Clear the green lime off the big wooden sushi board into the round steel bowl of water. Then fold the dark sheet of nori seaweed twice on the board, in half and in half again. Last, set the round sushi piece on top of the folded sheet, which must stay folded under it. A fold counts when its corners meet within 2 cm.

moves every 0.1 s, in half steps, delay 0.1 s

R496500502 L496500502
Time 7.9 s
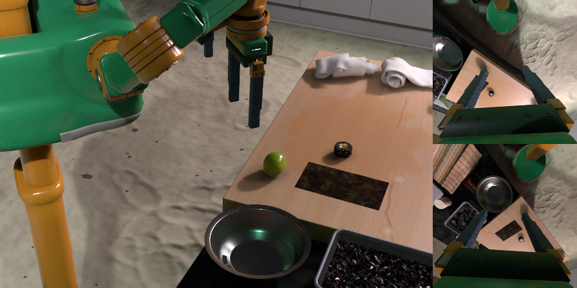C535 R514637474500600500466500594080e478591441 L494637542500600500465500594080e471592586

R498500501
R502502499504506498500
R507506496508516498500
R513512494514526497500
R518518491519536497500e496530478
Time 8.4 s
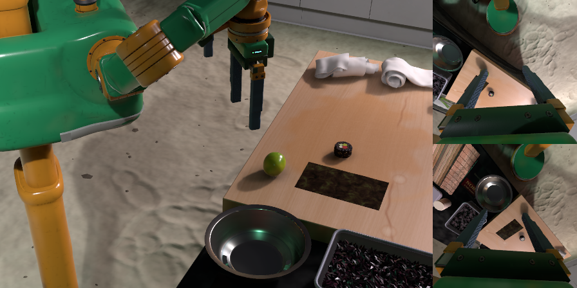C535 R514638474500600503471497596080e478592439 L494637543500600500465500594080e471592586

R523524493524544499500e495538476
R530532497528550502500e498550474
R533540504531554505500e505562475
R537550515534556510500e513570480
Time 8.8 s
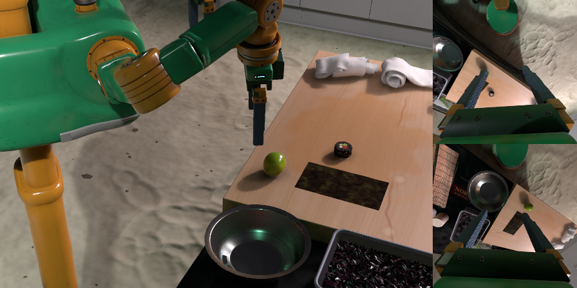C535 R520643472504598520501480598080e477601434 L494638542500600500465500594080e471592586

R540558531535556516500e523578488
R543562550535552521500e534580497
R541562574532548524500e543582510
R536560596527544527500e556582528
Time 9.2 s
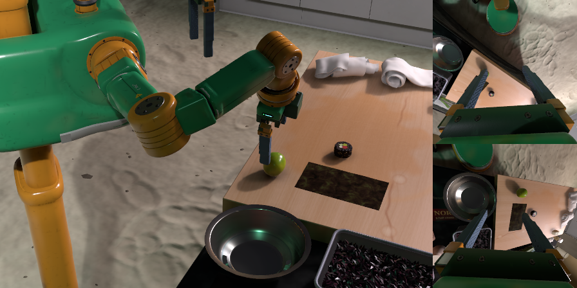C535 R529655478505590543541459582080e482617431 L494637542500600500465500594080e471592586

R527554614520538532500e562558541
R515544624513534536500e565534550
R498536622504534540500e564516558
R480530613495536545500e560504562
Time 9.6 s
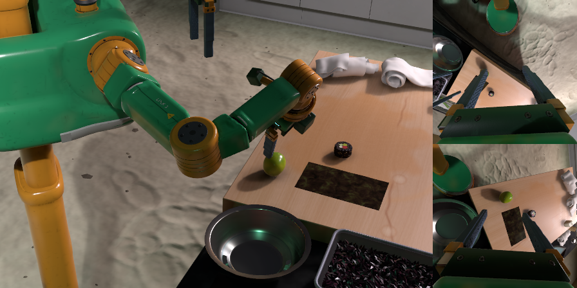C535 R535667500498584555571463560080e495630440 L494638543500600500465500594080e471592586

R468526594485540546500e552488561
R467522572474544542500e545478560
R470522553465546537500e543464564
R478520533461548528500e534458559
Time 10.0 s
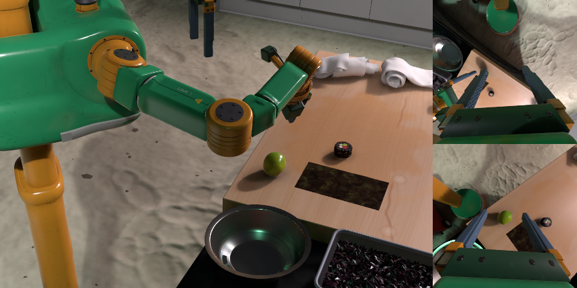C535 R530673521485587547592495538080e507628453 L494637543500600500465500594080e471592586

R489518514458550519500e524454553 Le499500503
R498514501460550509500e515448548
R509510491460550500500e509448545
R516504483465548493500e506456539
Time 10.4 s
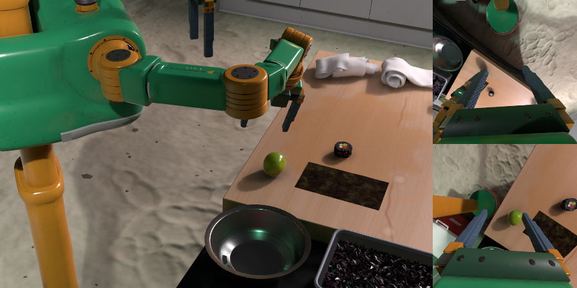C535 R528678525485596525599516501080e512619465 L494638543500600500465500594080e471592585

R519500480471544490500e503462532
R521498479475536490500e498466528
R518494482482528491500e498474523
R513494487487520491500e497480517
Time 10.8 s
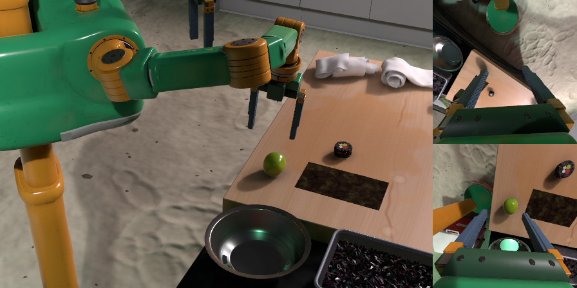C535 R533678520495600506594506467080e513610472 L494638543500600500465500594080e471592585

R507496492493512495500
hold
R498498501499502498500
R498500501
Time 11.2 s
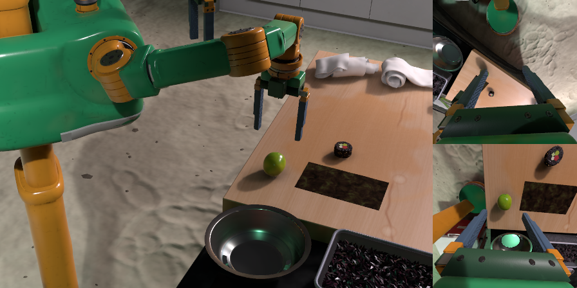C535 R535677518499600500591501458080e512607474 L494637543500600500465500594080e471592585

hold
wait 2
R496498500
R494498501
hold
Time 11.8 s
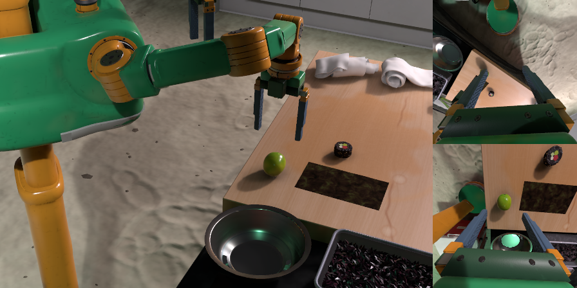C535 R535677519500600500590500457080e512607474 L494638543500600500465500594080e471592585

hold
hold
R497524504
R499550507
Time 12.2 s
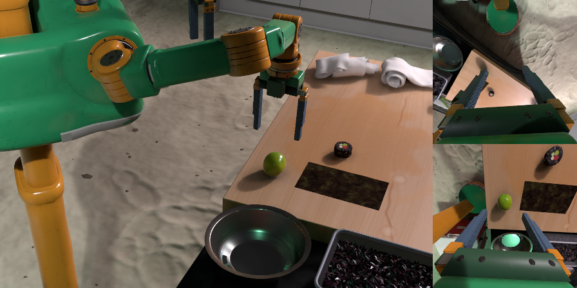C535 R535677519500600500590500457080e512607474 L494637543500600500465500594080e471592585

R500568509 L498500501
R500574509
R497572508
R497560504
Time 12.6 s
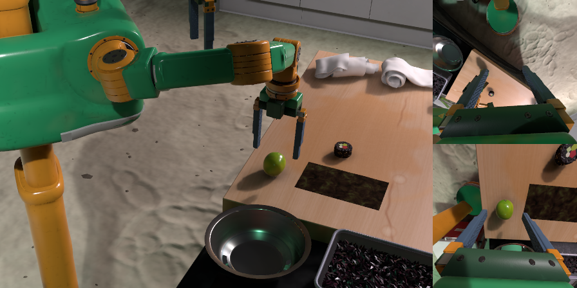C535 R535692520500600499590500457080e514614477 L494637543500600500465500594080e471592585

R498544501
R497530499
hold
R498504501
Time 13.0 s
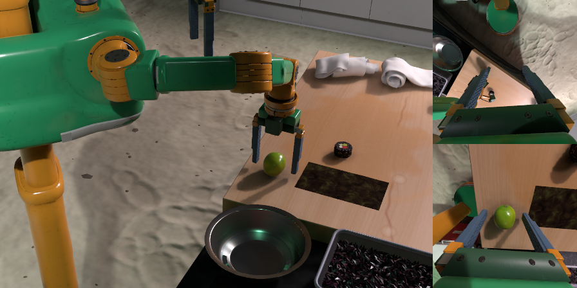C535 R535701520500600500591500458080e515619479 L494637543500600500465500594080e471592585

R498500501
R496500502500500500497
hold
R498498501500500500497
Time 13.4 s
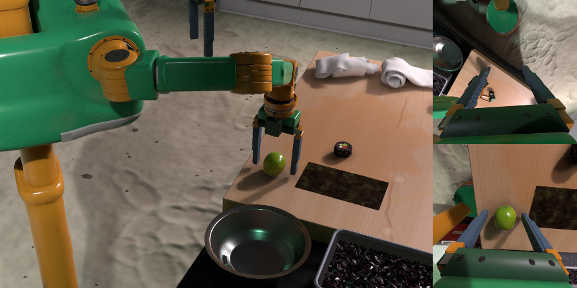C535 R535701521500600500591500458077e515620479 L494637543500600500465500594080e471592585

hold
R497498499500500500497
R497500499
R497500499500500500497
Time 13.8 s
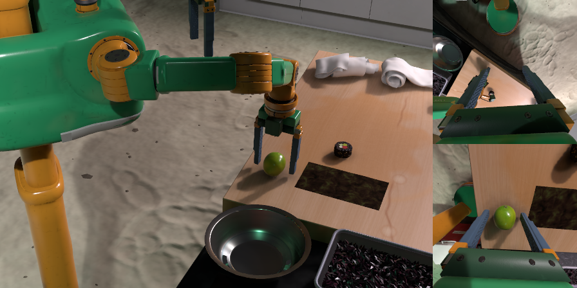C535 R535701521500600500591500458071e515620479 L494637543500600500465500594080e471592585

hold
R496498502500500500497
hold
R498500501500500500497
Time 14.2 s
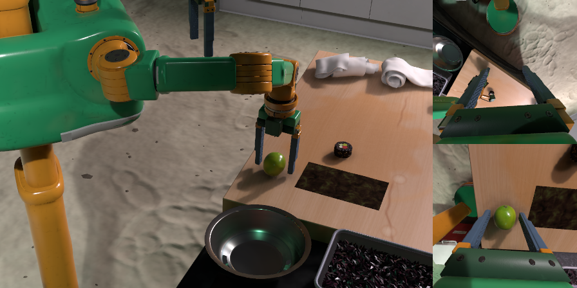C535 R535701521500600500591500458065e515620479 L494637543500600500465500594080e471592585

hold
R497500499500500500497
hold
R498498501500500500497
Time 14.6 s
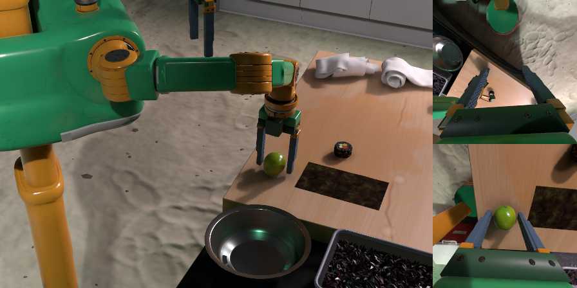C535 R535701521499600500591500458059e515620479 L494637543500600500465500594080e471592585

hold
R496500500499500498497
R496500500
R498500501500500500497
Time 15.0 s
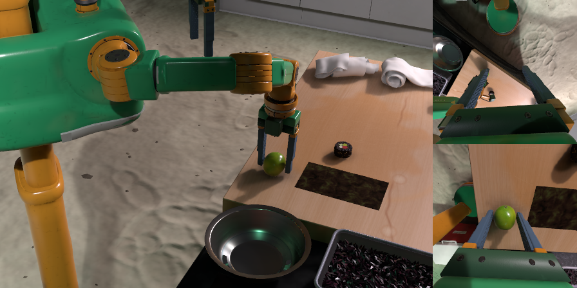C535 R535701521500600500591500458053e515620479 L494637543500600500465500594080e471592585

hold
R497500499500500500497
hold
R497498499500500500497
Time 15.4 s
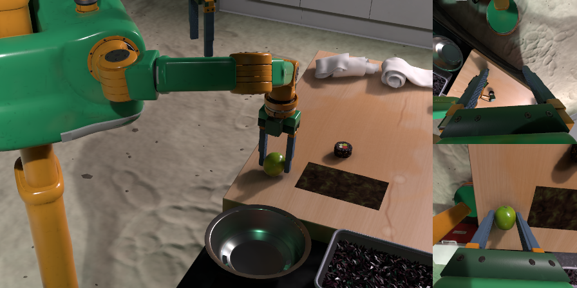C535 R535701521500600500591500458048e515620479 L494637543500600500465500594080e471592585

hold
R498498501502500499497
R496500502502500499497
R496500502500500500497
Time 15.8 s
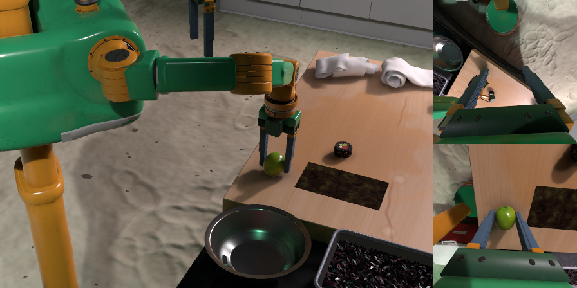C535 R535701521500600500591500458046e515620479 L494637543500600500465500594080e471592585

R497500499497500499497
R498498501499500498497
R498498501500500500497
R498498501500500500497
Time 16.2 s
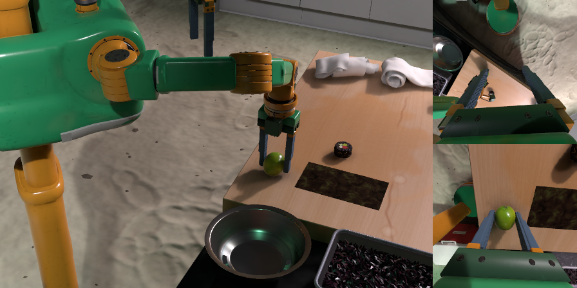C535 R535701521500600500591500458045e515620479 L494637543500600500465500594080e471592585

R497500499500500500497
R497496499500500500497
R497474499500500500497
R496448497500500500497
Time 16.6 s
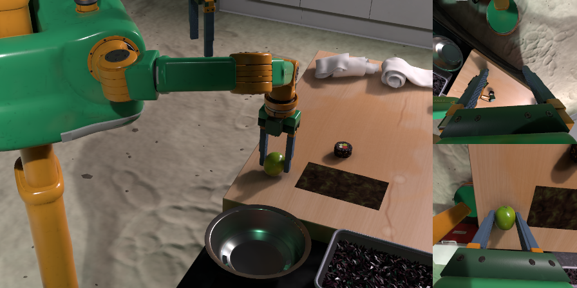C535 R535700520500600500591500458045e515620479 L494637543500600500465500594080e471592585

R492432479500500500497
R487430455500500500497e487456451
R480454427500500500497
R476482407498500501497
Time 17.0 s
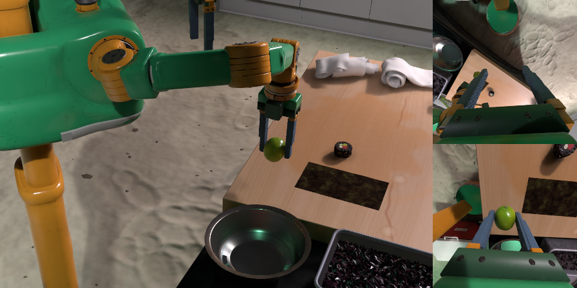C535 R534687514501600501590500457045e513612472 L494637543500600499465500594080e471592585

R475498399
R475500394496498502500
R473500395
R473500395
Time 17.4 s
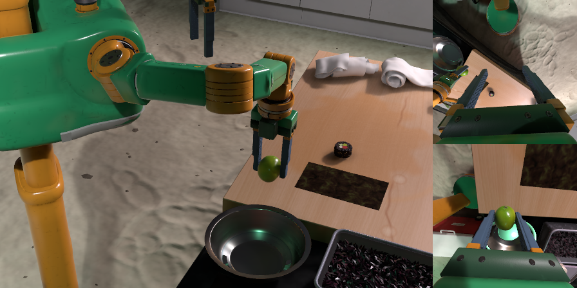C535 R529686493500600502591500458045e505612452 L494638542500600499465500594080e471592586

R474500397496500500500
R472504398
R475524408
R479546421
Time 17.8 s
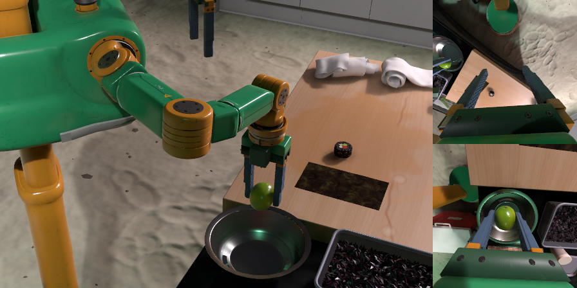C535 R524687472501600502591500458045e490619436 L494637542500600499465501594080e471592586

R486574449
R494590479
R496582496
R497560499e516506510
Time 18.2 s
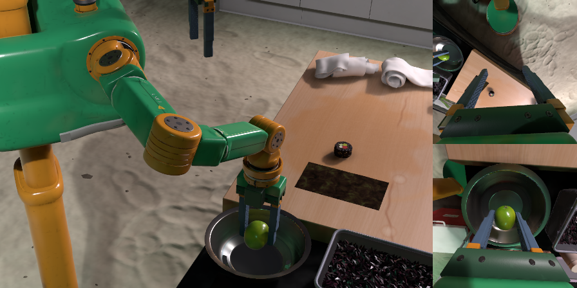C535 R522703463499600500591501458045e485624433 L494637542500600500465500594080e471592586

R496540500e511508508
R496524500e507506505
R498512501502500499497e504502504
R498504501e504500503
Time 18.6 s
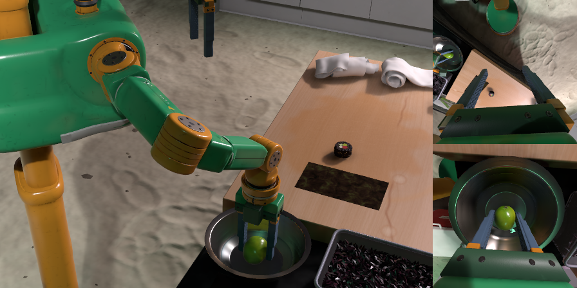C535 R521711463500600500591500459045e488625434 L494637542500600500465500594080e470592585

Re502498504
hold
hold
hold
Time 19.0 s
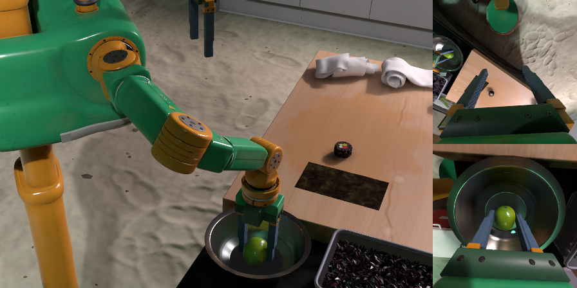C535 R521711463500600500591500459045e488625434 L494637543500600500465500594080e471592586

R498498501499500498517
hold
hold
hold
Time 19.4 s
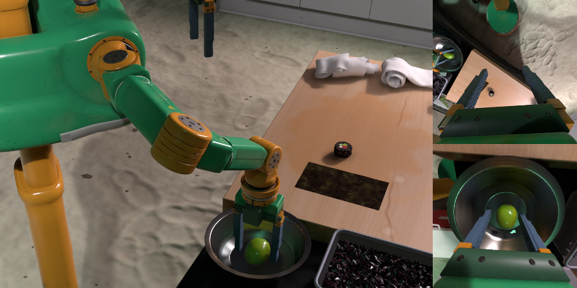C535 R522711463500600500591500459062e488625434 L494637543500600500465500594080e471592586

R496486502
R496464502
R498438501
R498418501
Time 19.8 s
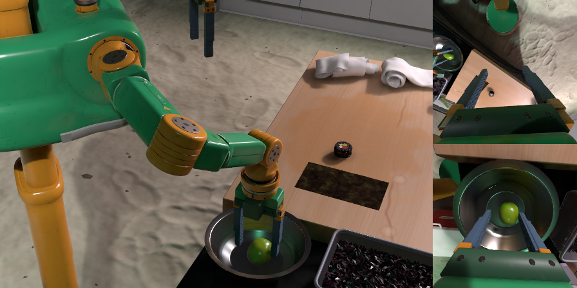C535 R522706463501600500591500459062e486625433 L494638543500600500465500594080e471592586

R505412511498500501496
R517420530
R530442552497500499491
R542474571
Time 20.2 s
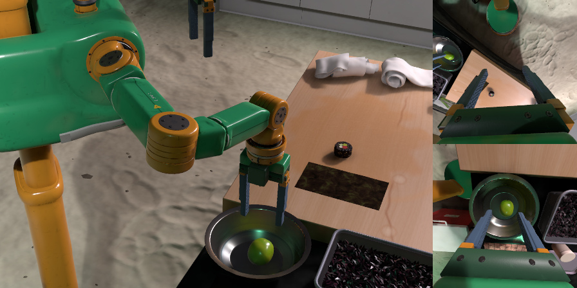C535 R524689467501600500591499458050e485623433 L494637542500600500465500594080e471592586

R549496581498500496493
R552502583
R551502586499500494492
R551504586
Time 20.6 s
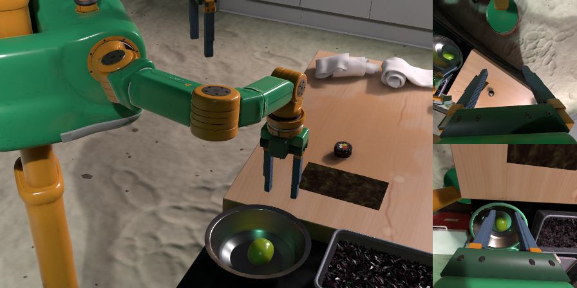C535 R535687483502600497591497458035e500618444 L494638543500600500465500594080e471592585

R551506586501500493492
R551506586501498493500
R553504585501498493492
R552504583501500493500
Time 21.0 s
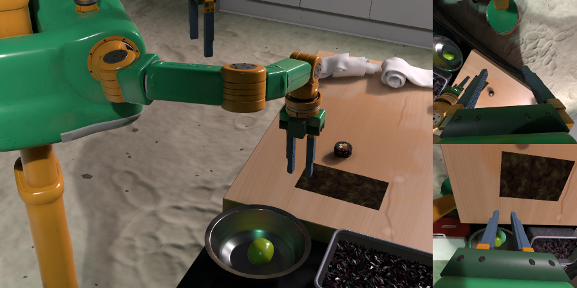C535 R547688501506600496591493459019e511617462 L494637543500600500465500594080e471592585

R546504575501500493497
R535504558
R520502537500500496500
hold
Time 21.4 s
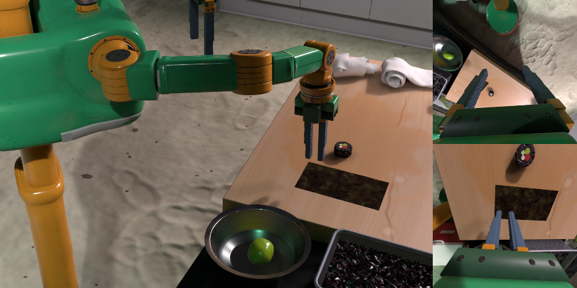C535 R556689514508600495591491459015e515620480 L494637543500600500465500594080e471592585

hold
hold
hold
R498514501
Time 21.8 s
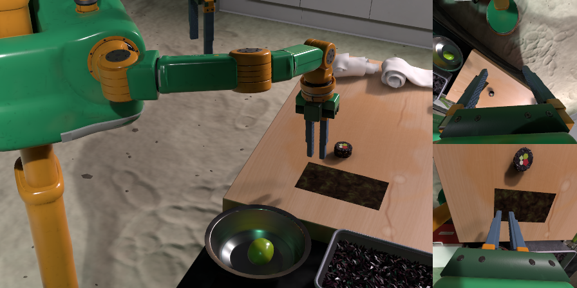C535 R556689515509599495590490459015e515620483 L494637542500600500465500594080e471592585

R498530501
R498544501
R498550501
R496546502
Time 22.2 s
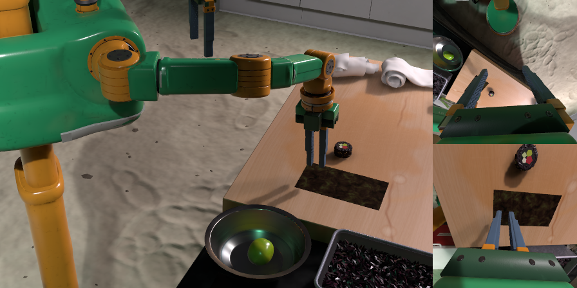C535 R557696515509600495591490459015e515623484 L494637543500600500465500594080e471592585

R498534501
R497522499
R496514500
R496510500
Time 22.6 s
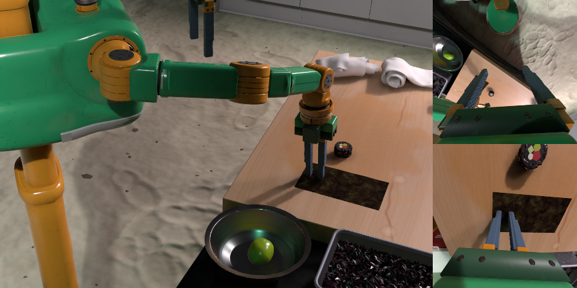C535 R557703515509599495591490459015e515628486 L494637543500600500465500594080e471592585

hold
R497510499500500500500
hold
hold
R481508503501508502500
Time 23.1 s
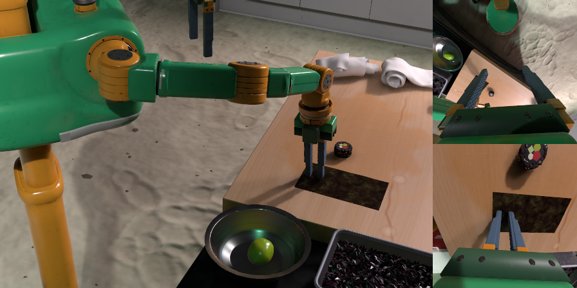C535 R557703516509599496591490459015e515628486 L494637543500600500465500594080e471592585

R465506506503516505500
R449506510504522507500
R438506510504526509500
R432504511504530509500
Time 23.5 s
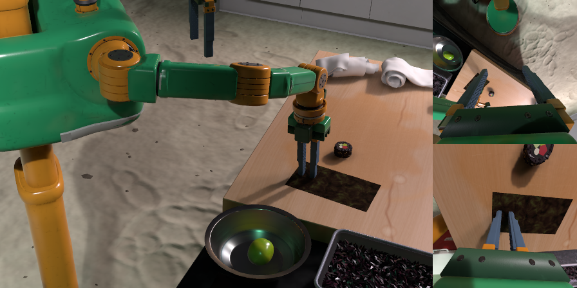C535 R551703517506600497586493450015e515627482 L494638543500600500465500594080e471592585

R430504512503530510500
R433504513502530508500
R435504512503530505500 L500504500500500500493
R446502509502524504500e502488495 L509522496500496500500
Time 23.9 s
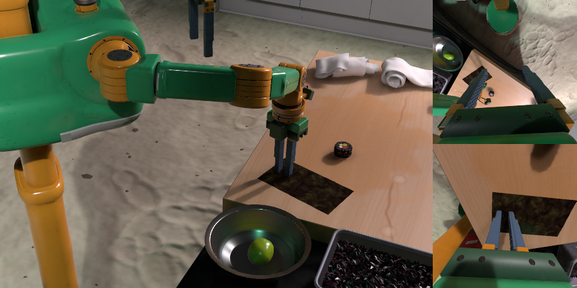C535 R538703519501600499574498433015e515625478 L494637543500600500465500594080e471592585

R461498506499516503500e502488499 L522542491500490500487
R482474500499508503500 L536562487500486500500
R500452491 L544578481502484499488
R523458466 L547584477501484497500
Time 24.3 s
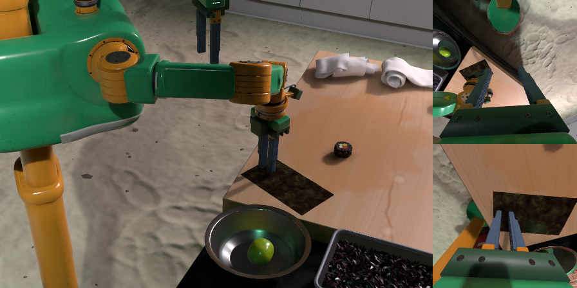C535 R531701521501600500565499424015e515622476 L499646541499600500459500591060e474596583

R543476443 L547584477499484498488
R554490433 L548584479499482498500
R556496432497500499500 L548584481501482497487
R558496431 L551586481500482496500
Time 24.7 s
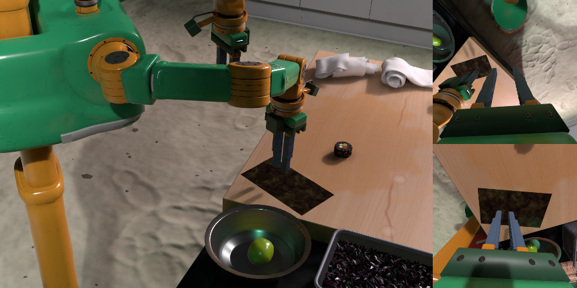C535 R539695511500600501565501424015e514620469 L509664536498600501448498585036e480606577

R558496431498500496500 L548586481500482496492
R558498431 L540588482499484498500
R556498432 L531584487499488498500
R548496443496500497500 L519570493500494496500
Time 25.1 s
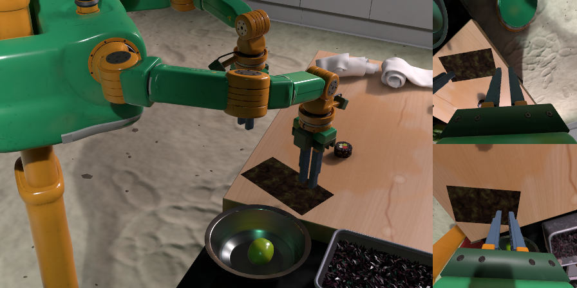C535 R551695496500600500565500424015e513622465 L519682532497600502438497578015e483618566

R534496456 L507552496
R519498475 L500528500
R505498491
hold
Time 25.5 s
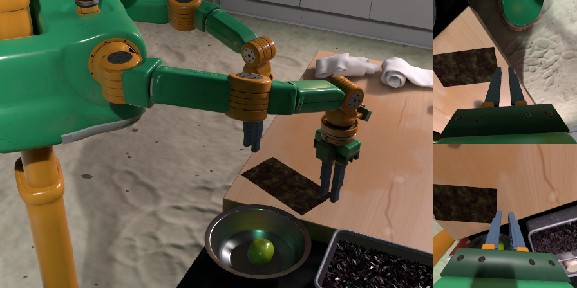C535 R559694487500600499565499424015e513623467 L522694531498600502436497576015e483625562

hold
hold
hold
L495500503
L493500504
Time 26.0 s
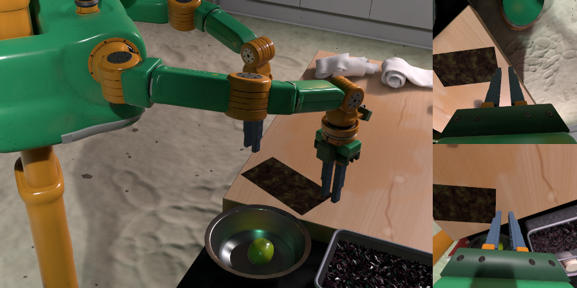C535 R559694487501600499565499424015e513623466 L522694531499600502436498576015e483625562

L493498504
hold
hold
hold
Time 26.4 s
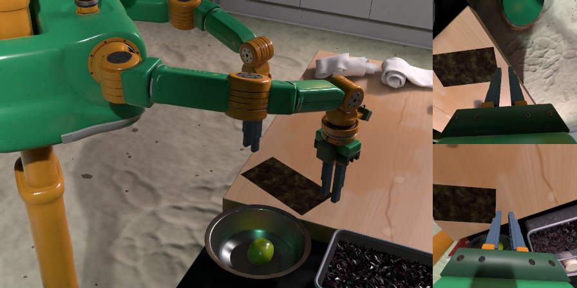C535 R559694487501600499565499424015e513623466 L522694531499600502436498576015e484625563

R498516501500498500500 L492514506500496500500
R500534500500496500500 L489530510500494500500
R498540501 L489536510
R498538501499498498500 L492532506
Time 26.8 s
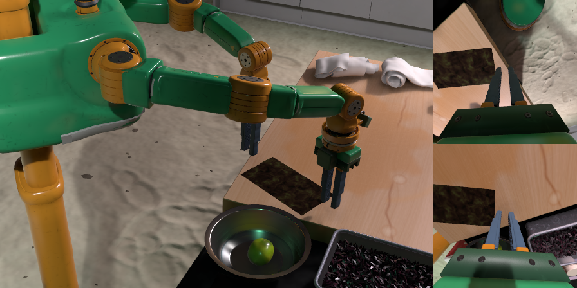C535 R560699486500600499566499425015e513626468 L521698532499600502434498575015e484626564

R496530502 L495524503
R496518500 L496516500
R496512500
hold
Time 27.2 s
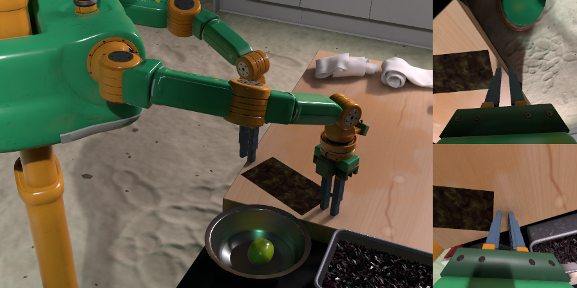C535 R560703487501600499567498425015e514629470 L520703533499600502434498575015e483629563

L501502502
hold
R494512501500500500503 L500500500500500500503
R490508507
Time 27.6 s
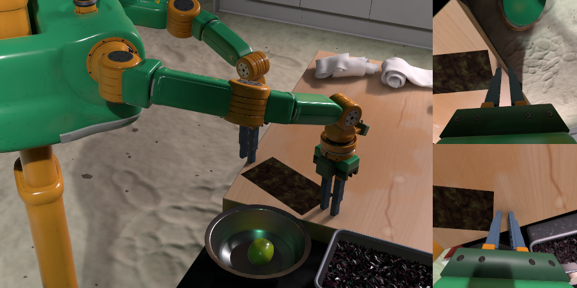C535 R560703487501600499566498425015e514629470 L520703533499600502434498575016e483630563

R484504512500500500507 L500500500499498498505
R480504519
R478504522498500501510 L496498504498500501509
R476504523
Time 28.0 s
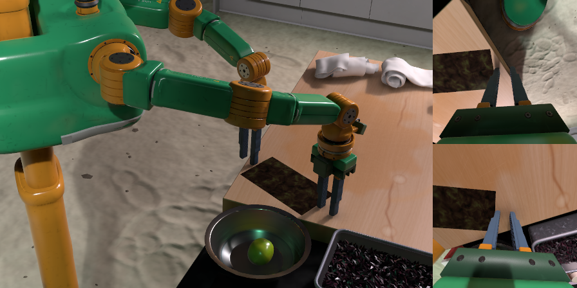C535 R559703488502600498566498425030e513628468 L521703532499600502433498574031e483630564

R476504523501500502513 L495500503500500500511
R473504527 L493500504
R470502530500500500513 L494498505499500498512
R469502531e501490502
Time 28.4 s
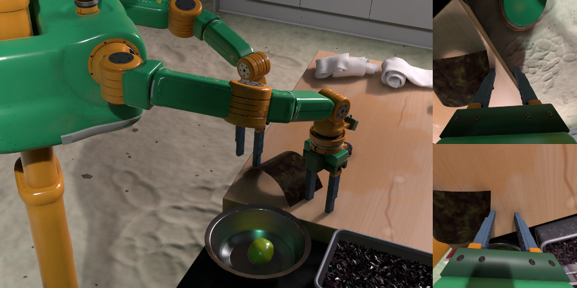C535 R555703492501600499566498425052e513627467 L520703533499600502433498574053e483630564

R471502528500500500513 L496500504500500500512
R471502528
R471502528501500502512 L495500503500500500511
R470502530 L496498504
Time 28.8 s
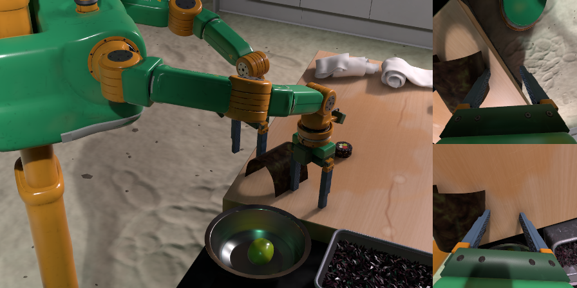C535 R550703498502600498567498425076e513625467 L520703533499600501433498574076e483629565

R472502529
R473500527 L498498501
R474500524501500502503 L499498498499500498500
R476498523503500501500 L501498497
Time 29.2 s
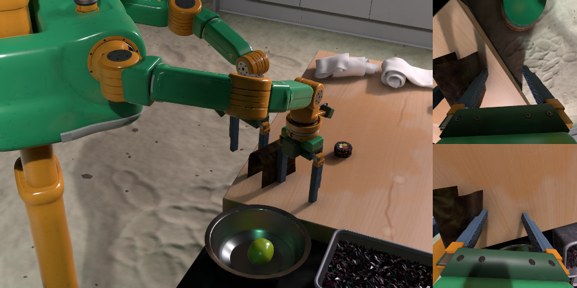C535 R545703503501600499567498425080e513624468 L520703533499600501433498574078e483629565

R479498521 L501498497497500499500
R483498515 L498498496497500499500
R489498510501500502500
R501500497 L496500502
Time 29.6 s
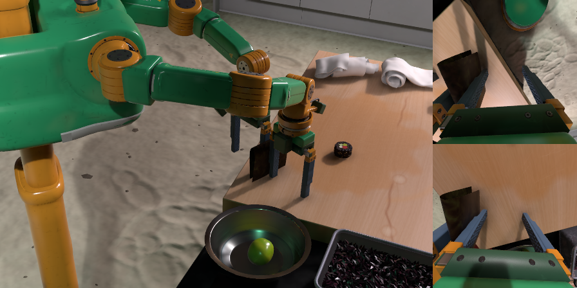C535 R541703507501600500567499425080e514624469 L521702532500600500433500574078e483629564

R512502483501500502495 L494502505
R522500471 L492502506
R530502465500500500479 L492500506500500500480
R534502461
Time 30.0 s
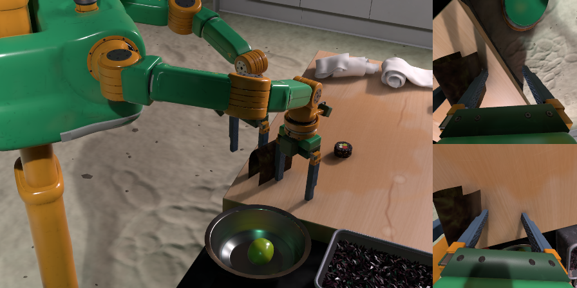C535 R545703503499600500567500425065e513624468 L520703533500600500433500574078e483629566

R534502461499500498484 L498500501500500500463
R534502461 L502500499
R533502463499500498484 L501500497500500500485
R533502463
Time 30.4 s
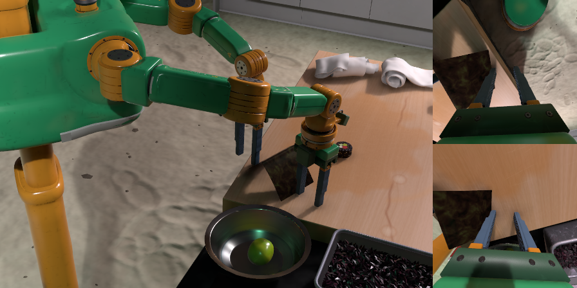C535 R552703495499600500567501425030e513626467 L520703533500600500433500574029e483629566

R531502464499500498492 L499500498500500500491
R528502466
R523496471498500496511 L496496502
R514468484 L496476504
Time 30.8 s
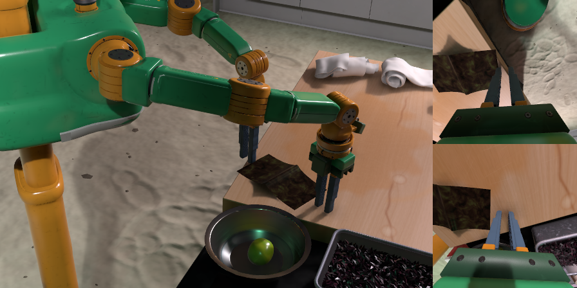C535 R558703488499600500567501425015e513628469 L520703533500600500433500574015e483629565

R497440504501500497514 L491454509
R472446529505500491500 L480446519
R451468549513500485500 L471450528
R436484565519500480507 L466452535
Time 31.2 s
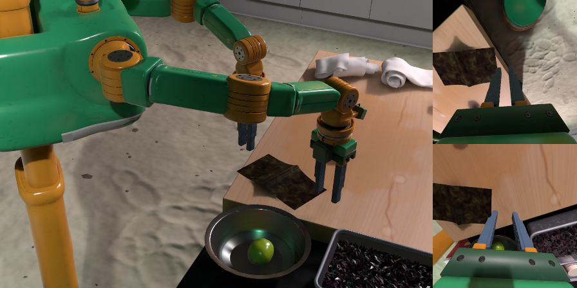C535 R557694490505600503567499425033e512623464 L519694535500600500433501574015e484624570

R429492573521500479500 L462454541
R429496573520500481504e483494470 L464460540
R440496563520500486500e488496481 L469468533501500502500
R457498544514500493500 L478480522
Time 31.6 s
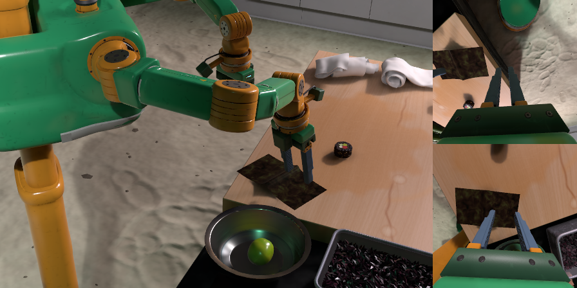C535 R544693504521597516566498425044e507620453 L512684543501600499433501574015e481616582

R475500521508498498500
R490500507 Le500492496
L498500501
hold
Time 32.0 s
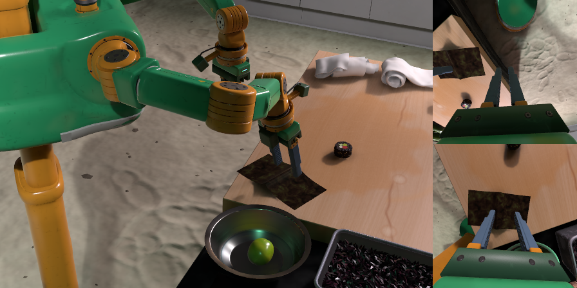C535 R541693508523595521567500426044e506620452 L510683544500600500433500574015e480614585

hold
hold
R487514515499502498504
R482528527
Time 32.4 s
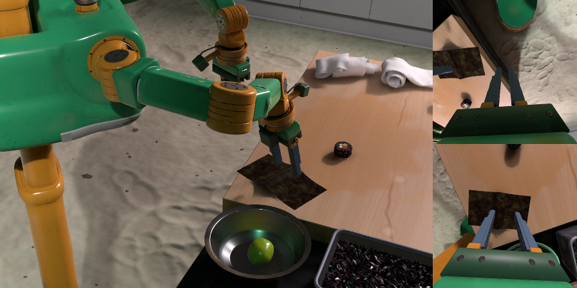C535 R540693509523595521567500426044e506620452 L510683544500600500433500574015e480613584

R486534525500502500500
R491532513
R496528504
R496524500
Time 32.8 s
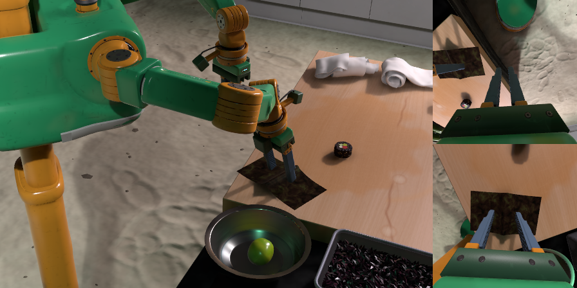C535 R538700513523595520566500425048e509623456 L510683545500600500433500574015e480613584

R497514499
hold
hold
R496500502500500500490
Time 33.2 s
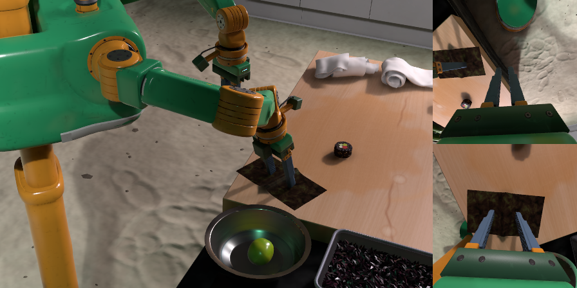C535 R538703513523595520566500425048e509624456 L510683544500600500433500574015e480613584

hold
hold
hold
R498498501500500500490
hold
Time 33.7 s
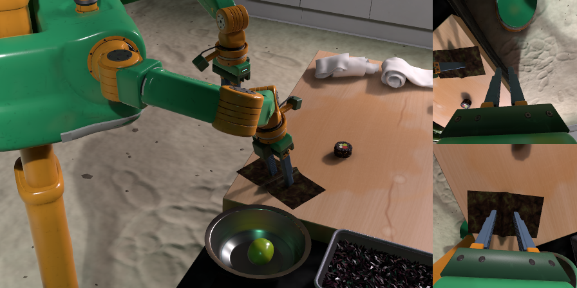C535 R538703513523595521566500425038e509625456 L510683544500600500433500574015e480613584

R498496501500500500490
R498494501
R498492501500500500491
R498490501
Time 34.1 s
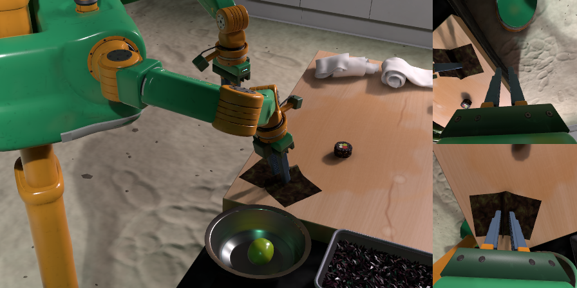C535 R538702513523595521566500425018e509624456 L510683544500600500433500574015e480613584

R496488502499500498495
R496486500
R497486499500500500500
R498484501
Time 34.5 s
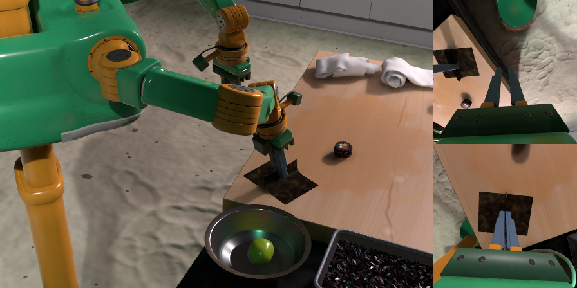C535 R538700513523595520566500425002e509623456 L510683544500600500433500574015e480613584

R498482501
R496476502
R496468502
R498458501
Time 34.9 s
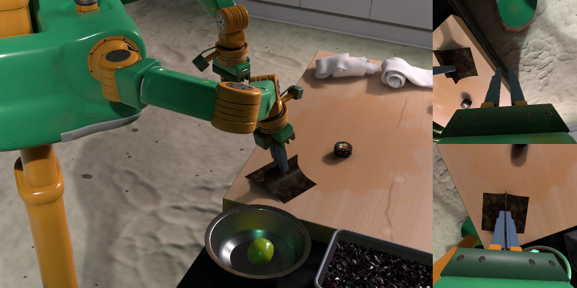C535 R538696513523595521566500425002e508622455 L510683544500600500433500574015e480613584

R498454501
R496456502e497476499
R496462502
R498478501
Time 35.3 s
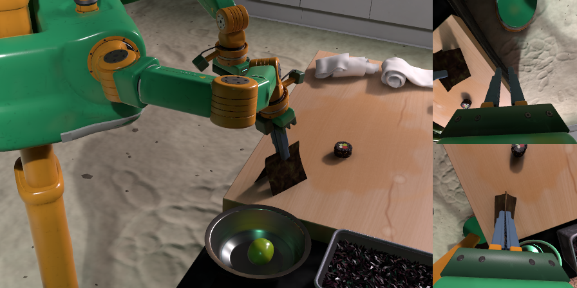C535 R538686513523595521566500425002e507618454 L510683544500600500433500574015e480613584

hold
R498500501
hold
hold
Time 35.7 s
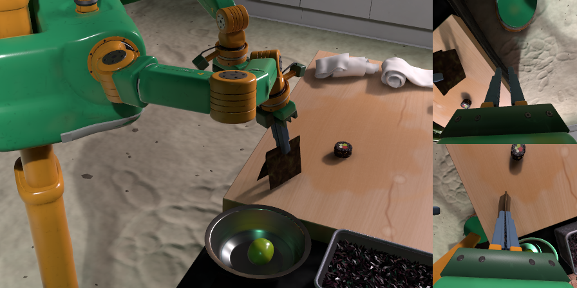C535 R538684513523595521566500425002e507616453 L510683544500600500433500574015e480613584

hold
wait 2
R487498506504492504500
R476500510507484510500
R469500513510480515500
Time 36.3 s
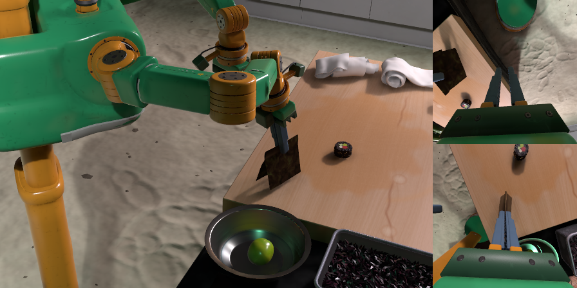C535 R537684513520595523569503427002e507616453 L510683544500600500433500574015e480613584

R463500516512476516500
R461500517513474518500
R461500515513476518500
R465500515513476518500
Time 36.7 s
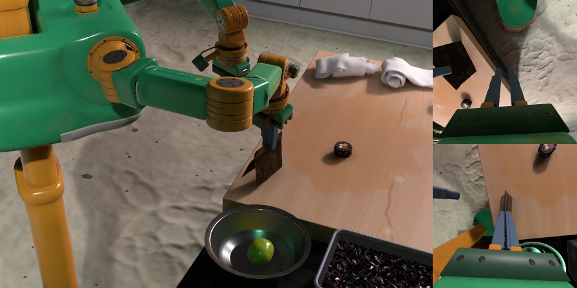C535 R530684516504594533579518441002e506618451 L510683544500600500433500574015e480613584

R469502513513474518500
R479504508514476520500
R492506502514482520500
R516512492512490516500
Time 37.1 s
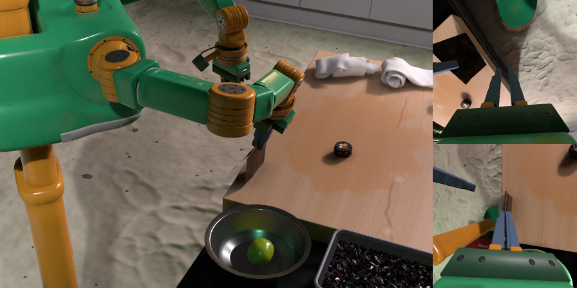C535 R525685518484589542584535458002e506621451 L510683544500600500433500574015e480613584

R536520482509496513500
R540528482
R534530483
R529528486
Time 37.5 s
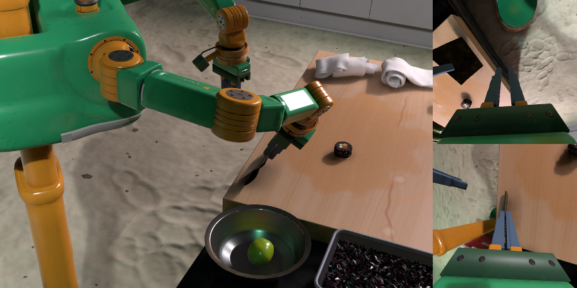C535 R531690515474585546581545463002e508625455 L510683544500600500433500574015e480613584

R522524489499502498514
R514514493
R509508496499500498516
R511506495
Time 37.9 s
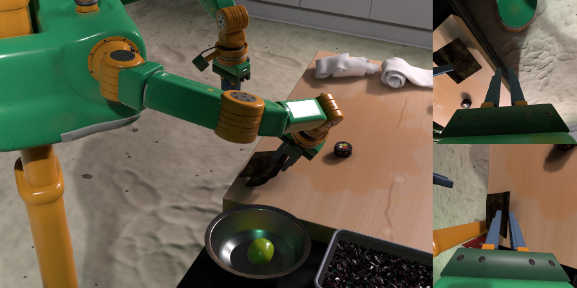C535 R536694513475585546581545463026e510628458 L510683544500600500433500574015e480613584

R514508493
R522510489
R529510486
R535506485
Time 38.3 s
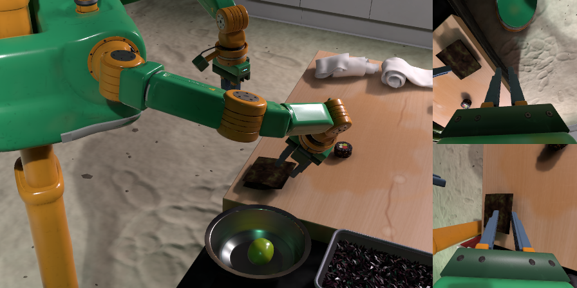C535 R540696511474585546581545463028e511630461 L510683544500600500433500574015e480613584

R533502486497502499506
R520498490492514502500
R505494497487524504504
R499492498486530507500
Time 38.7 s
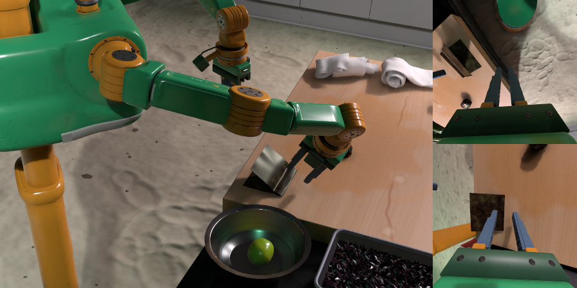C535 R546696508476586545578545456038e513631468 L510683544500600500433500574015e480613584

R497492499484532508505
R499492498482534509500
R497492499485534510504
R497492499485534510500
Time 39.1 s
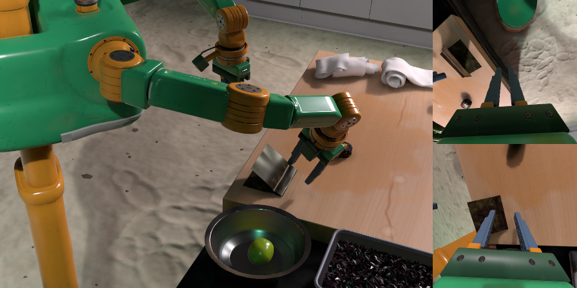C535 R547694508481590539562542434047e512628465 L510683544500600500433500574015e480613584

R497492499485532510505 L497500499500502500504
R496492500483532511500 L498500496501510497500
R496494500485532510504 L500500491500518496509
R494494501484534508500e503482510 L504502485501526493500e500502496
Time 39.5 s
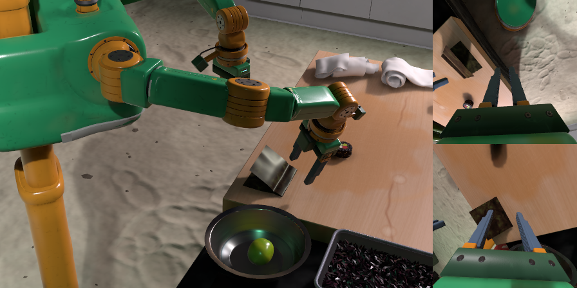C535 R547693507483593533541537417056e512625464 L510683544501600500437500577027e480613584

R494494501484534508505 L504502480501534493507
R494496501485532510500 L505502479501536493500
R495498503485532510504 L505502479501536493508
R493498504483534511500 L505502479501536493500
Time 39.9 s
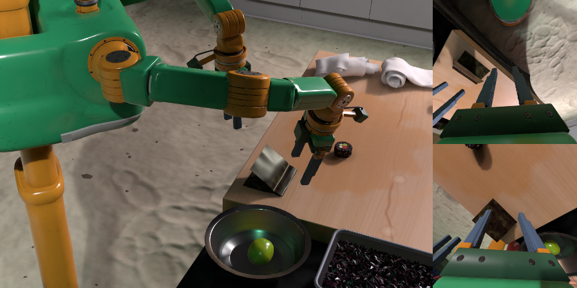C535 R546692507485595527517529406065e513622465 L512683540506600500457502590042e481614582

R491496504483534511505 L505502479500538491508
R491498504485532510500 L505502478500538491500
R491498504484532508504 L505500478500536491507
R491498504484534508500 L505500478501536493500
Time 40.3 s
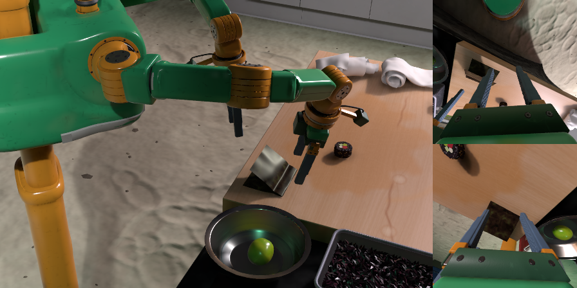C535 R545692508484597519491518402074e514620469 L514684535511599499483503599057e482614579

R491500504485532510505 L505502479501536493508
R491502504485532510500 L505502479500536491500
R489504505485532510500 L505502478500536491507
R479516508488524508500 L503502479501536493500
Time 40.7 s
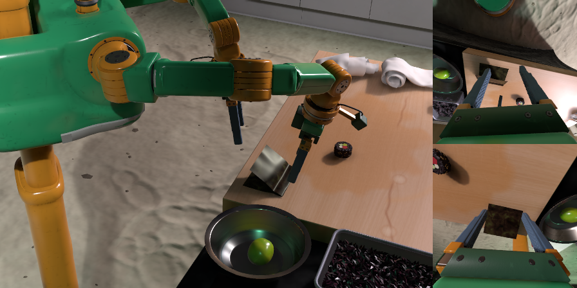C535 R544692509481597512466505406079e514620473 L515684530516599496510502599072e482615577

R472528511493512504500 L505502478501536493508
R473538513 L507502479498536492500
R477540512500502500500 L510504479498534492500
R481534507 L520510481500520496500
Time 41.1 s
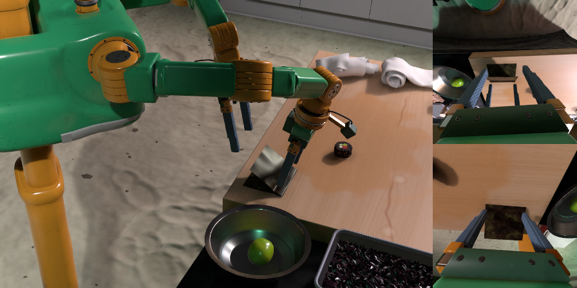C535 R540699511479597509458500409079e515621475 L517685525520598492536501593080e483616575

R487526504 L527516482
R492514502 L519512488
L505502497499500498500
hold
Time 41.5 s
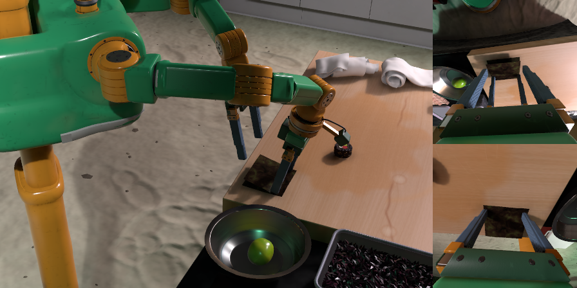C535 R538703512480597509458500409079e515624476 L521687522520598491542500591080e484619570

L498500501
hold
L498500501
hold
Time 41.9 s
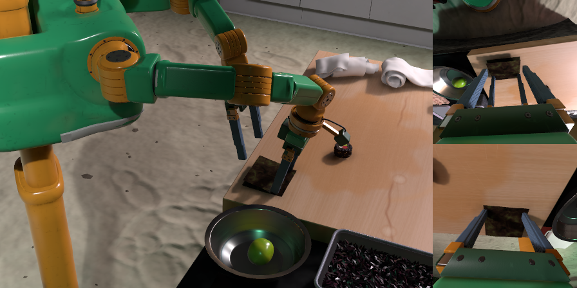C535 R538703512480597509458500409079e515624476 L521687522520597490542500591080e484619570

hold
hold
hold
hold
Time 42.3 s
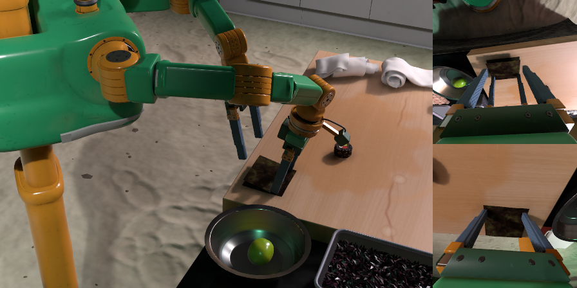C535 R538703512480597509458500409079e515624476 L522687522520597490542500591080e484619570

hold
hold
L498502501
L503514496
L510530493
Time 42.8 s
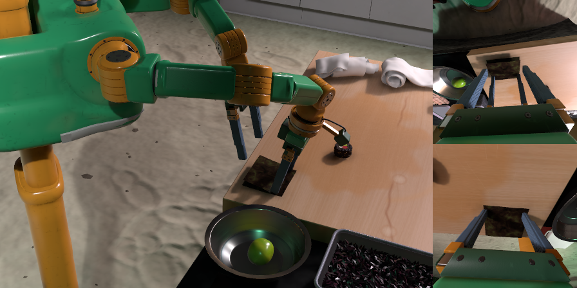C535 R538703512480597509458499409079e515624476 L522688522520597490542500591080e484619570

L514544488
L516552488
L513548491
L506538495
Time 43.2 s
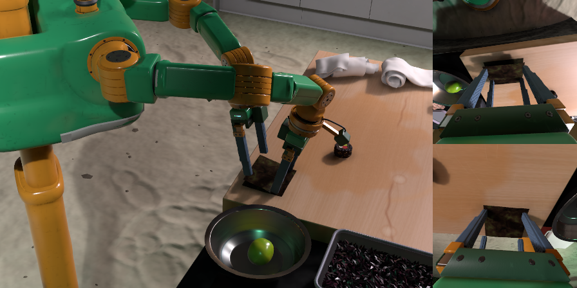C535 R538703512480597509458500409079e515624476 L525697520520598491542500591080e484625565

L501526497
L498516501
L499508503
hold
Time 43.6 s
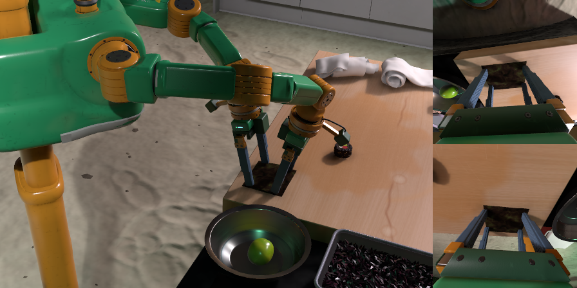C535 R538703512480597509458500409079e515624476 L526703519520598491542500591080e483629563

L498502501
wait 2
R496504502502500499490 L498502501500500500490
R496504502502500499490
hold
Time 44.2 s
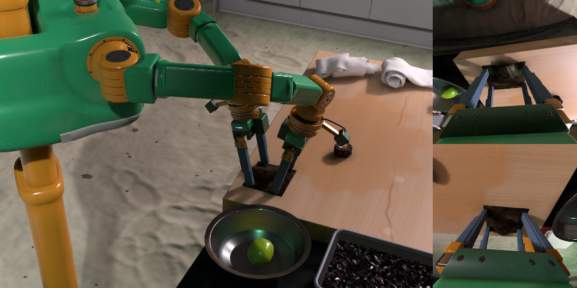C535 R538703512480598509458499409074e515624476 L526703519520597491542500591070e483630563

hold
R498504501501500502492 L498502501500500500490
R498502501 L498500501500500500490
L498500501500500500503
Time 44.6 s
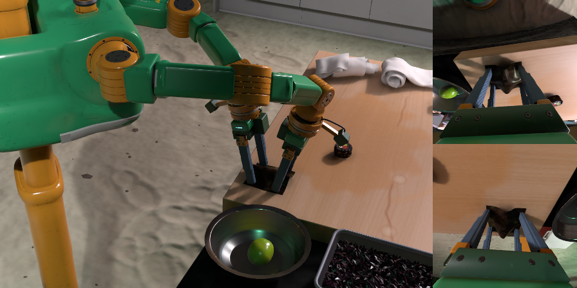C535 R538703512479597509458499409062e515624476 L526703519520597491542500591060e483630563

hold
hold
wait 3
L500502500
hold
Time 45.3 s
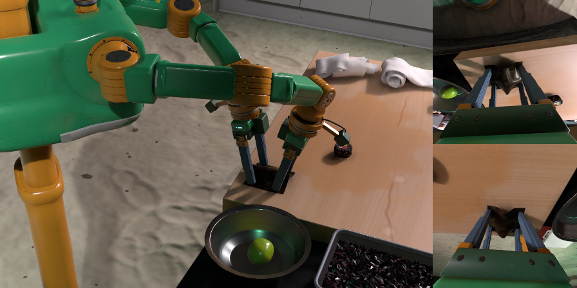C535 R538703512479597509458500409062e515624476 L526702519520597491542500591063e483629563

hold
hold
hold
R498502501501500497493 L498500501499500498490
R498500501501500497490 L498498501499500498490
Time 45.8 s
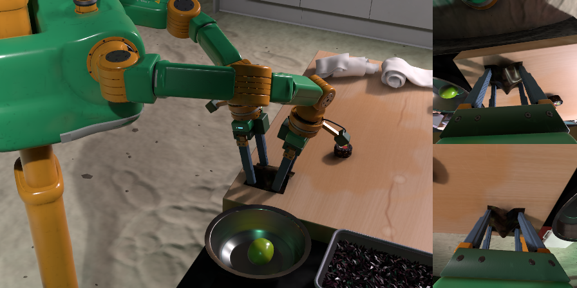C535 R538703512479597509458500409060e515624476 L526703519520598491542500591063e483630562

R498498501500500500493 L498496501500500500492
R498494501500500500490 L499494503498500501490
R496492502500500500500 L499492503500500500492
R496490502500500500490 L496492502500500500490
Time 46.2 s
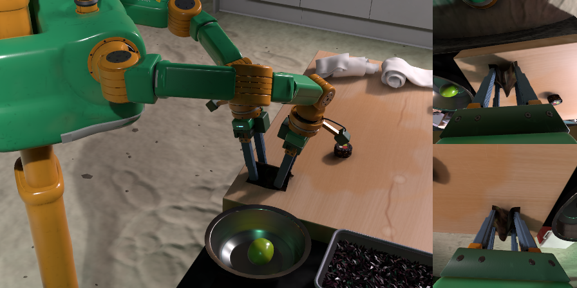C535 R538702512480597510458500409042e515623475 L526702519520597490542500591039e483629563

R496490502 L496492500
R496492502500500500490 L496492502500500500490
R496494502 L496494502
R496494500500500500495 L496494502500500500490
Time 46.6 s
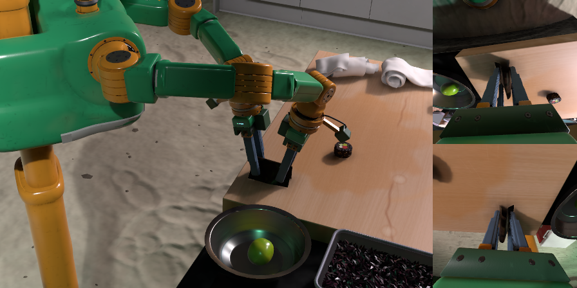C535 R538700512480597509458500409022e515622475 L526700519520597491542500591024e483628563

R497494499 L496494502500500500490
L496494502500500500493
R496496502 L496496502500500500493
R496496502 L496496502
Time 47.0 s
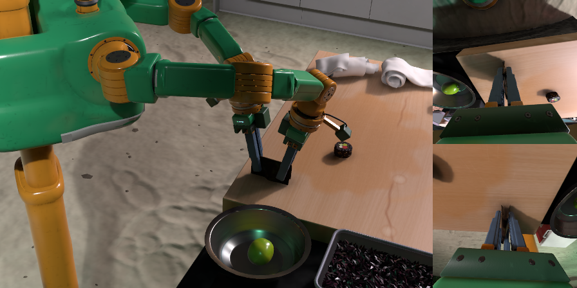C535 R538700512479597510458500409017e515622475 L526699519520598491542500591004e483627564

R498494501 L498496501499500498495
R497492499
R496488500
R496486500500500500492 L496500500
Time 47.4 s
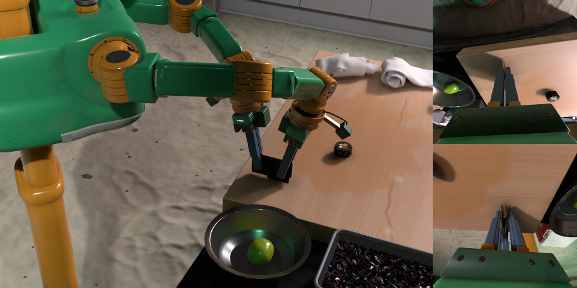C535 R538698512479597510458500409017e515621475 L526698519521597490542500591002e484627564

R496486502500500500492
R496488502500500500495
R496490502
R496490500
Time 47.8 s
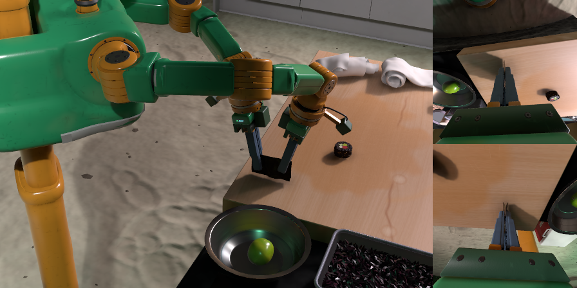C535 R538696512480597510458500409002e514620474 L526698519521597490542500591002e484627564

hold
hold
hold
L493502504501500502526
L486502507501500502539
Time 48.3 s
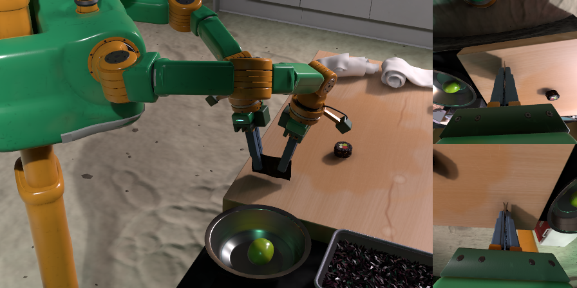C535 R538695512480597509458500409002e514619474 L526698519521597490542500591002e484627564

L462490519
L439476530500500500515
L421462539
R498500501502500499500 L416452542501500502509
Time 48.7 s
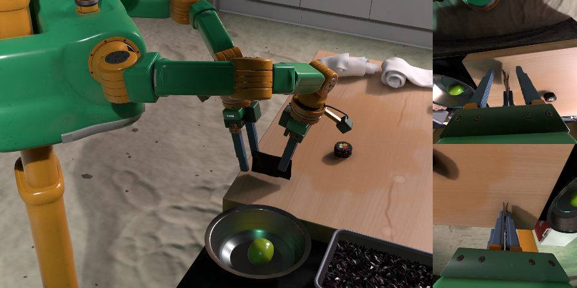C535 R538695512479597510458500409002e514619474 L520696522521597490542500591051e484623571

R499498498511500495500 L415448540
R500498496520500490500 L418448538502500504504
R500496496527500487500 L435458530
R501494497530500485500 L452470524
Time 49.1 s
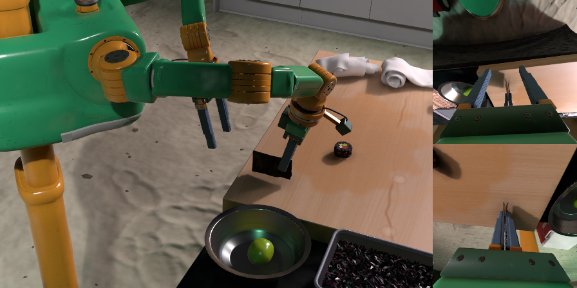C535 R538695512482597517458508410002e513619468 L503685530522597490542500591064e480613584

R502494499532500484500 L471484514
R502494499532500484500
R504496498530500485500
R503498496531500487500
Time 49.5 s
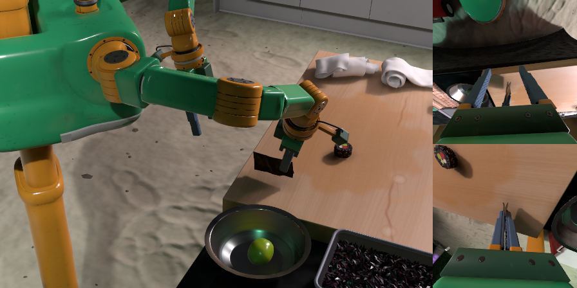C535 R539694511493592539461533414002e508621455 L496681533521597490542500591064e478610587

R501502497531502487500
R500506496530502485500
R500510496532500484500
R502512495532500484500
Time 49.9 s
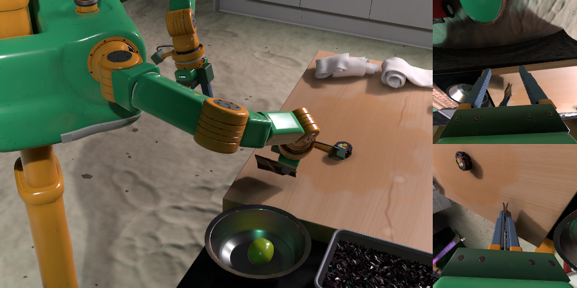C535 R540695510502581559465556425002e501626445 L496681533520597490542500591064e478610587

R504514496530500485500
R503514496529500486500
R502510495525502488500
R501506497521502488512
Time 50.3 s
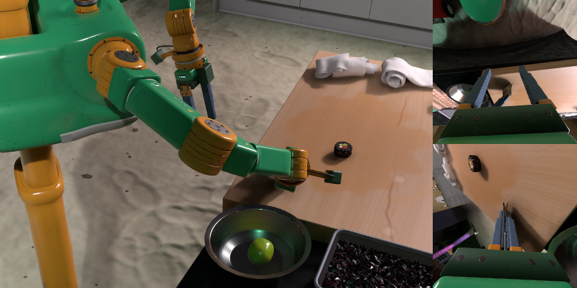C535 R540698509509564576472575440002e497632442 L496681533520597490542500591064e478610587

R501500502512500492500
R500496504504500498514
R499492503500500500500
R496490500500500500504
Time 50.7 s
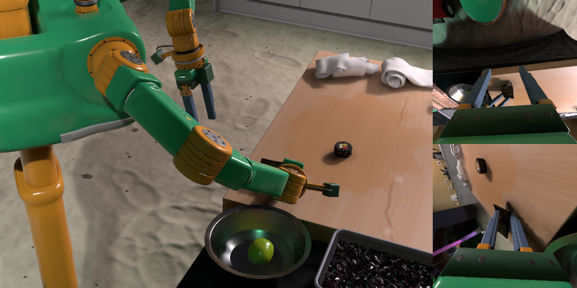C535 R541698509513556582475582448028e496635441 L496681533520597490542500591064e478610587

R490490489
R486494480
R483496470494498501500
R481492467489498505503
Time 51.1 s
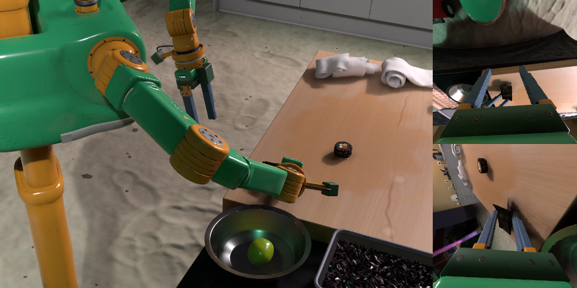C535 R540697507513556582475582448032e494634439 L496681533520597490542500591064e478610587

R484480477482498509500
R489468492477498512504
R496460500473500513500
R496458500473500513504
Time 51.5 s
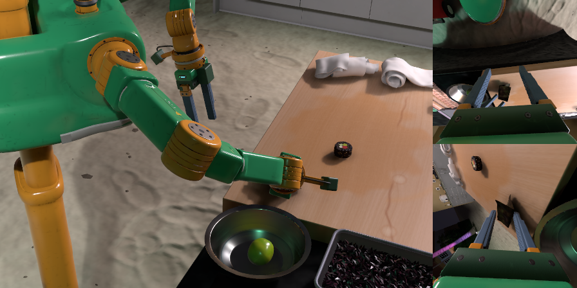C535 R537693502509566575472574439039e491629437 L496681533520597490542500591064e478610587

R494460496473500513500
R494462496475500512500
R495468498478500511500
R496476500484498508500
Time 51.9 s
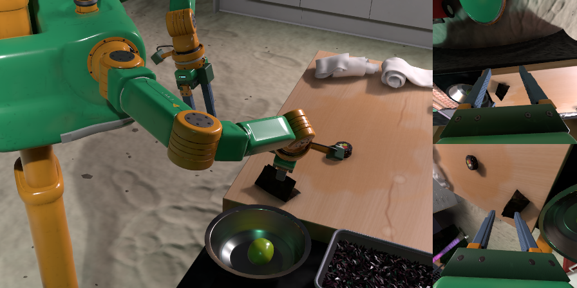C535 R537684501503580560465557426043e493625438 L496681533520597490542500591064e478610587

R497488499
R498496501498500501500
hold
hold
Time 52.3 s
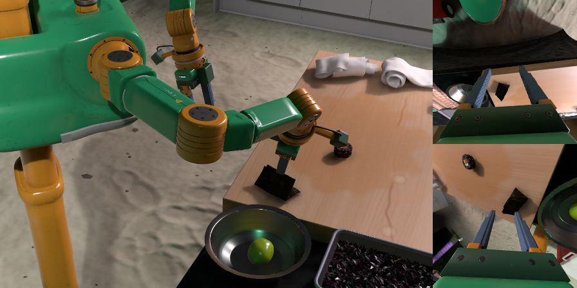C535 R537681500500584554463550421043e495624439 L497681533520597490542500591064e478610587

R506498513496494493503e513494509
R516498523491490487505e525490519
R528496535488484479500e531490531
R536494540486480476503e534490537
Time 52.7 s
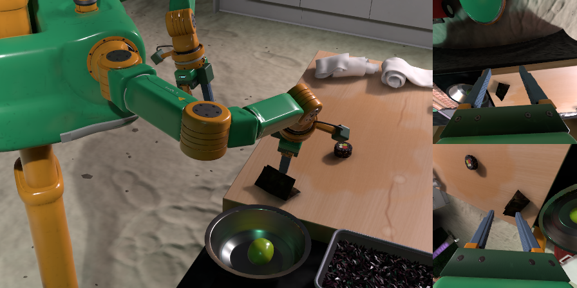C535 R539681502502586551469549419048e497623441 L496681533521597491542500591064e478610587

R536496542483480475500
R536496542483480475500
R537498544485480474500
R537500544484480472505
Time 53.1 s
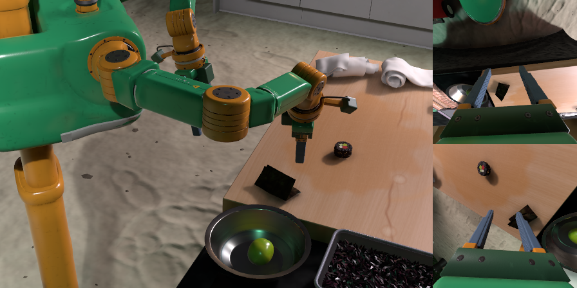C535 R547680511510591541489542410051e505621450 L497681533521597491542500591064e478610587

R536504542484480472500
R538506541484480472500
R538510541485480474500
R536512542485480474504
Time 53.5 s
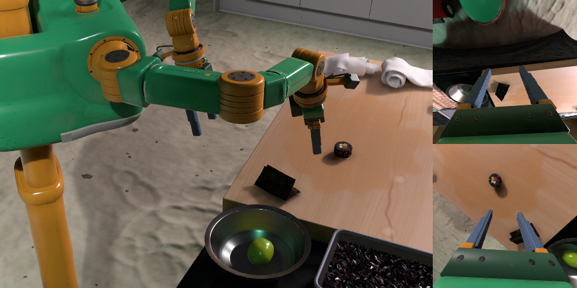C535 R556681520521592532510531405056e511620461 L496681533521597491542500591064e478610587

R536516542484480472500
R539518543484478472503
R539518543484478472500
R536518540485480474500
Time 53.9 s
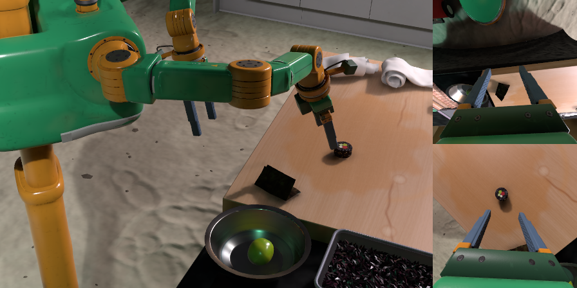C535 R565684528533591525529516406063e514621473 L496681533521597491542500591064e478610587

R527514531489484478500
R520508522492490484500
R508504512496494491500
R502502504
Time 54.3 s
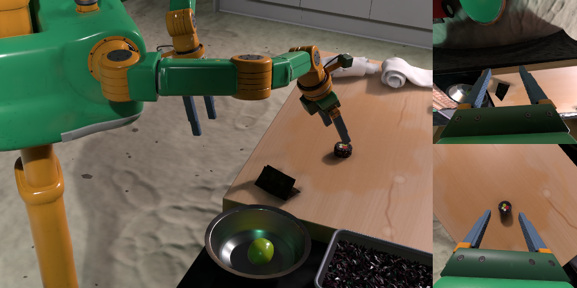C535 R571687535544587522542502409063e515623482 L496681533521597490542500591064e478610587

hold
hold
R501514502
R507530505
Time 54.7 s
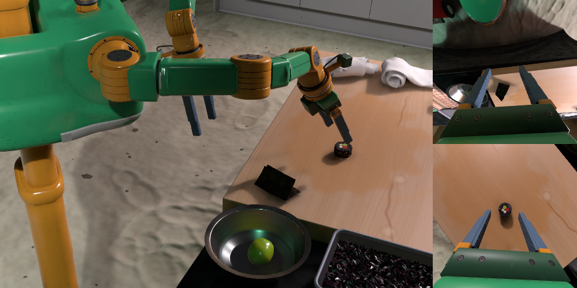C535 R572687536545587522543501410063e515623483 L496681533520597490542500591064e478610587

R511540508
R513542509
R513540509
R512532507
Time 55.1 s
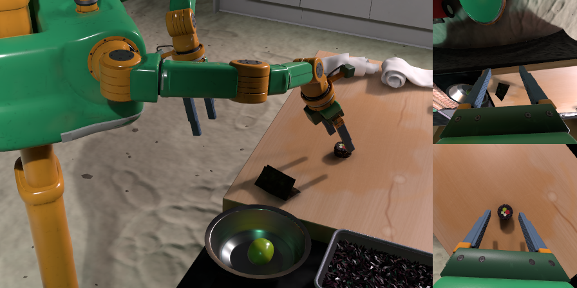C535 R575695537544587522543501410063e514629488 L497681533520597490542500591064e478610587

R510522506501500497500
R504514504
R501508502
hold
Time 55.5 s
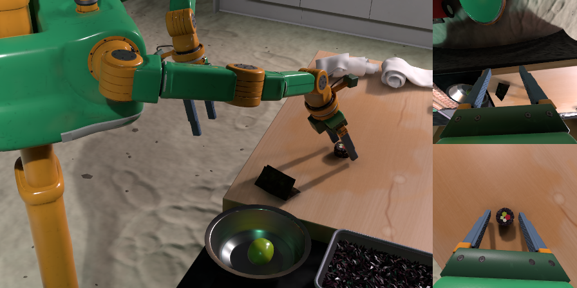C535 R577701538545587522543501410063e513634494 L496681533521597490542500591064e478610587

hold
R496498500500502500470
hold
hold
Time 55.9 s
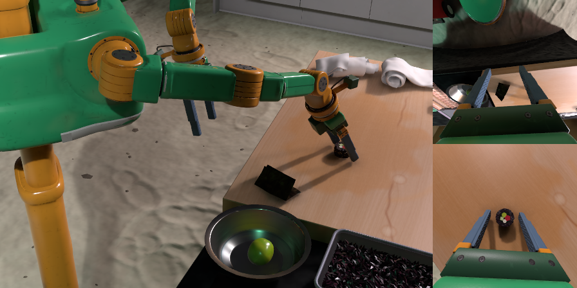C535 R578701539545587522543501410063e512634495 L496681533520597490542500591064e478610587

R495498498
hold
hold
hold
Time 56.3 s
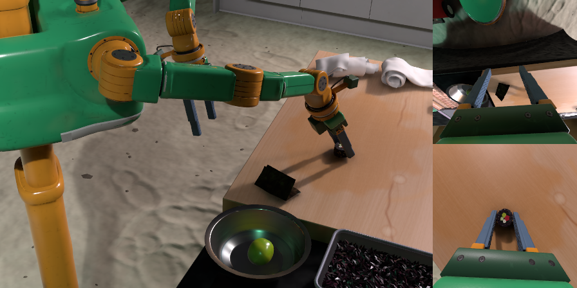C535 R578701539545587522542501409036e512634495 L496681533520597490542500591064e478610587

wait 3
R495498498
hold
R495498498
hold
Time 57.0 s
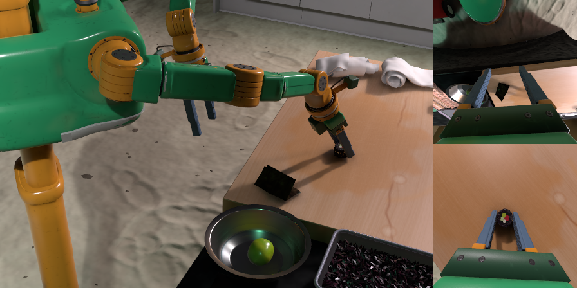C535 R578701538545587522542501409035e512634494 L496681533520597490542500591064e478610587

hold
R496472500
R492446497500498500500
R482428486500496500500
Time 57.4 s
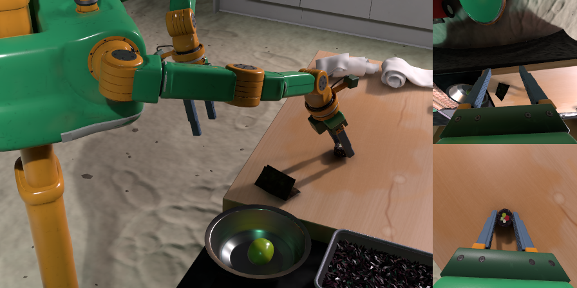C535 R577699538545587522542501409035e513633493 L497681533520597490542500591064e478610587

R468426471500494500500
R447450452500492500500
R431480438500488500500e492464402
R423496431500486500500e483478402 Le499494498
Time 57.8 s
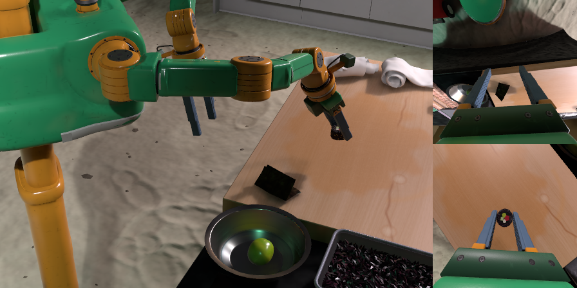C535 R572686533545586524546501411035e515623478 L496681533520597490542500591064e478610587

R422500432499486503500
R422500432497486504500
R423502431496486502500
R424502433498488501500
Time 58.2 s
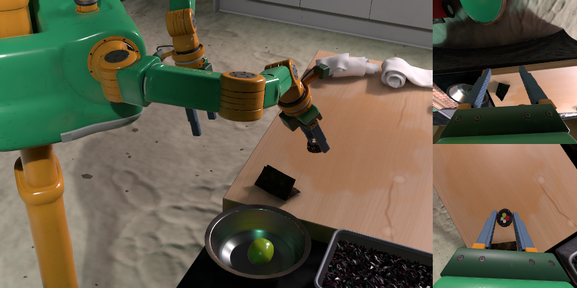C535 R556685518543586528554501416035e509619457 L496681533520597490542500591064e478609587

R423502431499486503500
R423502431497486504500
R427502433496488502500
R440502447498490501500
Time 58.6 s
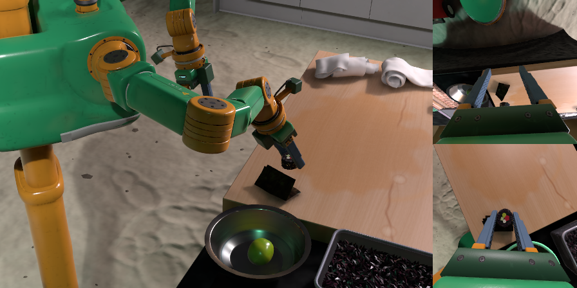C535 R541685504540586532562501422035e496622440 L496681533520597490542500591064e478609587

R456502466499492503500
R476502483
hold
hold
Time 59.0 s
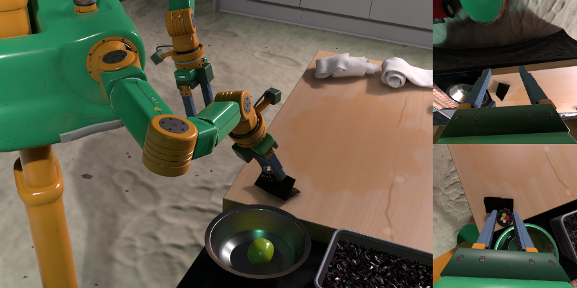C535 R531686496538586534566501425035e484624432 L496681533520597490542500591064e478609587

hold
hold
hold
R498500501
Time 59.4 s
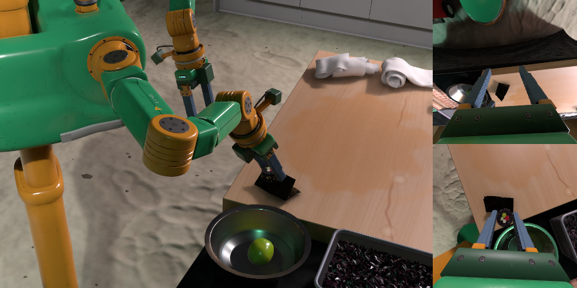C535 R531686496537587534566501425035e484624432 L496681533520597490542500591064e478609587

hold
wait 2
R504506509
R511512517
R514518524
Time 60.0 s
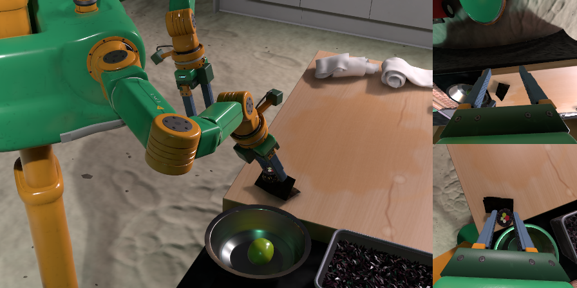C535 R532687497537587534566501425035e485624433 L496681533521597490542500591064e478609587

R518522527
R520526528
R519530524
R515534517e533500526
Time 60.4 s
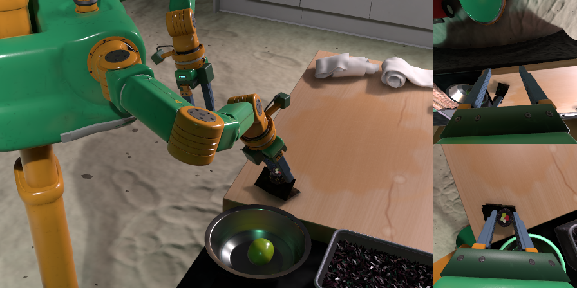C535 R537692502537587534566501425035e493624438 L497681533521597490542500591064e478609587

R511536513
R506530508
R502522504
R498510501
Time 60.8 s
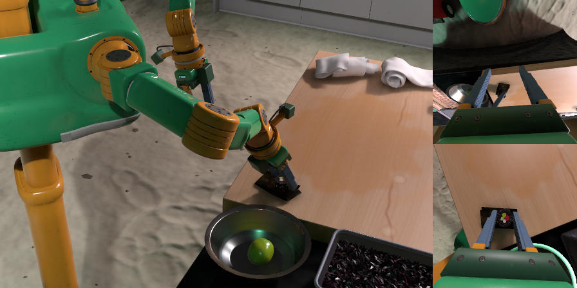C535 R540699504537587534567501425035e498624442 L497681533521597490542500591064e478609587

hold
hold
R498500501
R498500501500500500524
hold
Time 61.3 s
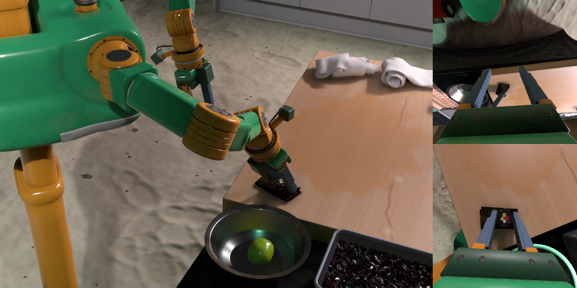C535 R539700504537587534566501425035e499625443 L496681533520597490542500591064e478609587

hold
hold
R498496501
R498476501
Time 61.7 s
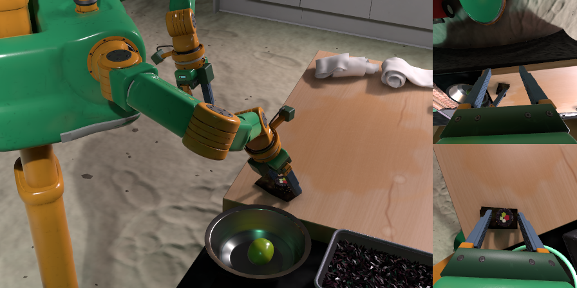C535 R540700504537587534566501425059e499625443 L496681533520597490542500591064e478609587

R501452497498500501500
R506438481494500505500
R513432462487500513500
R519436444480500519500
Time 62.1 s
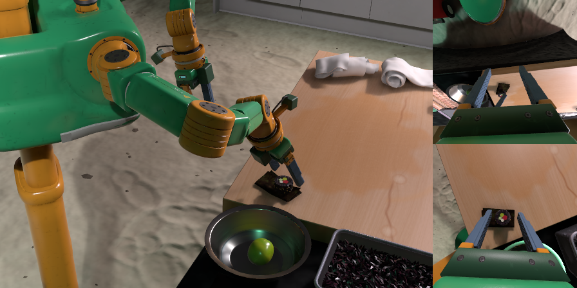C535 R540692502536588532566501425059e497622440 L496681533520597490542500591064e478609587

R523442437479500521500
R518456446483498520500
R513468462487498515500
R505482482492500506500
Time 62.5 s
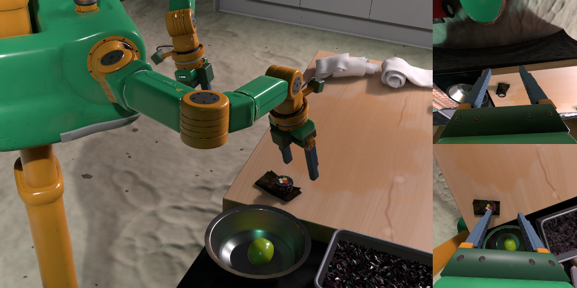C535 R545680490522595521567501425059e497618441 L497681533520597490542500591064e478609587

R499494494
hold
hold
hold
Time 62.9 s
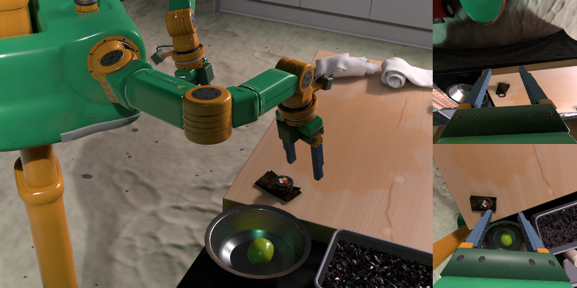C535 R546678488519596518567500425059e497617441 L496681533521597490542500591064e478609587

hold
hold
hold
hold
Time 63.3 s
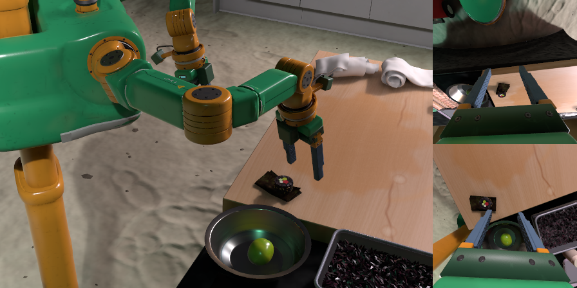C535 R546678488519597518566500425059e497617442 L497681533520597490542500591064e478609587

hold
hold
hold
hold
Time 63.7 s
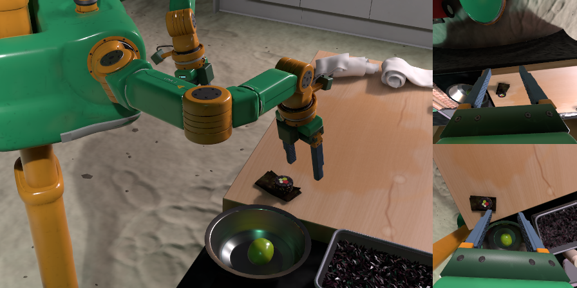C535 R546678488519597518567500425059e497617442 L496681533520597490542500591064e478609587

done
